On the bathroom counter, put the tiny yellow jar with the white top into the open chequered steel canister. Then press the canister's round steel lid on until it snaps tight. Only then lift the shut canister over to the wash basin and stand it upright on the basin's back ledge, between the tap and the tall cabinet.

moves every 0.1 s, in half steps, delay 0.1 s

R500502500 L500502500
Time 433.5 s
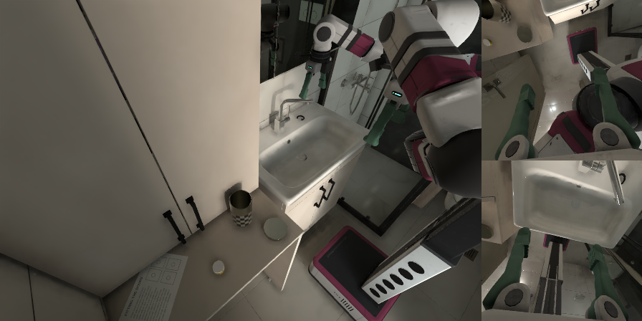C547 R563619448500600500578500562100e620582439 L577587351500600500578500562100e565551295

L498504502
L486506514506498500500
L467508535512492498500
L441512553518486496500
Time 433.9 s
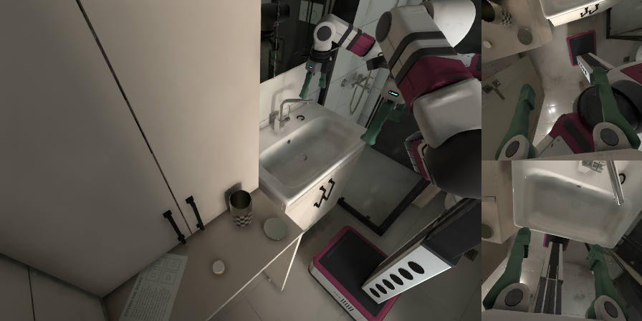C547 R563619448500600500578500562100e620582439 L574588354501600504577497564100e563552296

L413518567526480496500
L385530578530472498500
L355548576532462500500
L331570563530452502500
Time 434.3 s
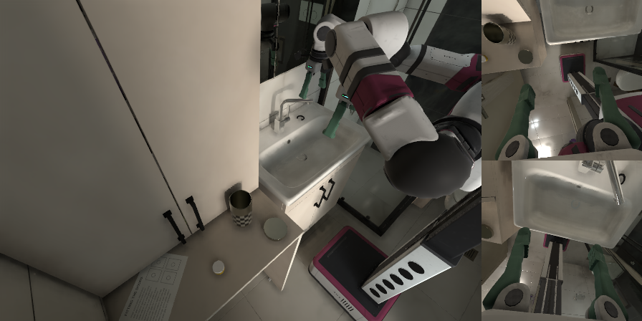C547 R563619448500600500578500562100e620582439 L549594370501597525561479576100e552561300

L313598535524446504500e456574507
L302628497516440508500e466584499
L305656453506436512500
L324678405494438516500
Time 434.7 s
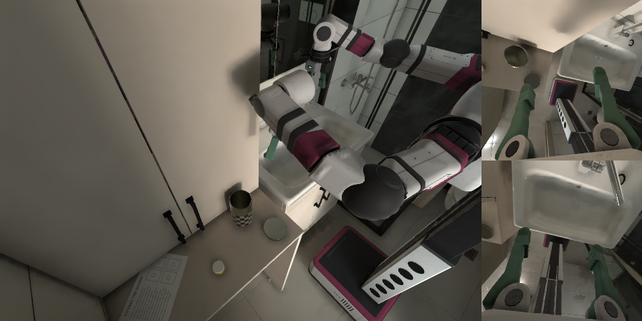C547 R563620448500600500578500562100e620582439 L503626367483593532519471594100e544581300

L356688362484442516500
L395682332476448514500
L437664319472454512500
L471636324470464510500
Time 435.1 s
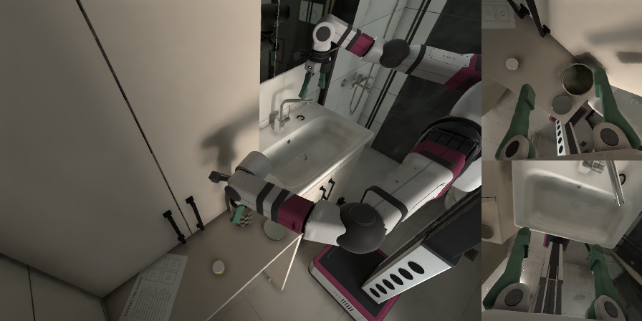C547 R563619448500600500578500562100e620582439 L483660336469594511489485598100e547598294

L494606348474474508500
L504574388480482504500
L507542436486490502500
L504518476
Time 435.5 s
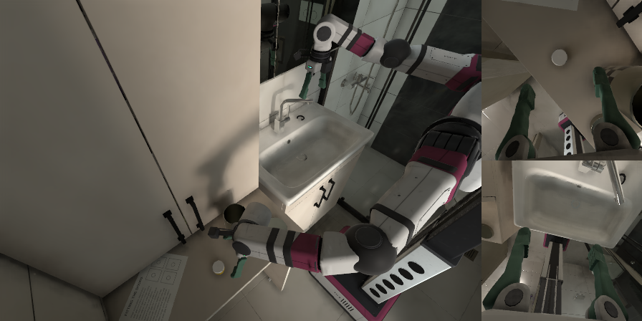C547 R563619448500600500578500562100e620582439 L483676310465594492475499597100e551604290

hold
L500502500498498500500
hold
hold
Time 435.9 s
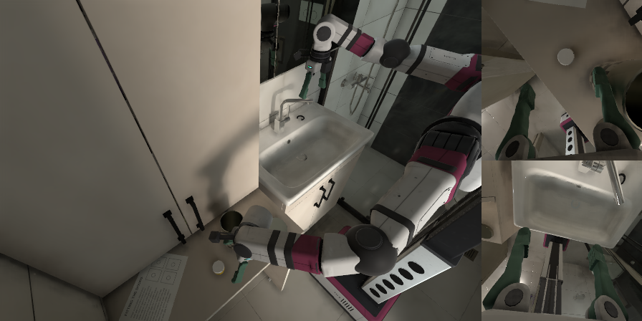C547 R563619448500600500578500562100e620582439 L483676310465593491474500597100e551604290

L478508502500498500460
L458512507500498500460
L456514511500498498460
L462516509500496498460
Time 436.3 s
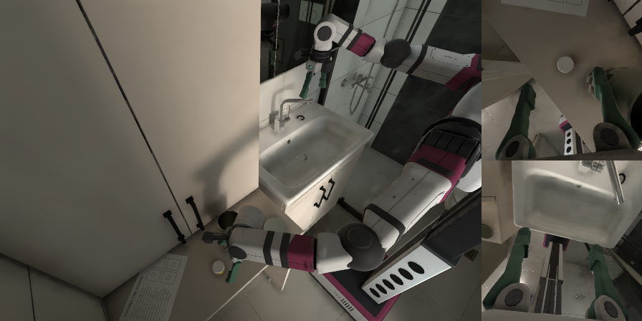C547 R563619448500600500578500562100e620582439 L476678310466594490473500596093e548611296

L476524506500498500462
L488530502500500500500
R504502498 L496520500
hold
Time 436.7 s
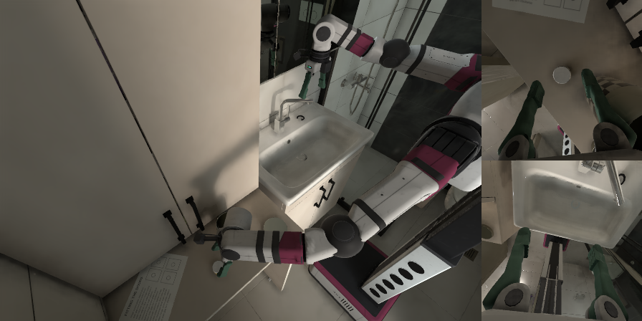C547 R563619448500600500578500562100e620582439 L472682311467594490472500596058e546616302

L500504500
hold
hold
hold
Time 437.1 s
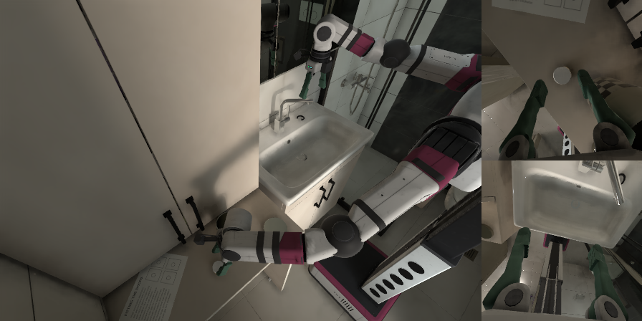C547 R563619448500600500578500562100e620582439 L472682311467594490472500596055e546616302

hold
L502504498
L500506498
hold
hold
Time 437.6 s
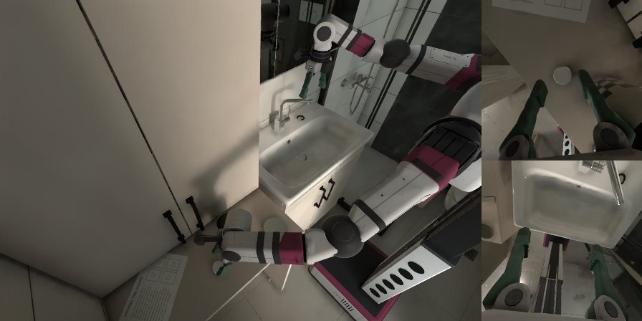C547 R563619448500600500578500562100e620582439 L472683311467594490472500596055e546616302

hold
L498528500500500500503
L494550496500500500503
L492550496500500500503
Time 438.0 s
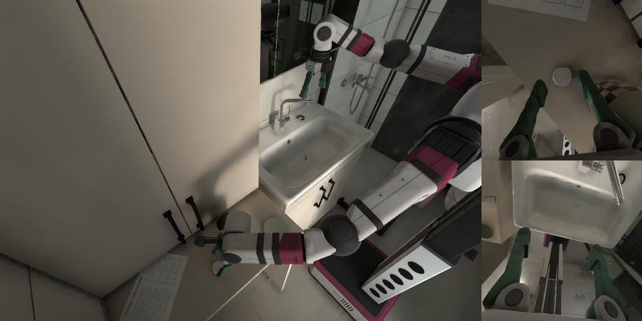C547 R564619448500600500578500562100e620582439 L471686311467594492472498596055e545618304

L494558494496498500460
L490558492494498500460
R484508496 L484526496496500502460
L496506498496500502460
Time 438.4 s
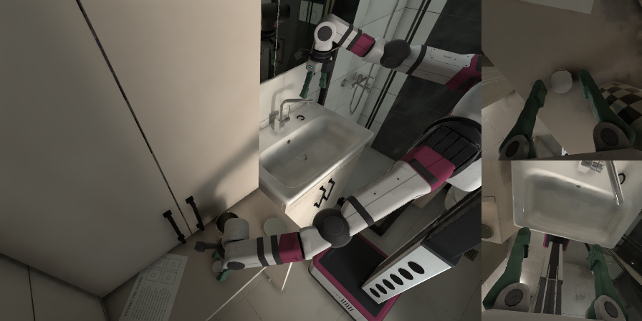C547 R562620448500600500578500562100e620582439 L470694311468594492472499596056e544622309

R510500500 L506496500496500502460
L508494500498500502460
L504500500500500500460
hold
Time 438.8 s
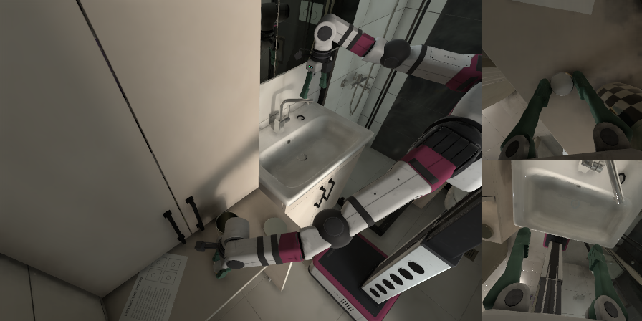C547 R564619448500600500578500562100e620582439 L471692311467594490472500596038e544622309

L496508500
hold
hold
hold
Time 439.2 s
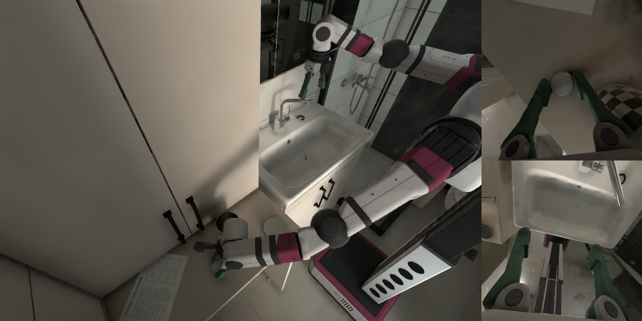C547 R563620448500600500578500562100e620582439 L470693310467594490472500596038e544622309

hold
hold
hold
L498506500
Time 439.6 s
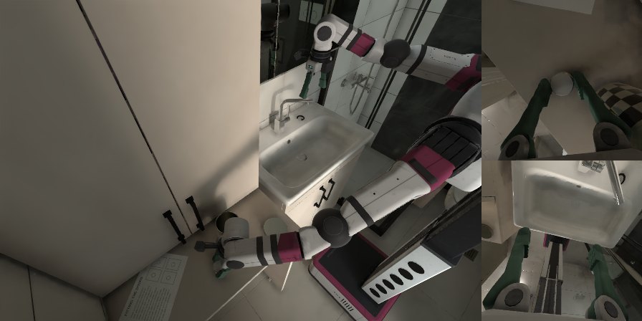C547 R563619448500600500578500562100e620582439 L470693311467594490472500596038e544622309

hold
hold
hold
L502474502
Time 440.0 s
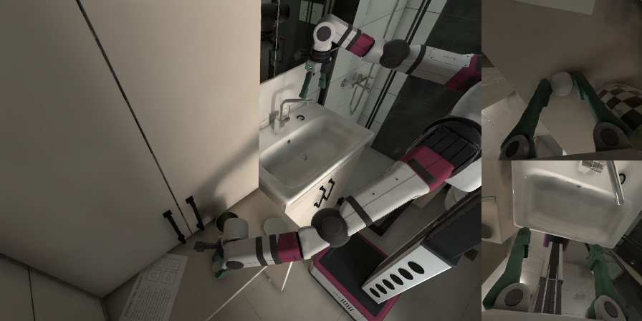C547 R563619448500600500578500562100e620582439 L470693311467594490472500596038e544622309

L504444508
L510422520
L515414536
L521424558502500496500
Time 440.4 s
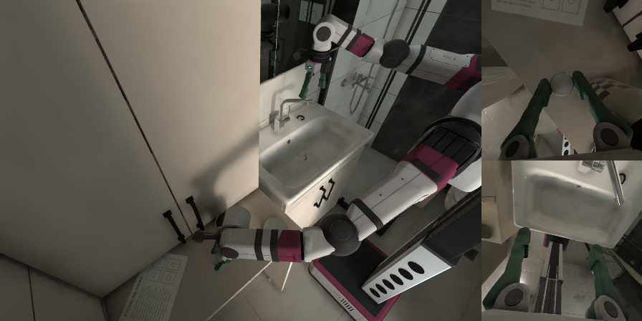C547 R563619448500600500578500562100e620582439 L472675316467594490472500596038e545613301

L525438578
L529444590502498496500
L533444593
L537444587500500496500
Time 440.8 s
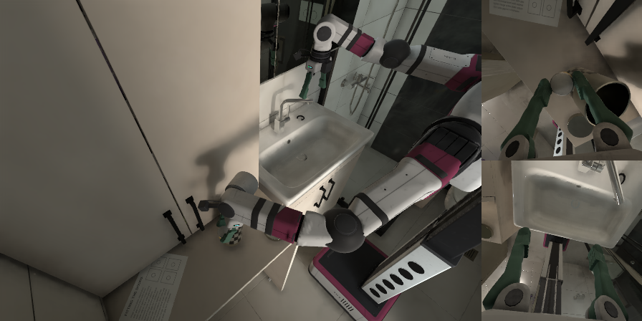C547 R563620448500600500578500562100e620582439 L479661336469594491471500596038e543608302

L541446581
L543462581
L545482581
L537498567
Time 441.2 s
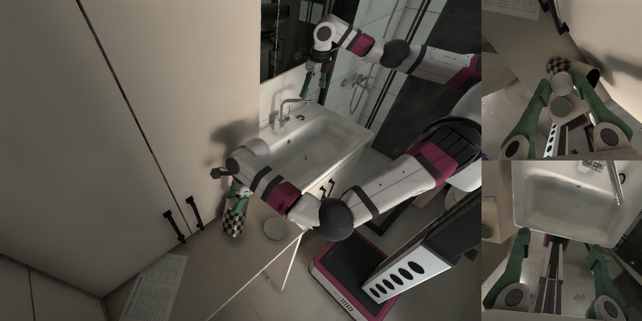C547 R563619448500600500578500562100e620582439 L488654351469595491471500596038e540609309

L523506546
L510506524
hold
hold
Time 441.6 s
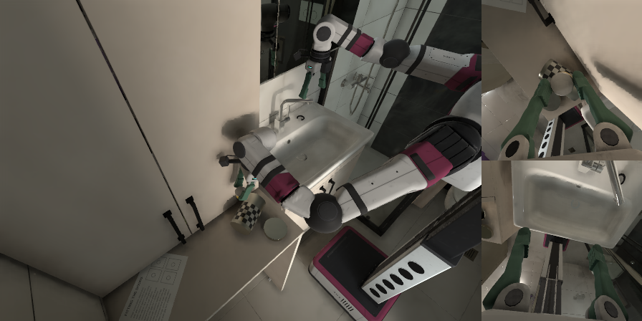C547 R563620448500600500578500562100e620582439 L491654358470595491471500596038e539613313

hold
hold
hold
hold
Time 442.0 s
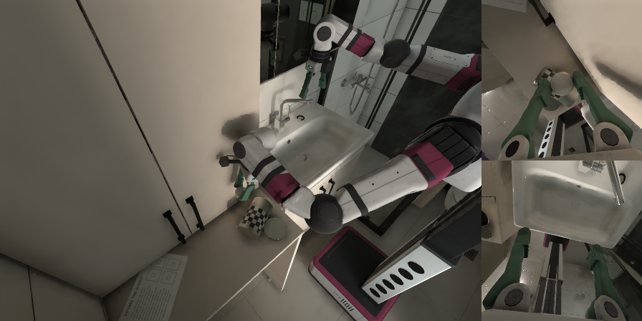C547 R563619448500600500578500562100e620582439 L491654357470595491471500596038e539613313

L502504500
hold
hold
hold
L496512478502498500500
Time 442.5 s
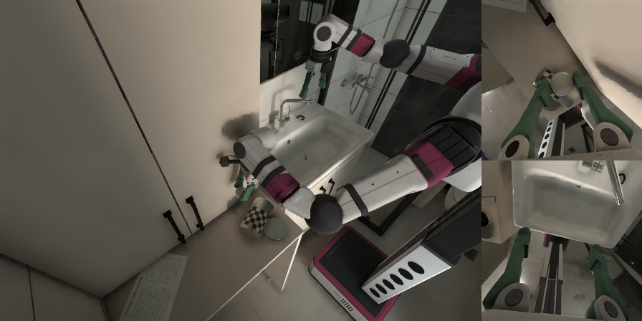C547 R563619448500600500578500562100e620582439 L491654357470595491471500596038e539613313

L491524452502494498500
L491534430502490496500
L491540418502488496500
L485542410502488496500
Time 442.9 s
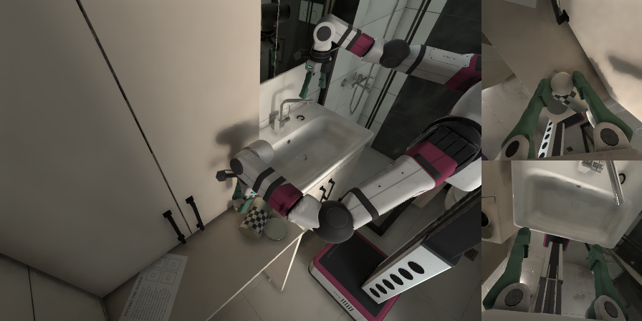C547 R563619448500600500578500562100e620582439 L489661343473596490465500594038e543609304

L481540408502486496500
L483544412500486500500
L487552418498488504500
L493564428496492506500
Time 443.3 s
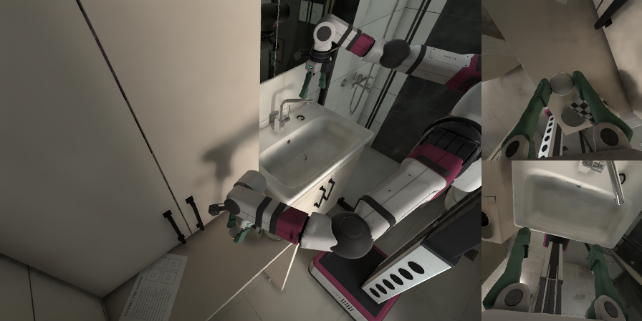C547 R563619448500600500578500562100e620582439 L485670324474596488456499590038e547607297

L501576440494494508500
L505580458496496508500
L504574476498498506500
L502558490
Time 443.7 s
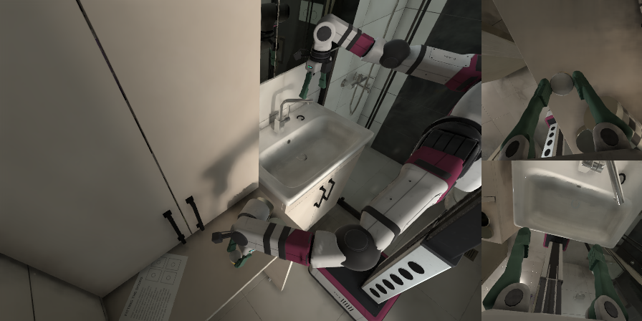C547 R563619448500600500578500562100e620582439 L485686314470594485453499588038e550615295

L502540500498500502500
L502528502
L500522500500500500516
hold
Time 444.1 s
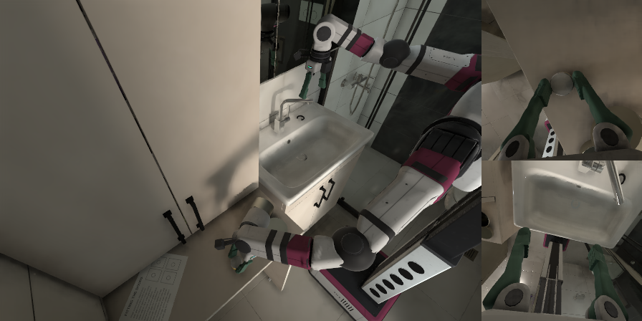C547 R563619448500600500578500562100e620582439 L485693313470594484453500588038e551620297

L500506500
hold
hold
hold
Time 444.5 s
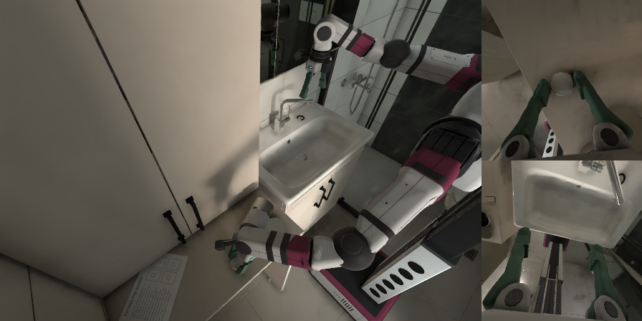C547 R563619448500600500578500562100e620582439 L485693313470594484453500588049e551621297

hold
L502502500
hold
hold
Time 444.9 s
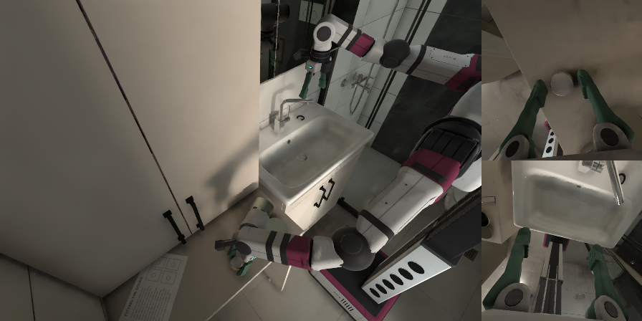C547 R563619448500600500578500562100e620582439 L485693313470594484453500588054e551621297

hold
L502480502500500500540
L504454506500498498540
L508436516502492496540
L512426530504484494540
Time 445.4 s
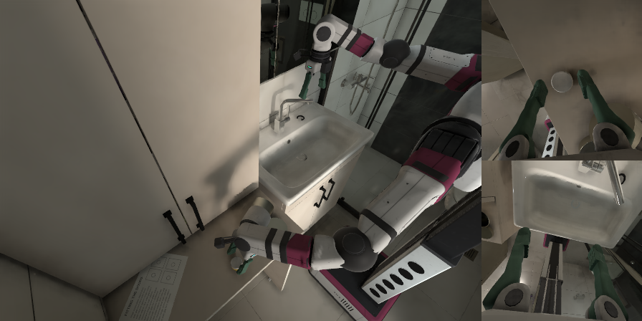C547 R563619448500600500578500562100e620582439 L486686314471594484452500588055e550614294

L517430544506478490540
L523444556508474488536
L535466563506472490500
L547486567506472492500
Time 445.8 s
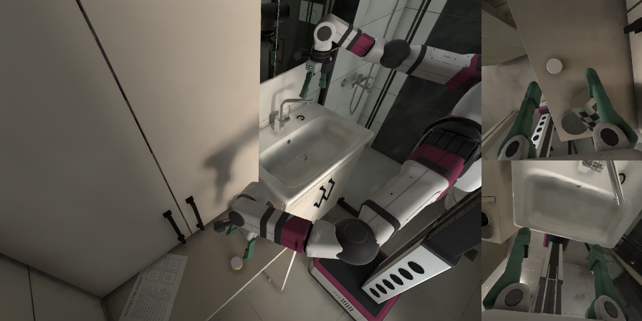C547 R563619448500600500578500562100e620582439 L490671325480597484437500578086e546608297

L549500575506472494500
L545508579504472496500
L535512577500472498500
L527512570498474500500
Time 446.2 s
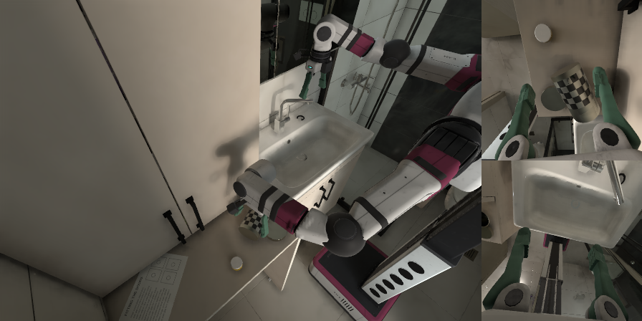C547 R563619448500600500578500562100e620582439 L500671341486598483422500563100e544617305

L519518550498482500500
L512522528500490500500
L506516510500496500500
L502508502
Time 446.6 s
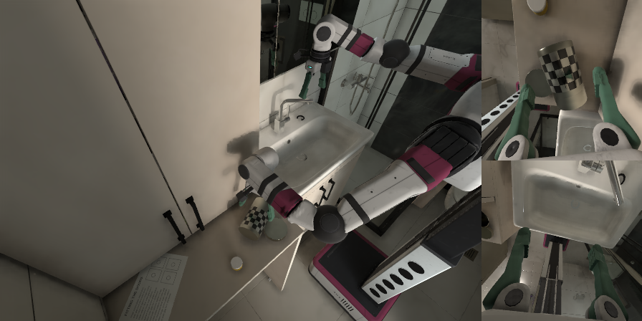C547 R563620449500600500578500562100e620582439 L504674351488597481415500553100e544623312

hold
hold
L502524500492496504500
L504546500486492508500
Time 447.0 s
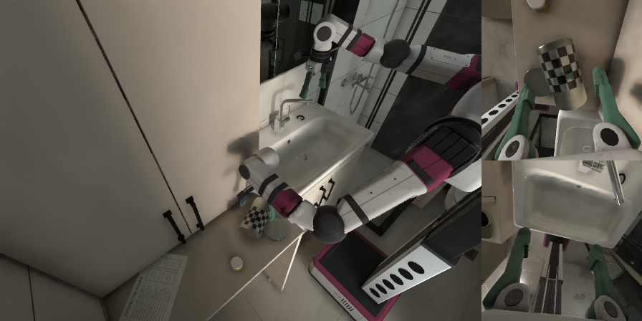C547 R563619448500600500578500562100e620582439 L504675350488597480415500552100e544625313

L504558502488492508500
L502562502490494506500
L502554500494498504500
L502538500
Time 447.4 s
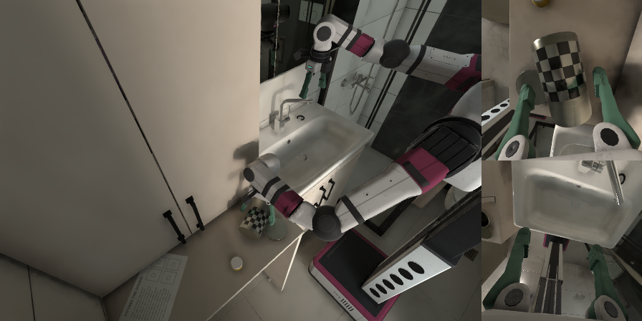C547 R563619448500600500578500562100e620582439 L504687351484594470412500548100e548634318

L502522500
hold
hold
L500502500500500500460
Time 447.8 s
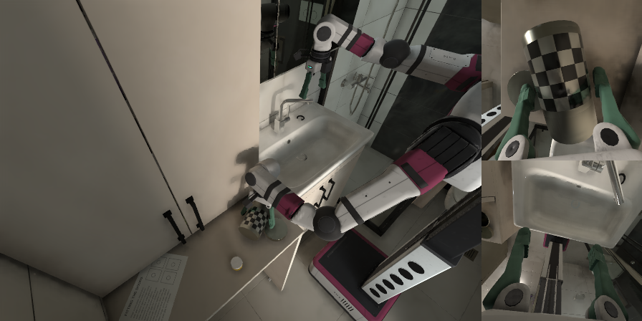C547 R563619448500600500578500562100e620582439 L505690351484594470412500548100e548636318

L500502500500500500460
L500504500500500500460
hold
L500504500500500500460
L500502500500500500460
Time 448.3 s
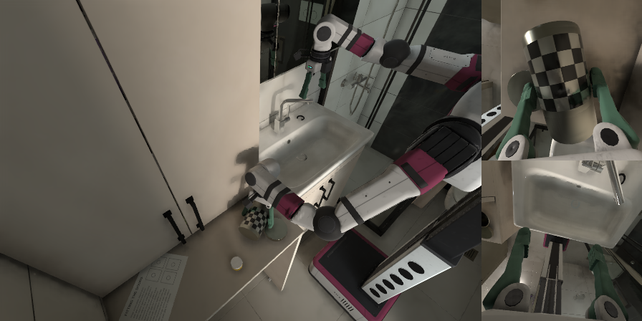C547 R563619448500600500578500562100e620582439 L504690351484594470412500548083e548635318

L502504500500500500490
L502504500500500500490
L502504500500500500490
hold
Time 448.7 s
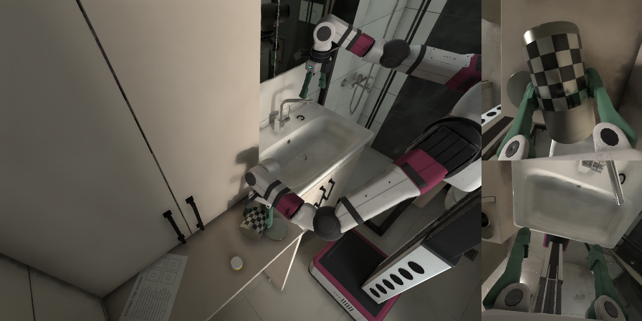C547 R563619448500600500578500562100e620582439 L505690351484594470412500548080e548635318

hold
hold
L500504500
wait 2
L500480500502500498500
L498458500506500496500
L496454502516498494500
L498464504526496490500
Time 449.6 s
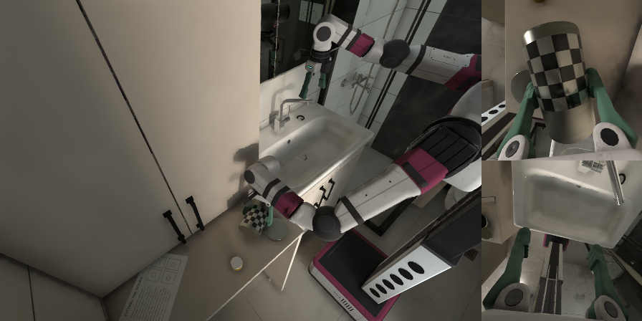C547 R563620448500600500578500562100e620582439 L504683351487596476412500547080e546630315

L494480506536494487500
L486494508542488487500
L480498510544484489500
L478496510544482493500
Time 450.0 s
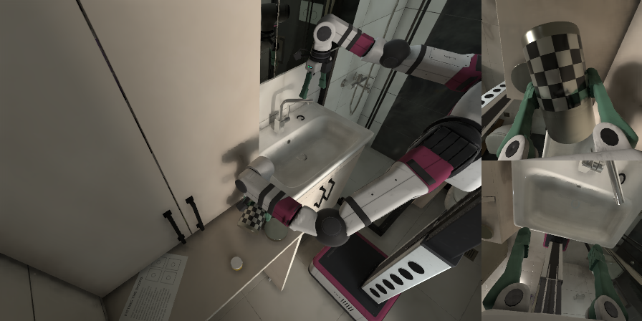C547 R563619448500600500578500562100e620582439 L501679353497600505408495539080e545623308

L478494508544480495500
L476492506544480495500
L478492502544480495500
L482494498544480495500
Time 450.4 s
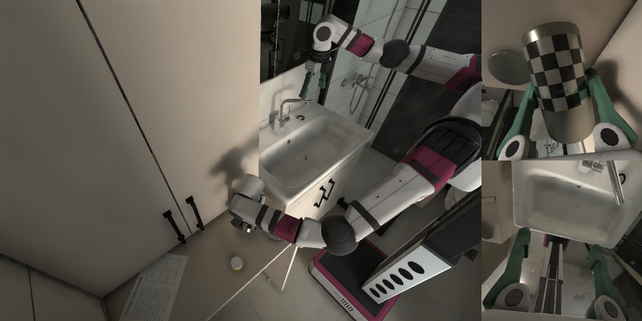C547 R563619448500600500578500562100e620582439 L497677355499594533404490525080e547621302

L484494498542480495500
L486494502542480495500
L488492506544480497500
L490490508544480499500
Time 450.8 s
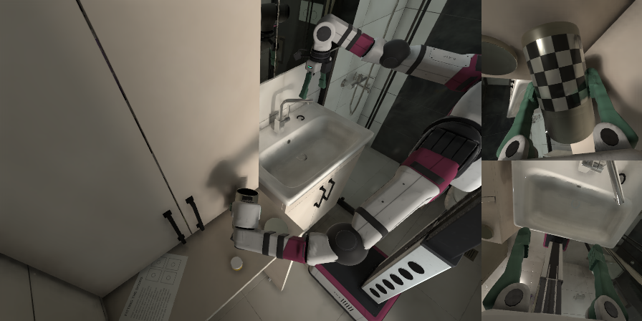C547 R563619448500600500578500562100e620582439 L493675355495578562401489506080e552624298

L492488508542478497500
L490488508542478495500
L488494502542478497500
L486500494540476497500
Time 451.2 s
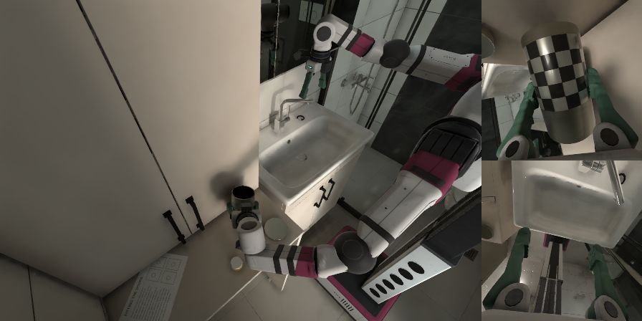C547 R563619448500600500578500562100e620582439 L491672356485555582401493487080e557630297

L486510486534476497500
L488522482526478498500
L492530488516486498500
L498528496506494498500
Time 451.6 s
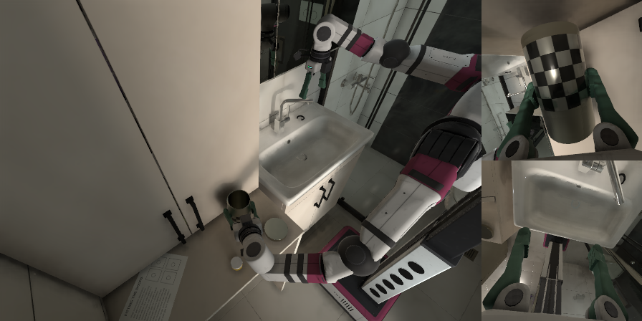C547 R563619448500600500578500562100e620582439 L488675353471535589405500470080e561638300

L500518502
L502508502
L502504500500500500500
hold
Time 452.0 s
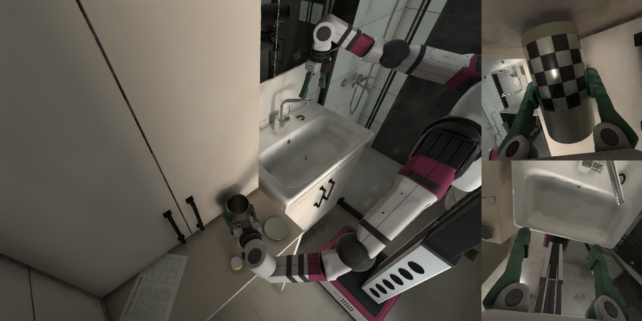C547 R563620448500600500578500562100e620582439 L488678353470534589405501468080e561639301

hold
hold
hold
L502506502
L502510502
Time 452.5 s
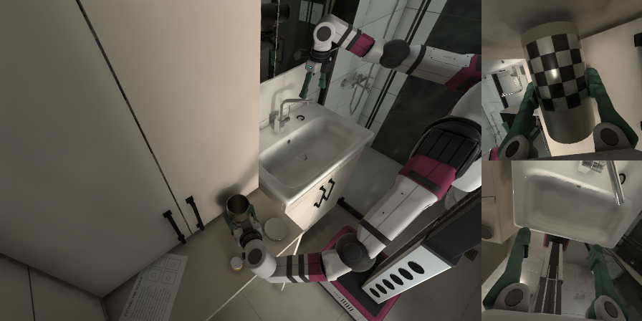C547 R563619448500600500578500562100e620582439 L488678353470534589405501468080e561639301

L502512500
L500512500
L500512500
L500514500
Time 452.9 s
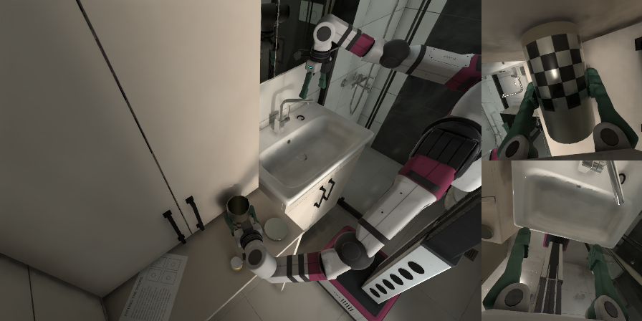C547 R563619448500600500578500562100e620582439 L488680353470534589405501468080e560640303

L502514500
R500502500 L502500500
hold
hold
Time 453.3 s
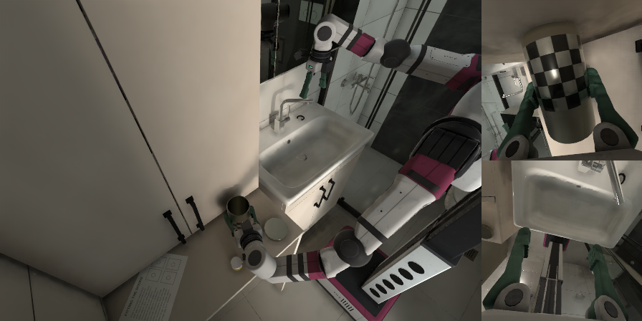C547 R563619448500600500578500562100e620582439 L488680353470534589405501468080e560640303

hold
hold
L502502500
hold
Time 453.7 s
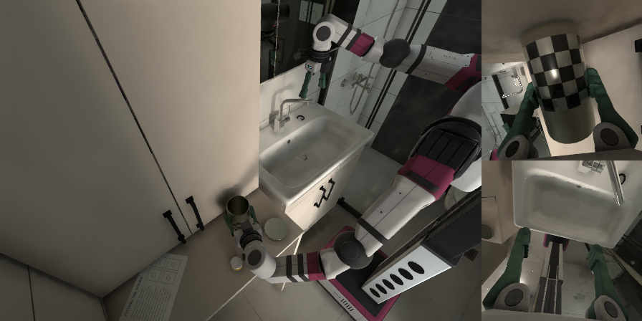C547 R563619448500600500578500562100e620581439 L488680353470534589405501468080e560640303

R502504500 L502506500
L500506500500500500520
hold
hold
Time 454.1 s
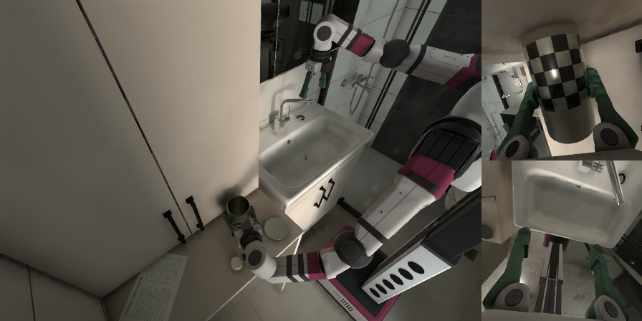C547 R563619448500600500578500562100e620582439 L488680353470534589405501468080e560640304

L502504500
hold
hold
L500504500
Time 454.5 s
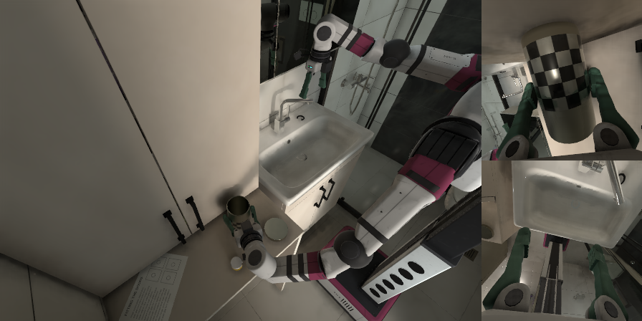C547 R563619448500600500578500562100e620582439 L488680353470534589405501468099e560640303

hold
L504502492
L509496468
L517492448498500502500
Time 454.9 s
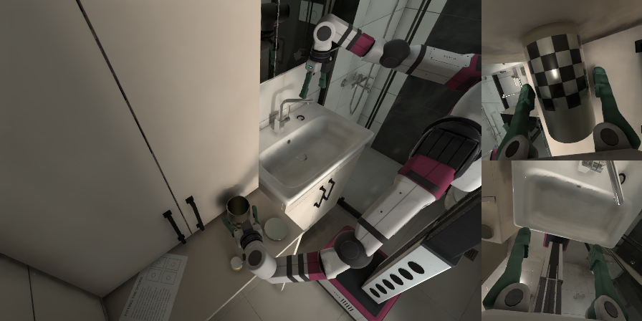C547 R563619448500600500578500562100e620582439 L488680351470534589405501468100e561639301

L521490438496502504500
L519492440490506504500
L513498458482512506500
L508504476472520510500
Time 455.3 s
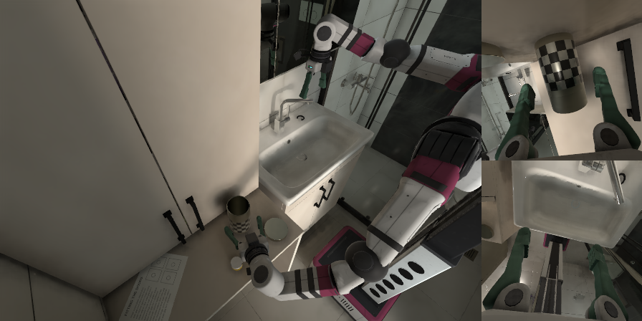C547 R563619448500600500578500562100e620582439 L492677338472539588404496471100e563634293

L504510484462528513500
L498514482454532513500
L496516476448532513500
L493516468446532513460
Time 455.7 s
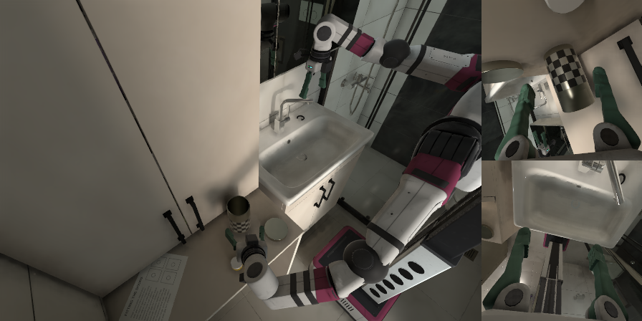C547 R563619448500600500578500562100e620582439 L492679334485562577402482495100e557626293

L491514464446534513460
L491510464446534511460
L491508466448534509500
L491508466448536511500
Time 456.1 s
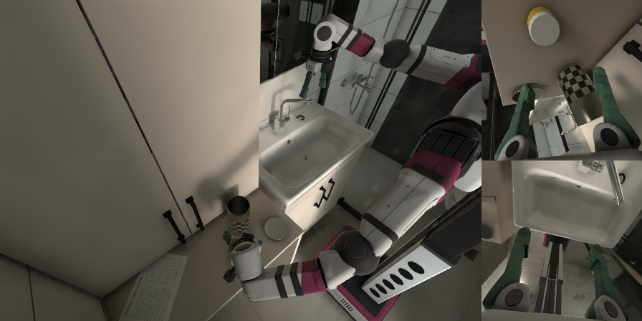C547 R563619448500600500578500562100e620582439 L491681326494587549407477529099e551619296

L491508466448536511460
L489506464448536509464
L489506462452534507500
L487506466458530507500
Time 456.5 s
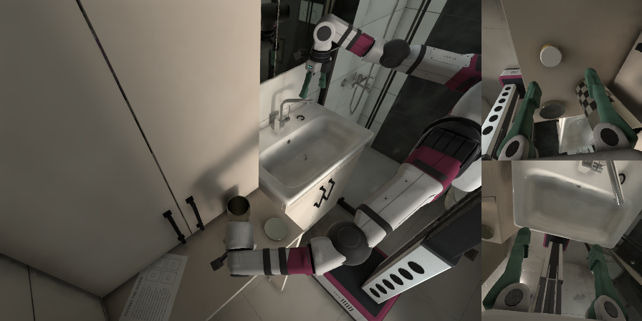C547 R563619448500600500578500562100e620582439 L488682319495599514421488560068e547615299

L490504474468522505500
L494504484480512502500
L498504492490506502500
hold
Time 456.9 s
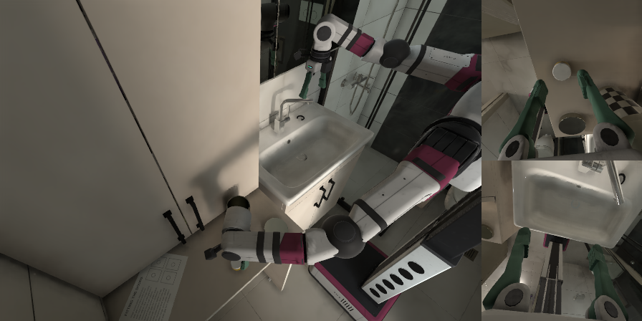C547 R563619448500600500578500562100e620582439 L486683314493600494431500572054e546615301

hold
hold
L500528500500498500503
L500552500500498500503
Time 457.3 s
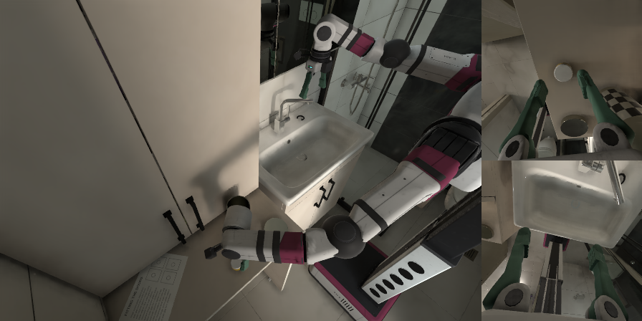C547 R563619448500600500578500562100e620582439 L486683313492599493431500573054e546616302

L498554500500500500503
L496540500500500500503
L498522500500500500503
L500510500500500500496
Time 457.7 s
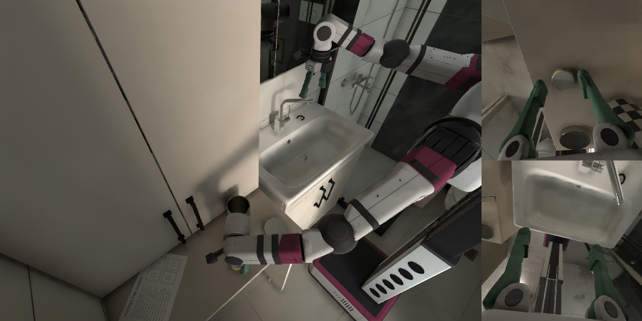C547 R563619448500600500578500562100e620582439 L486693313493600493431500572057e545621306

hold
L502502500500500500460
L502502500500500500460
L500504500500500500460
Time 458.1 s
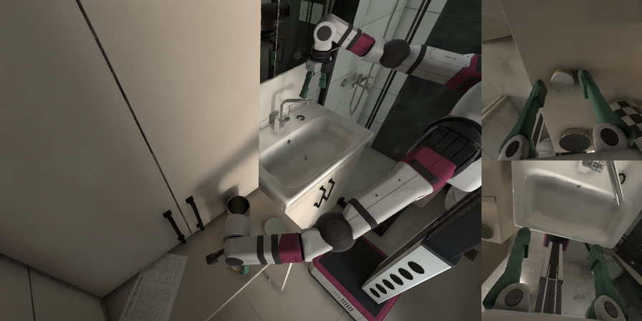C547 R563619448500600500578500562100e620582439 L486693313493600493431500572056e545621306

L500504500500500500460
L500504500500500502460
L500502500500500502461
hold
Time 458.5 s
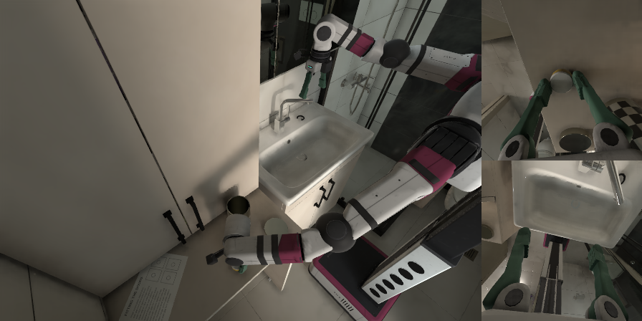C547 R563619448500600500578500562100e620582439 L486693313492599493431500572038e546621305

hold
hold
hold
L500478500
L500448504498500498500
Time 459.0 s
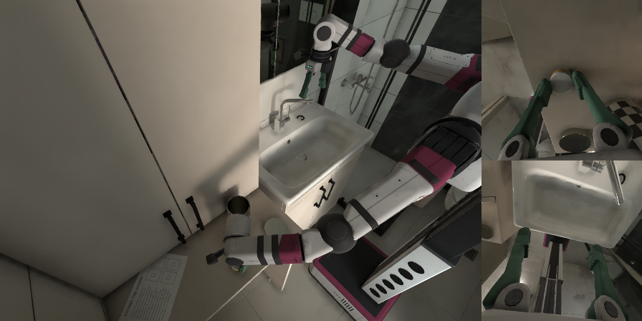C547 R563619448500600500578500562100e620582439 L485691313492599493431499572038e546620304

L502426508
L502414516
L500420530
L499430546
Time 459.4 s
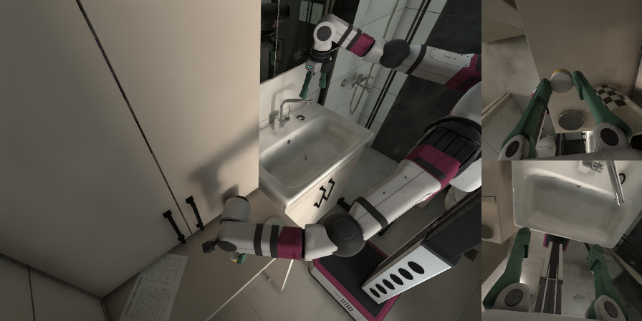C547 R563619448500600500578500562100e620582439 L486673317493599492431501572038e545610301

L499436562
L499438572
L503442572
L509452570502500500500
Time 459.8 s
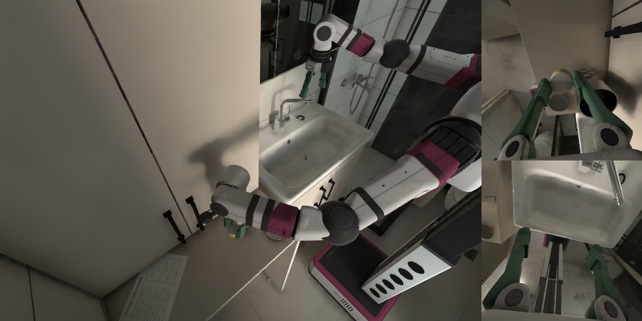C547 R563619448500600500578500562100e620582439 L486658332493599492431501572038e541606306

L511472574
L511492574502500498500
L509506562
L505512544
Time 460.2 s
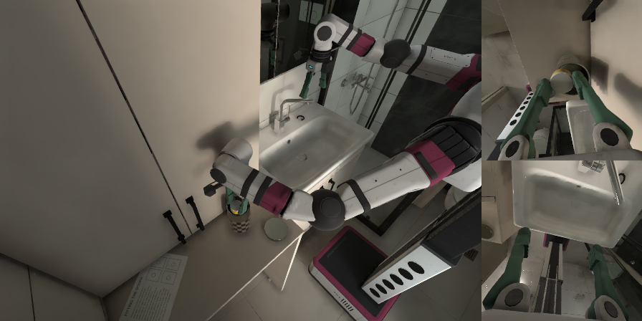C547 R563619448500600500578500562100e620582439 L488654347494600493431501572038e538609314

L502508522
hold
hold
L502504498
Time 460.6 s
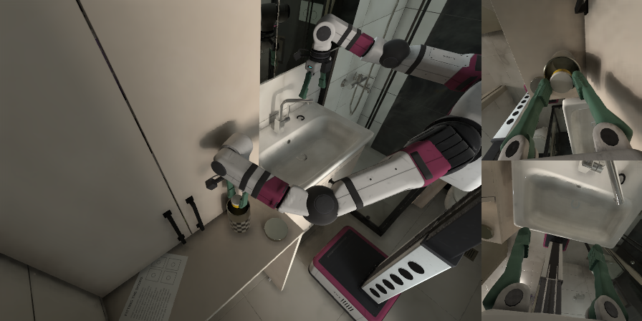C547 R563619448500600500578500562100e620582439 L488655350494600494431500572038e537610316

hold
hold
L502522502
L504540502
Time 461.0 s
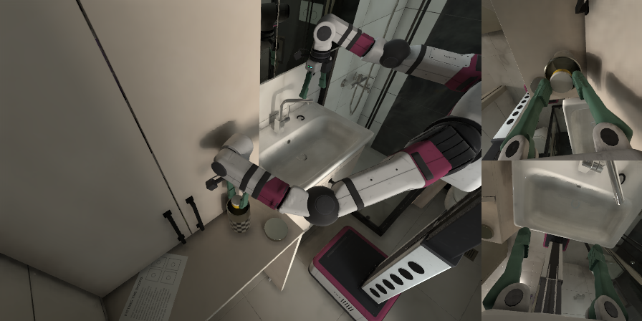C547 R563619448500600500578500562100e620582439 L488656350494600494431500572038e537611316

L504538500
L502530500500500502514
L500518500500502502509
hold
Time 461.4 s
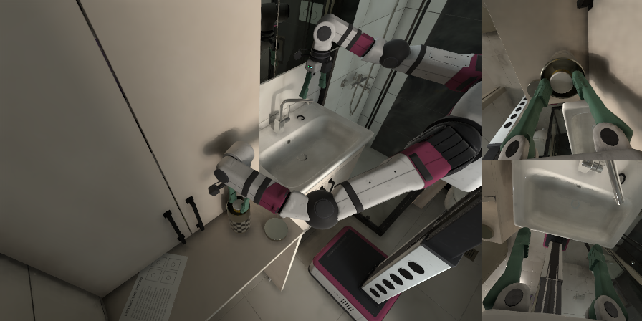C547 R563619448500600500578500562100e620582439 L489663350493600494431500573038e538614316

hold
hold
hold
hold
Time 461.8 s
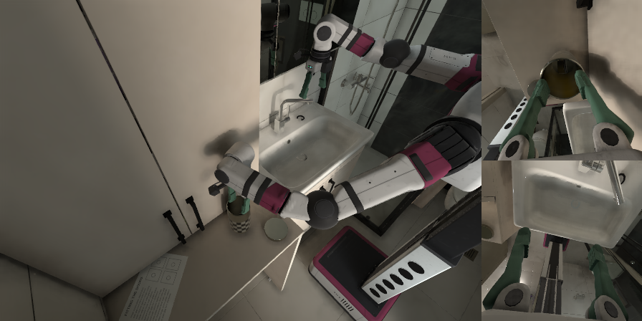C547 R563619448500600500578500562100e620582439 L489662350493600494432500573047e538614316

hold
hold
hold
hold
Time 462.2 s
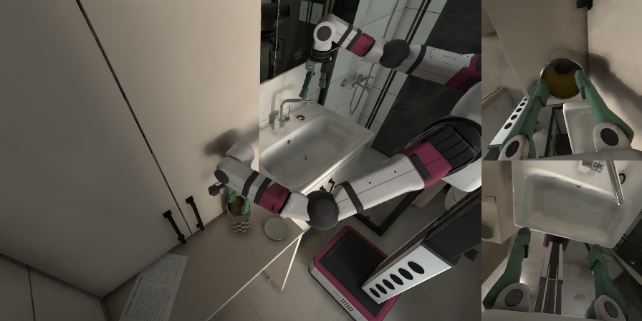C547 R563619448500600500578500562100e620582439 L489662350493600494432500573047e538614316

hold
L502500500500500500540
L510486502500504500540
L518474502498510502540
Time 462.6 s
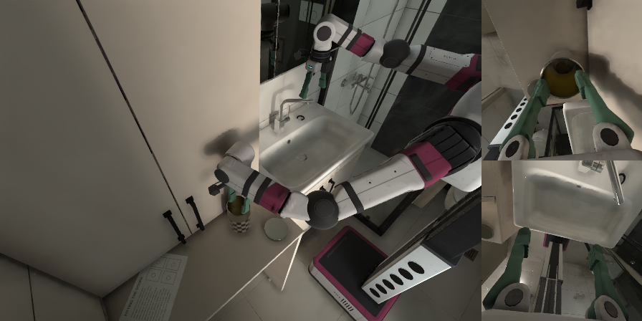C547 R563619448500600500578500562100e620582439 L490661350493600494432500574047e538613315

L530480502496518504540
L544490501496524504540
L552502503496528504540
L554512503496532506537
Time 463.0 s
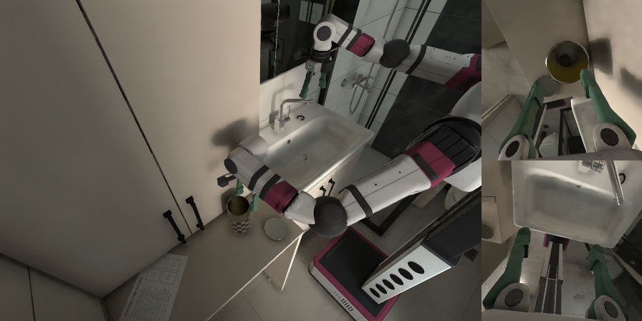C547 R563619448500600500578500562100e620582439 L498657351487599492446500584072e541610308

L552524499496532506500
L548538497498532504500
L546548491498534504500
L546556485498534504500
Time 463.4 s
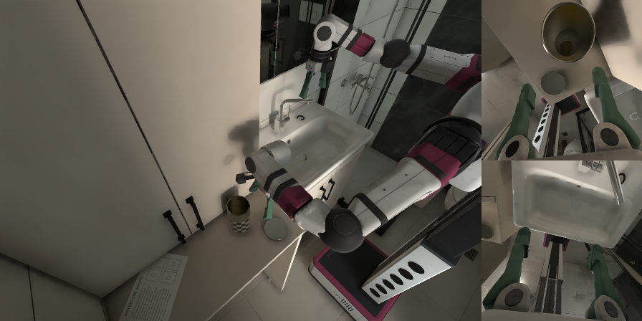C547 R563619448500600500578500562100e620582439 L509664350480598494469500595100e545609300

L544556481500532504500
L544554479500532504500
L544558481500530504500
L538560485500526504500
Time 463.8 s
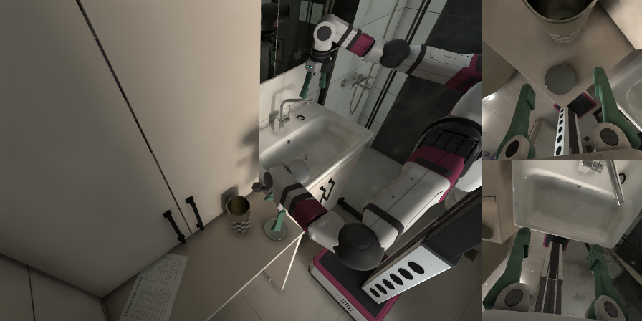C547 R563619448500600500578500562100e620582439 L519677346476597499493500600100e551610292

L524552490500518502500
L510540494500510500500
L502524498
hold
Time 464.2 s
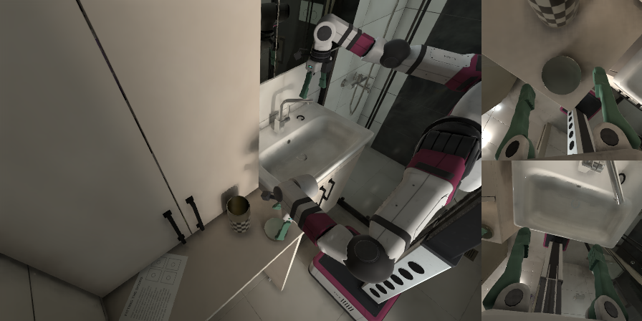C547 R563619448500600500578500562100e620582439 L522685344474597501503500600100e555616289

hold
hold
hold
hold
L500522496
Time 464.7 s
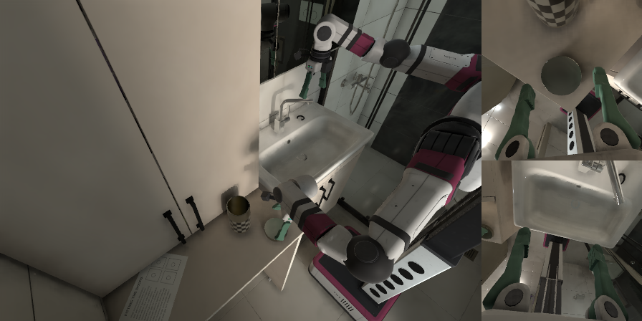C547 R563619448500600500578500562100e620582439 L522685344475597501503500600100e555616290

L498540494
L498544496500500502500
L496538498
L496530500
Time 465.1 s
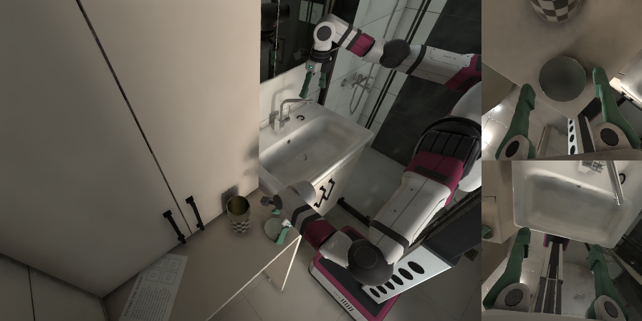C547 R563619448500600500578500562100e620582439 L521693343474597501503500600100e558624290

L498524502
L500516502
hold
hold
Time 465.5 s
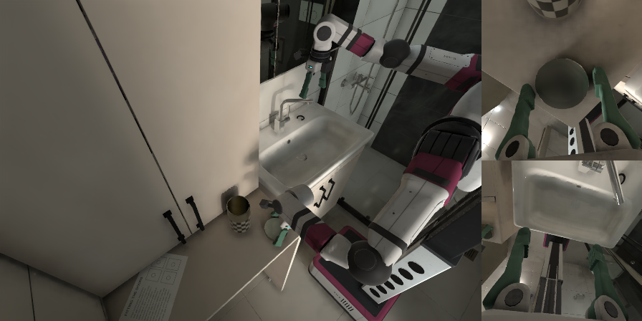C547 R563619448500600500578500562100e620582439 L521696343474596501503500600100e560627291

L502502500500500500460
L500504500500500500460
L500504500500500500460
hold
L502504500500500500460
L500504500500500500460
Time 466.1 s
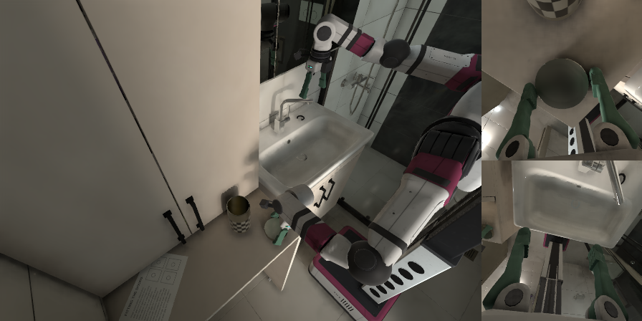C547 R563619448500600500578500562100e620582439 L521696343474596501503500600086e560627291

L500504500500500500490
L500504500500500500490
L500504500500500500490
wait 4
L500476500
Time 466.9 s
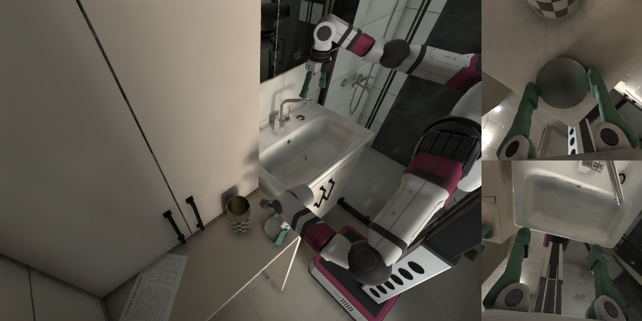C547 R563619448500600500578500562100e620582439 L521696343474596501503500600086e560627291

L498446500
L496424502
L494410508
L486408518500498500500
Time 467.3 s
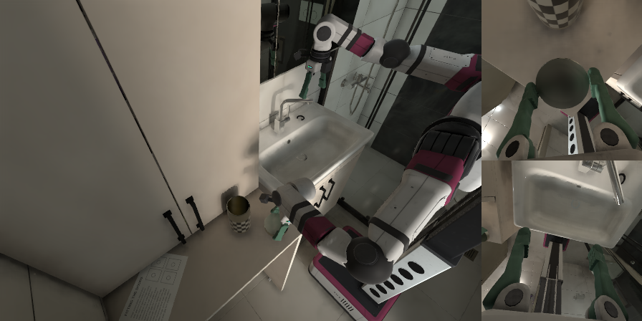C547 R563619448500600500578500562100e620582439 L520682344474596501503500600086e553609290

L474412526500496500500
L458420527500496500500
L442428521500496500500
L424446513
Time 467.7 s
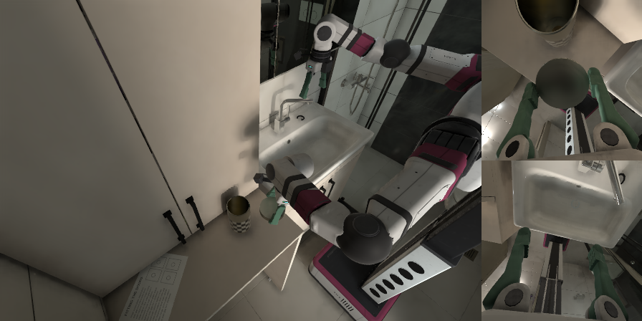C547 R563619448500600500578500562100e620582439 L513662349474597500500500600086e547597295

L412466505
L410486499500498502500
L418500497500498502500
L442514499
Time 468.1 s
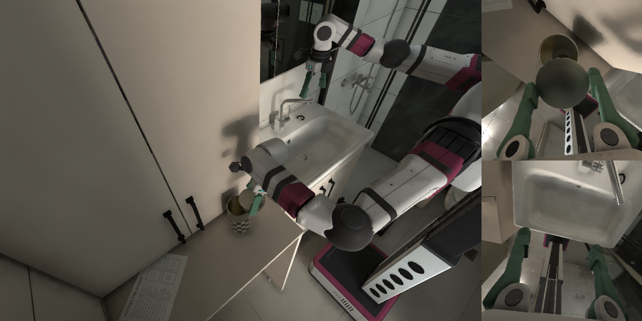C547 R563619448500600500578500562100e620582439 L495655350475597500499500600086e542604302

L468522502
L486522502
L498518500
L502512500
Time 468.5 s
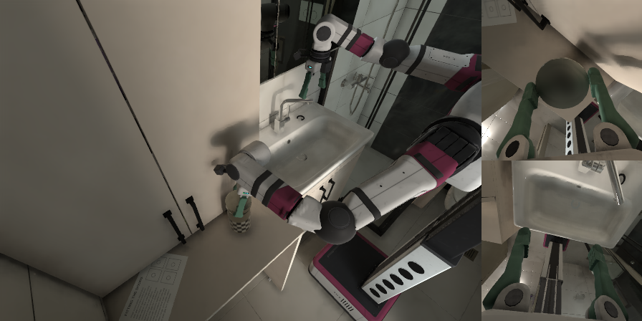C547 R563619448500600500578500562100e620582439 L488658350474597499499500600086e542609305

hold
L500504500
hold
L500504500
hold
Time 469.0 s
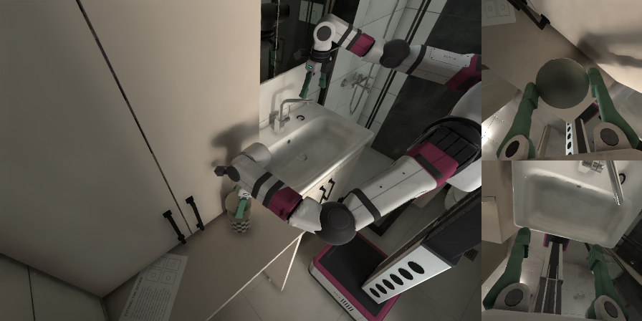C547 R563619448500600500578500562100e620582439 L488659350474597499499500600086e542609305

hold
L498506502
L496510504
L498512504
L500512502
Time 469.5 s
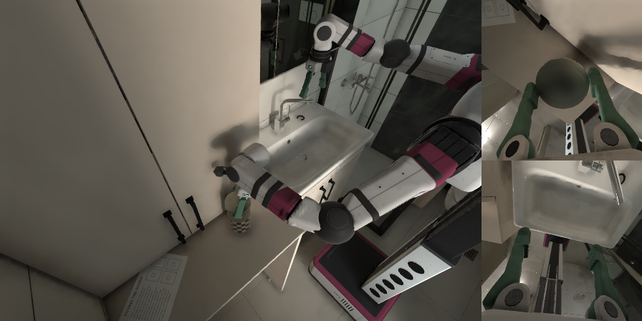C547 R563619448500600500578500562100e620582439 L487660350474597499499500600086e541610306

L502512500
L502512500
L502510500
L500510500
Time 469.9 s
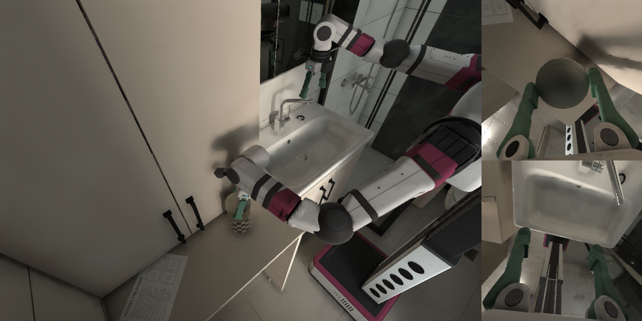C547 R563619448500600500578500562100e620582439 L488662350474597500499500600086e542611306

L500514500
L500514500
L500514500
L502512500
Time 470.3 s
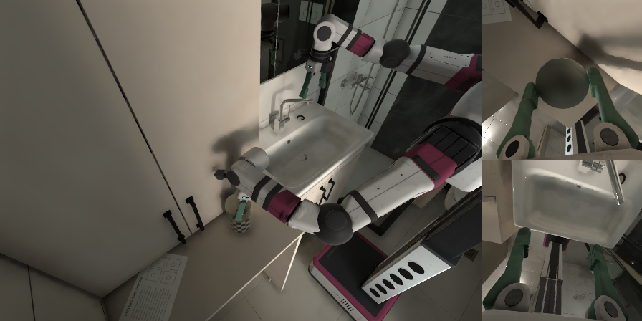C547 R563619448500600500578500562100e620582439 L487664351474596499499500600086e542613307

L502508500
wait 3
L500506500
L500510500
L500514500
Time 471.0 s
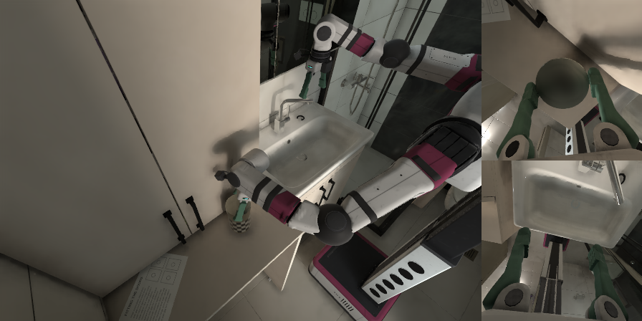C547 R563619448500600500578500562100e620582439 L488665351474596500499500600086e542613307

L500520500
L500524500
L500528500
L500530500
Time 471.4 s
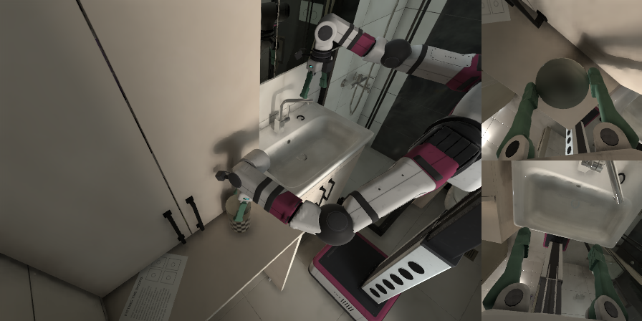C547 R564619448500600500578500562100e620582439 L488665350473596500499500600086e542614307

L498528502
hold
hold
L498524500
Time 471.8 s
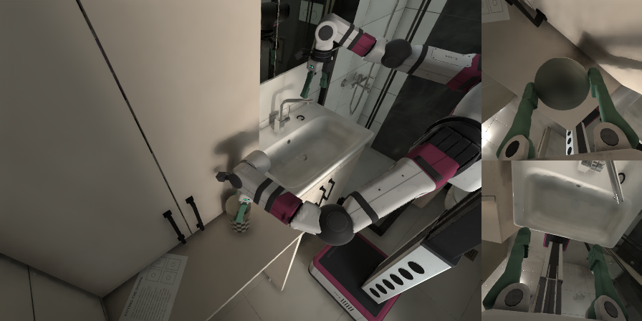C547 R564619448500600500578500562100e620582439 L488666350473596499499500600086e542615307

hold
hold
L496518502
L496512504500500498514
L496510504
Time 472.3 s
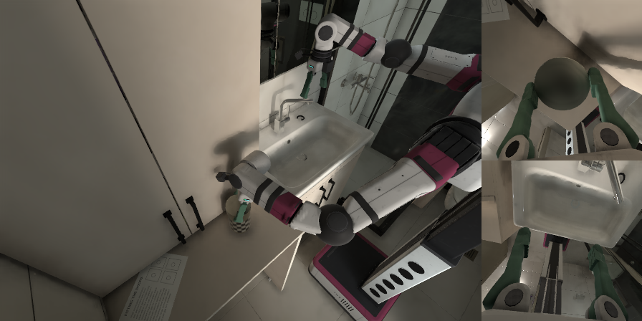C547 R564619448500600500578500562100e620582439 L488666351473596499499500600086e542615307

hold
hold
hold
hold
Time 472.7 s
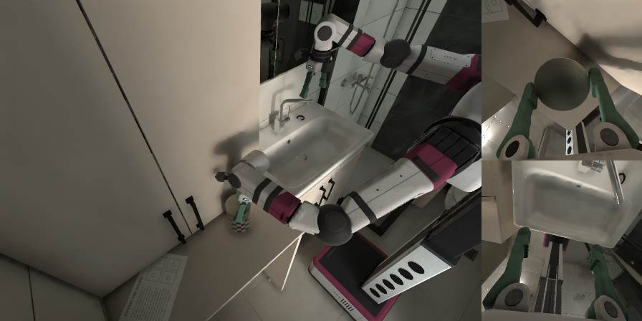C547 R564619448500600500578500562100e620582439 L487667351473596499499500600094e542615308

hold
hold
L502498498
R500504500 L508482496504494496500
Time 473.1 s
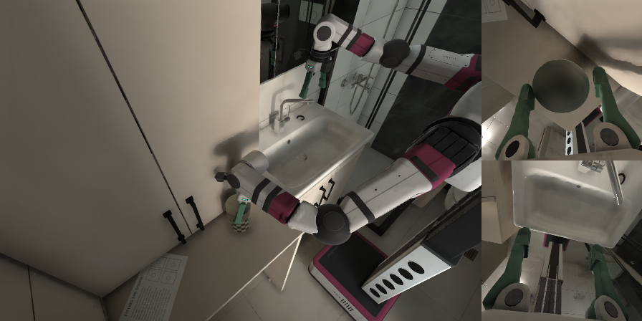C547 R563619448500600500578500562100e620582439 L487667351473596499499500600100e542615308

L514466494512486490500
L520470488522472482500
L524482482530458474500
L518492482536450471500
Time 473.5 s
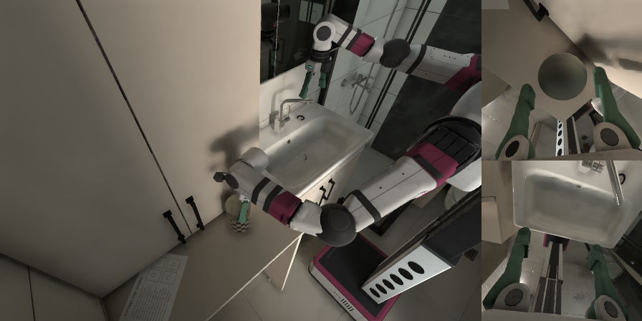C547 R563619448500600500578500562100e620582439 L491660349483598508482489598100e543607302

L510496486538446471500
L502498490540444471500
L498498494542444471500
L496502496544444471500
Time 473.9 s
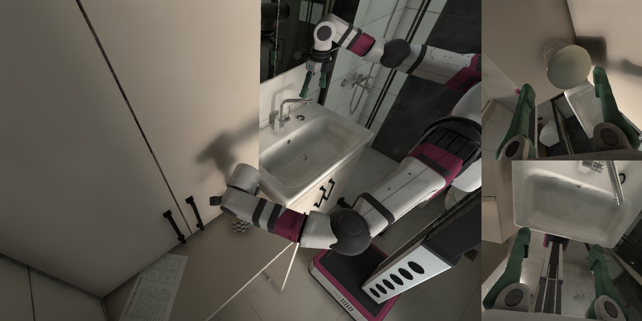C547 R563619448500600500578500562100e620582439 L492658346496595532440472575100e546605297

L494504496544446473500
L492510490544446473500
L490514486544446473500
L490522484546446473500
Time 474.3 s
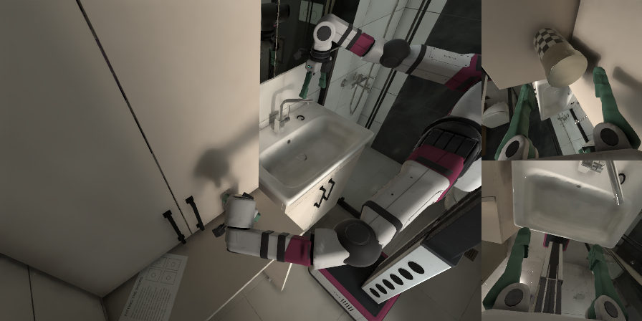C547 R563619448500600500578500562100e620582439 L491659344495580560410470532100e550610293

L494530482546448473500
L504538484542450473500
L510540488538454473500
L512534492530466478500
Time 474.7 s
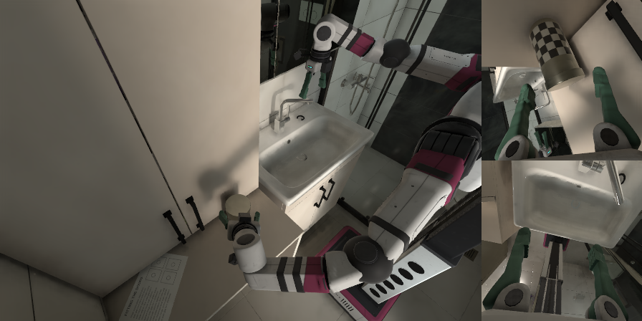C547 R563619448500600500578500562100e620582439 L490665340482559579402488487100e559620288

L512526496520478486500
L508518498510488494500
hold
L500504502500500500500
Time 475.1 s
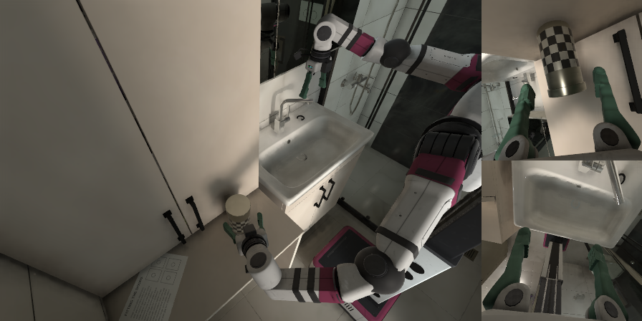C547 R563619448500600500578500562100e620582439 L492669339475550583404500471100e562624286

hold
L498506504
L494516520
L489528540
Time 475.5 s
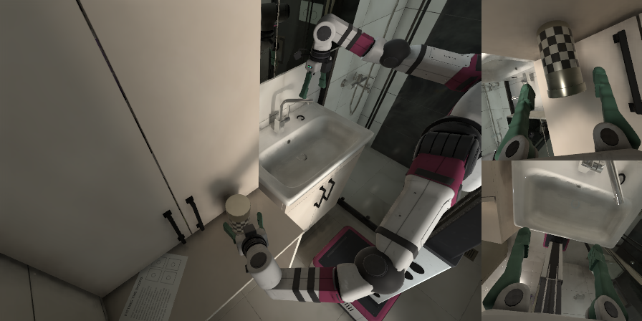C547 R563619448500600500578500562100e620582439 L491670340475550583404500471100e562625288

L483536552
L485538556
L489532544
L492522528
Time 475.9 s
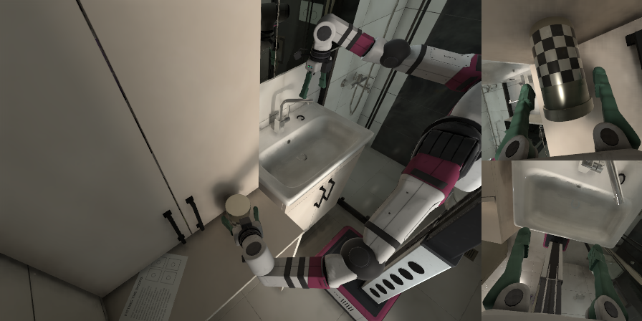C547 R563619448500600500578500562100e620582439 L488677352476550583404500472100e558633298

L498512514
hold
L500502498500502500500
L500502498500502500460
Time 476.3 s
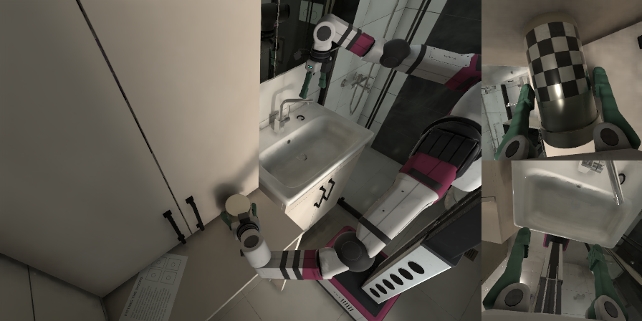C547 R563619448500600500578500562100e620582439 L488679354476550583404500472100e558635300

L500504502500500500460
L500504502500500500460
hold
L502502498500500500460
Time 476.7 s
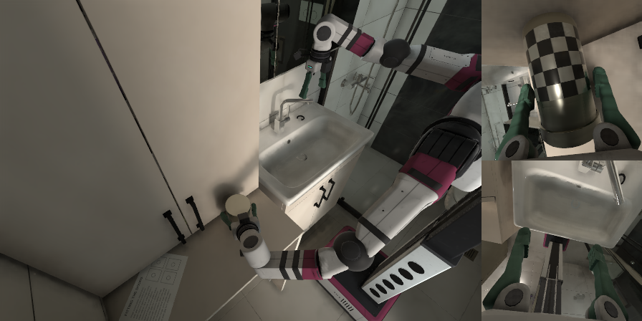C547 R563619448500600500578500562100e620582439 L487679354476550583404500472092e558635300

L500502498500500500460
L500504500500500500460
L500504502500500500490
L500504502500500500490
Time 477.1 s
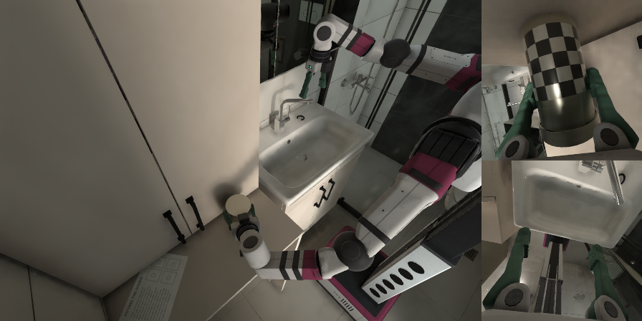C547 R563619448500600500578500562100e620582439 L487678354476550583404500472083e558634300

L500504500500500500490
hold
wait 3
L508482504
L518462510
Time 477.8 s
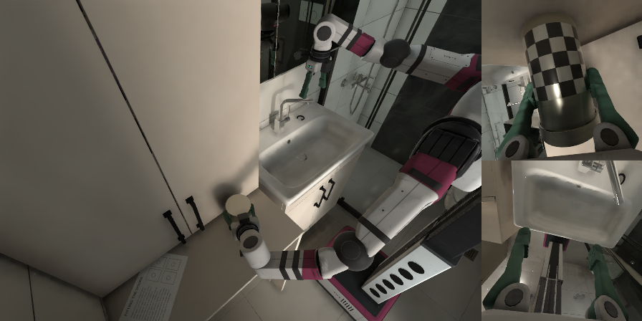C547 R563619448500600500578500562100e620582439 L488677354476550583404500472083e558633298

L536462527
L555472549500502500500
L569488567
L575502577500504500500
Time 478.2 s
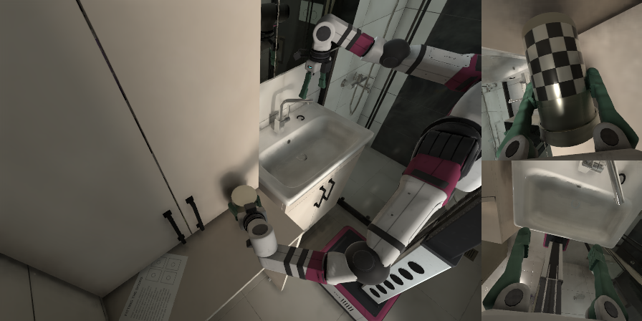C547 R563619448500600500578500562100e620582439 L496671362476551583404500472083e562629290

L575508579500504498500
L575512577500504498500
L577510577
L577508575502502500500
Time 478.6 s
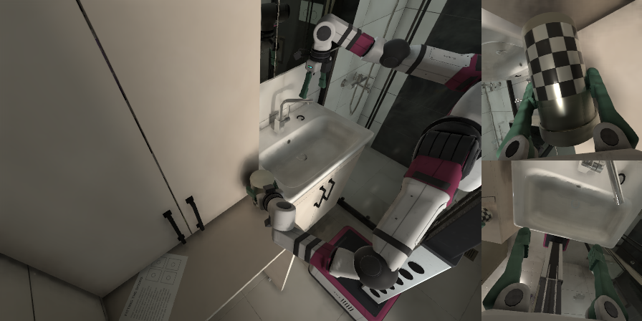C547 R563619448500600500578500562100e620582439 L513672379478551583403500474083e567635291

L567510571502500500500
L553514573502498500500
L527518584502494500500
L505520594500492498500
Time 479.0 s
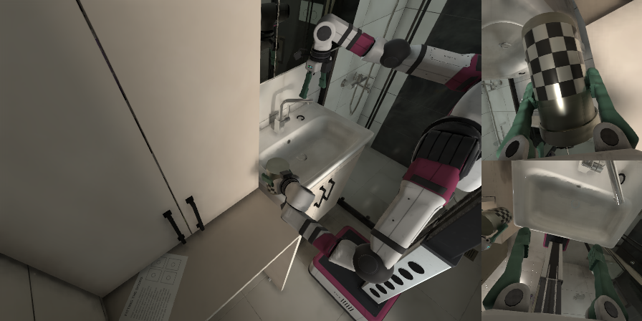C547 R563619448500600500578500562100e620582439 L526674396475549584404500472083e570646301

L490524600498490498500
L484524602496488500500
L486520600496488500500
L491516594498486498500
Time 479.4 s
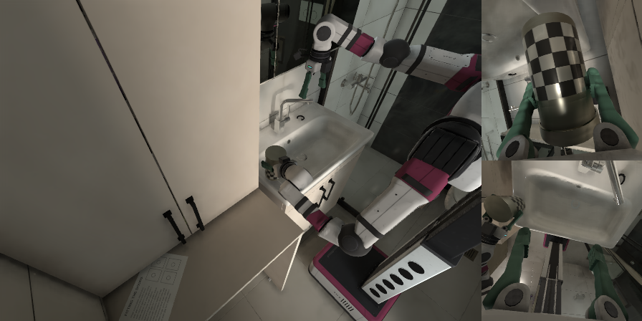C547 R563619448500600500578500562100e620582439 L524678418468549581407499464083e569656323

L497512572498488498500
L501508548498492500500
L500506524
hold
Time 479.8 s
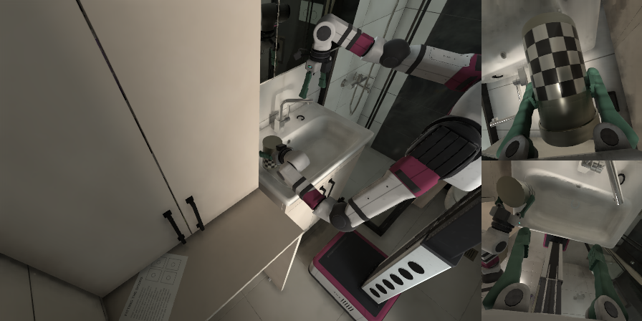C547 R563619449500600500578500562100e620582439 L523680432462550578410499457083e570658336

hold
hold
hold
R502508500
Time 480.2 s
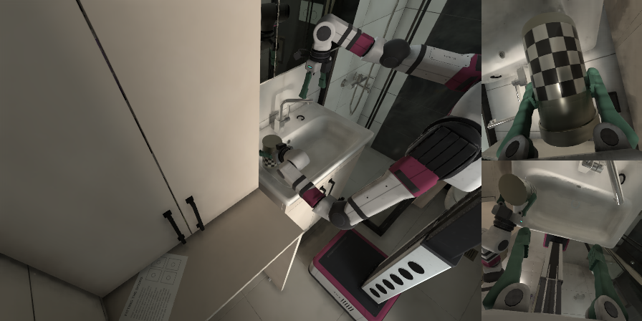C547 R563619448500600500578500562100e620582439 L523680432462550578410500457083e570658336

R502514500e500512500 Le494508500
R502522500e500518500 L500500500e490516498
R502528500e500526500 Le486520496
R500532500e500530500 Le484522498
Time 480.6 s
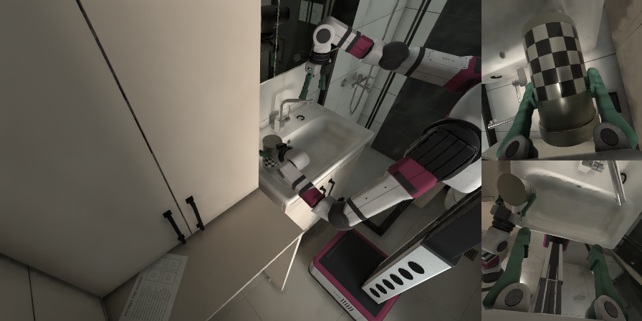C547 R563623448500600500578500562100e620586439 L523680432462550578410500457083e568661335

R500538500e500534500 Le484526498
R502540500e500538500 Le482526498
R502542500e500540500 Le480526500
R502540498e500538500 L502502500e480526500
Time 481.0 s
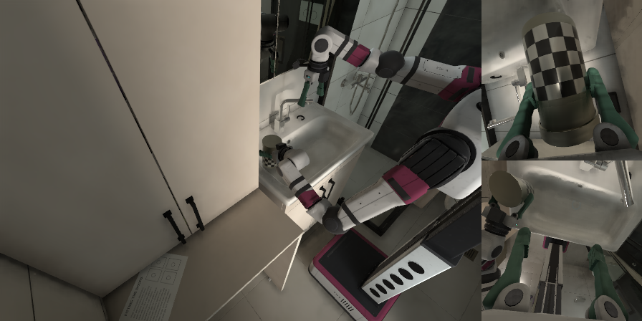C547 R563630448500600500578500562100e620594439 L523680432462550578410500457083e564667335

R502538498e500536500 Le482524500
R500534500e500530500 Le484520502
R500530500e500526500 L500502500e486516502
R502524500e500520500 Le490512502
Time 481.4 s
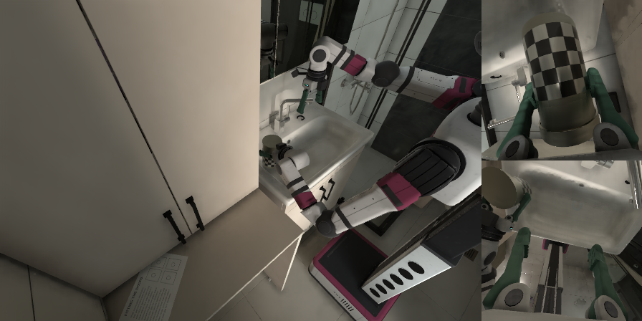C547 R563638448500600500578500562100e620601439 L523680433462550578410499457083e561671335

R502516500 L502504500
hold
hold
hold
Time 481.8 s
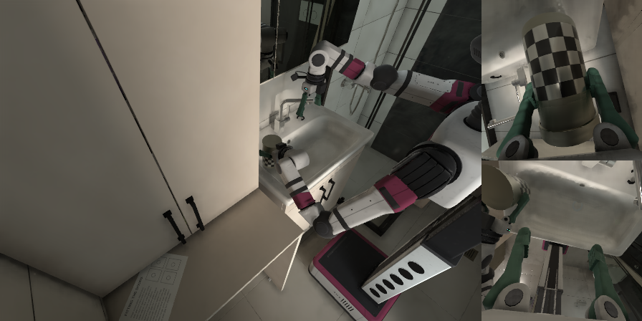C547 R563640448500600500578500562100e620603439 L523680433462550578410499457083e560672335

L490504522
L479504548
L471504568
L463506581
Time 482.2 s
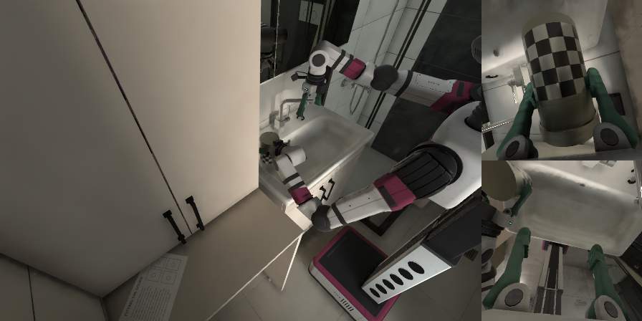C547 R563640448500600500578500562100e620603439 L519680442463550578410500457083e559671345

L461506585500500500500
R502504498 L463506583
L463506579
L467508573
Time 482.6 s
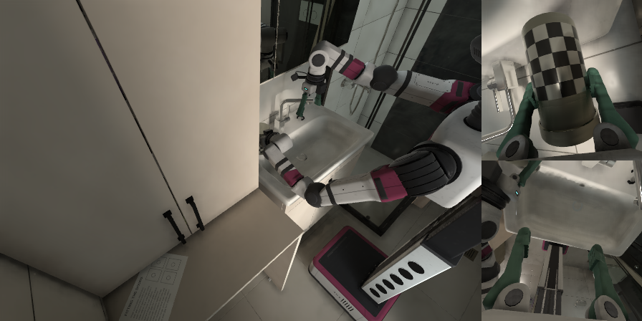C547 R563640448500600500578500562100e620603439 L510682461463551578410500457083e557663364

L475512556
L481516542500500500500
L488516526
L494516514
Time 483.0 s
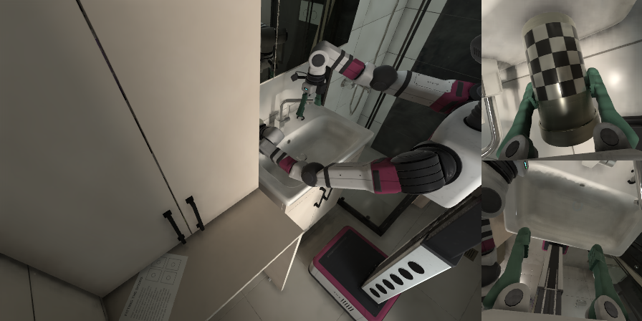C547 R563640448500600500578500562100e620603439 L506684471464551578409500458083e556654376

hold
L500504500
hold
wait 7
L502506500
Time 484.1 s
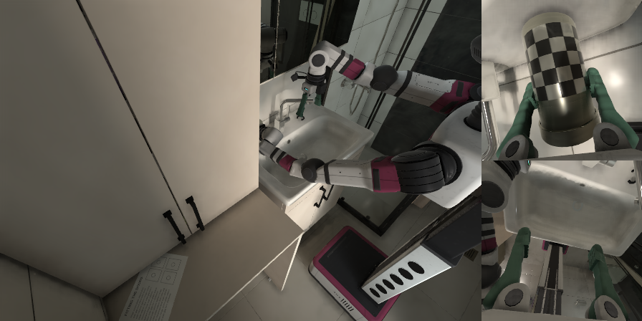C547 R563640448500600500578500562100e620603439 L505685472463551578410500457083e556654377

L502510500
L500512500
L500512500
L500514500
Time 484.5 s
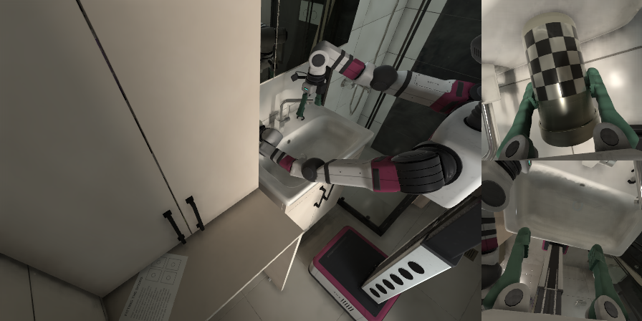C547 R563640448500600500578500562100e620603439 L505687472463550578410500457083e556653378

R500502500 L500500500
hold
hold
hold
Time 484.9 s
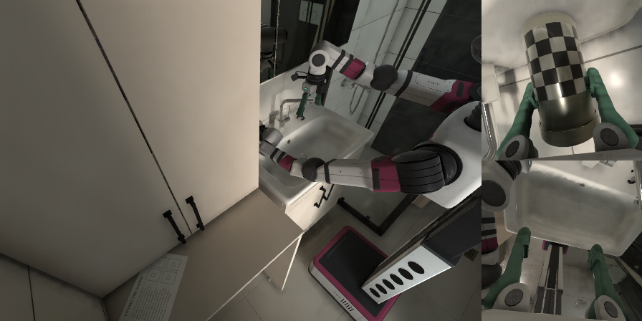C547 R563640448500600500578500562100e620603439 L505687472463551578410500457083e556653378

hold
R504502498
L502502498500500500517
hold
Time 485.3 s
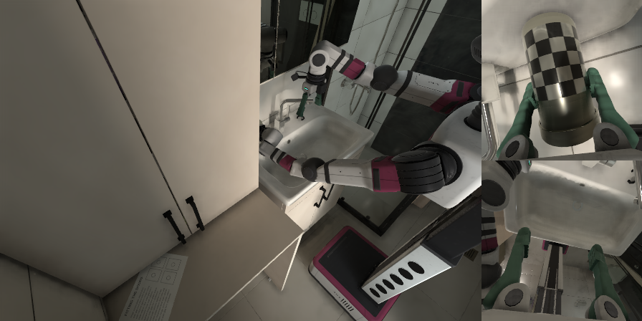C547 R564640448500600500578500562100e620603439 L505686472463551578410500457083e556653378

hold
hold
hold
hold
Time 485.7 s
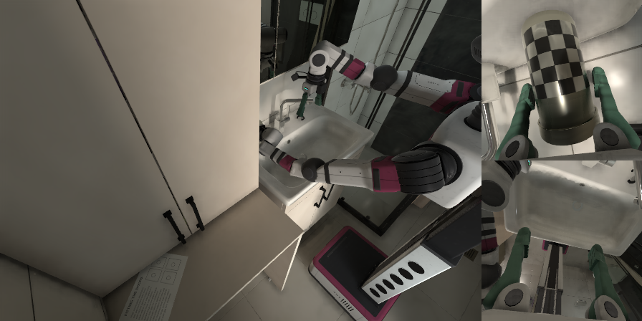C547 R564640448500600500578500562100e620603439 L505686472463551578410500457100e556653377

L502504496
L506502488
L512498474
L519492462
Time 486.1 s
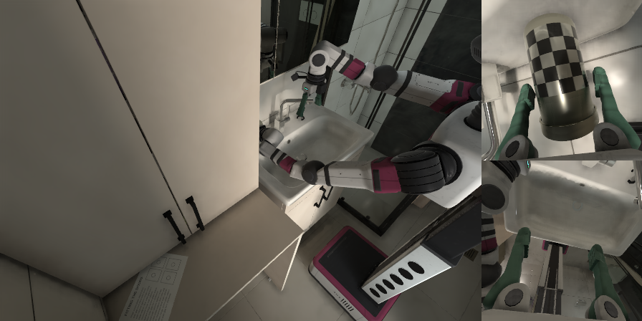C547 R563640448500600500578500562100e620603439 L507685468463551578410500457100e556657373

L523486452
L529482442
L531480438
L529476440
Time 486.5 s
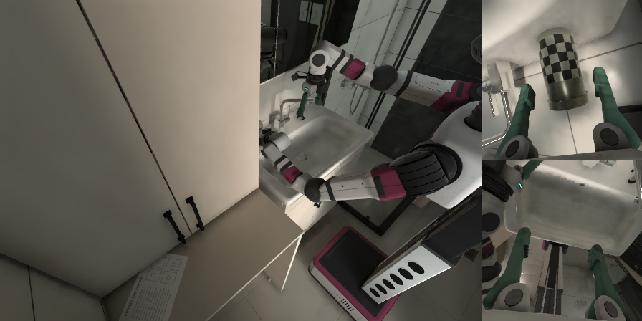C547 R563640448500600500578500562100e620603439 L512681456463551578410500457100e557666360

L523476448
L517482462
L512492478
L506498492
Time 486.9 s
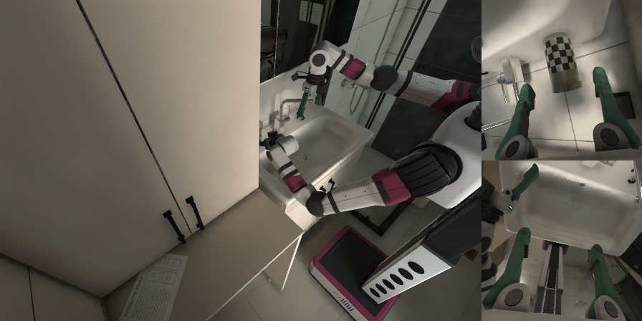C547 R564640448500600500578500562100e620603439 L516676447463550578410500457100e557668351

hold
L500504500
hold
hold
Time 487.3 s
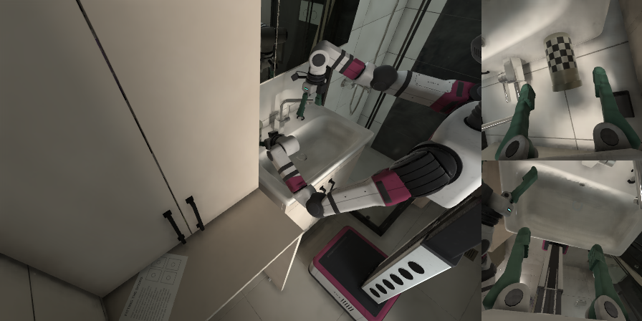C547 R563640448500600500578500562100e620603439 L517676447463551578410500457100e557668351

hold
hold
hold
L500504500
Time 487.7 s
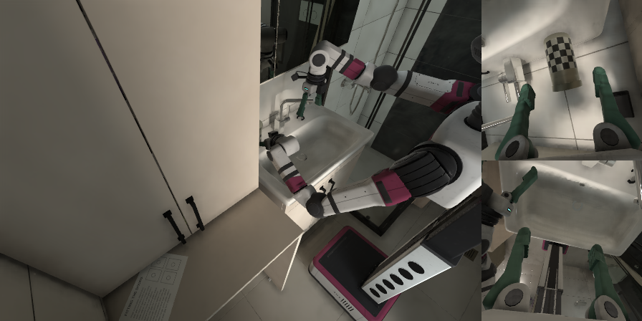C547 R564640448500600500578500562100e620603439 L517676447463551578410500457100e557668351

hold
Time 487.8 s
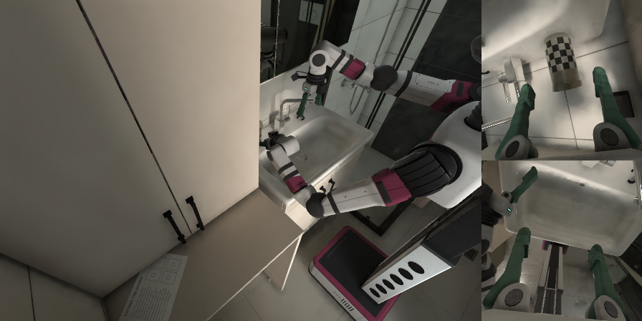C547 R563640448500600500578500562100e620603439 L516676447463551578410500457100e557668351

hold
hold
L500504500
done
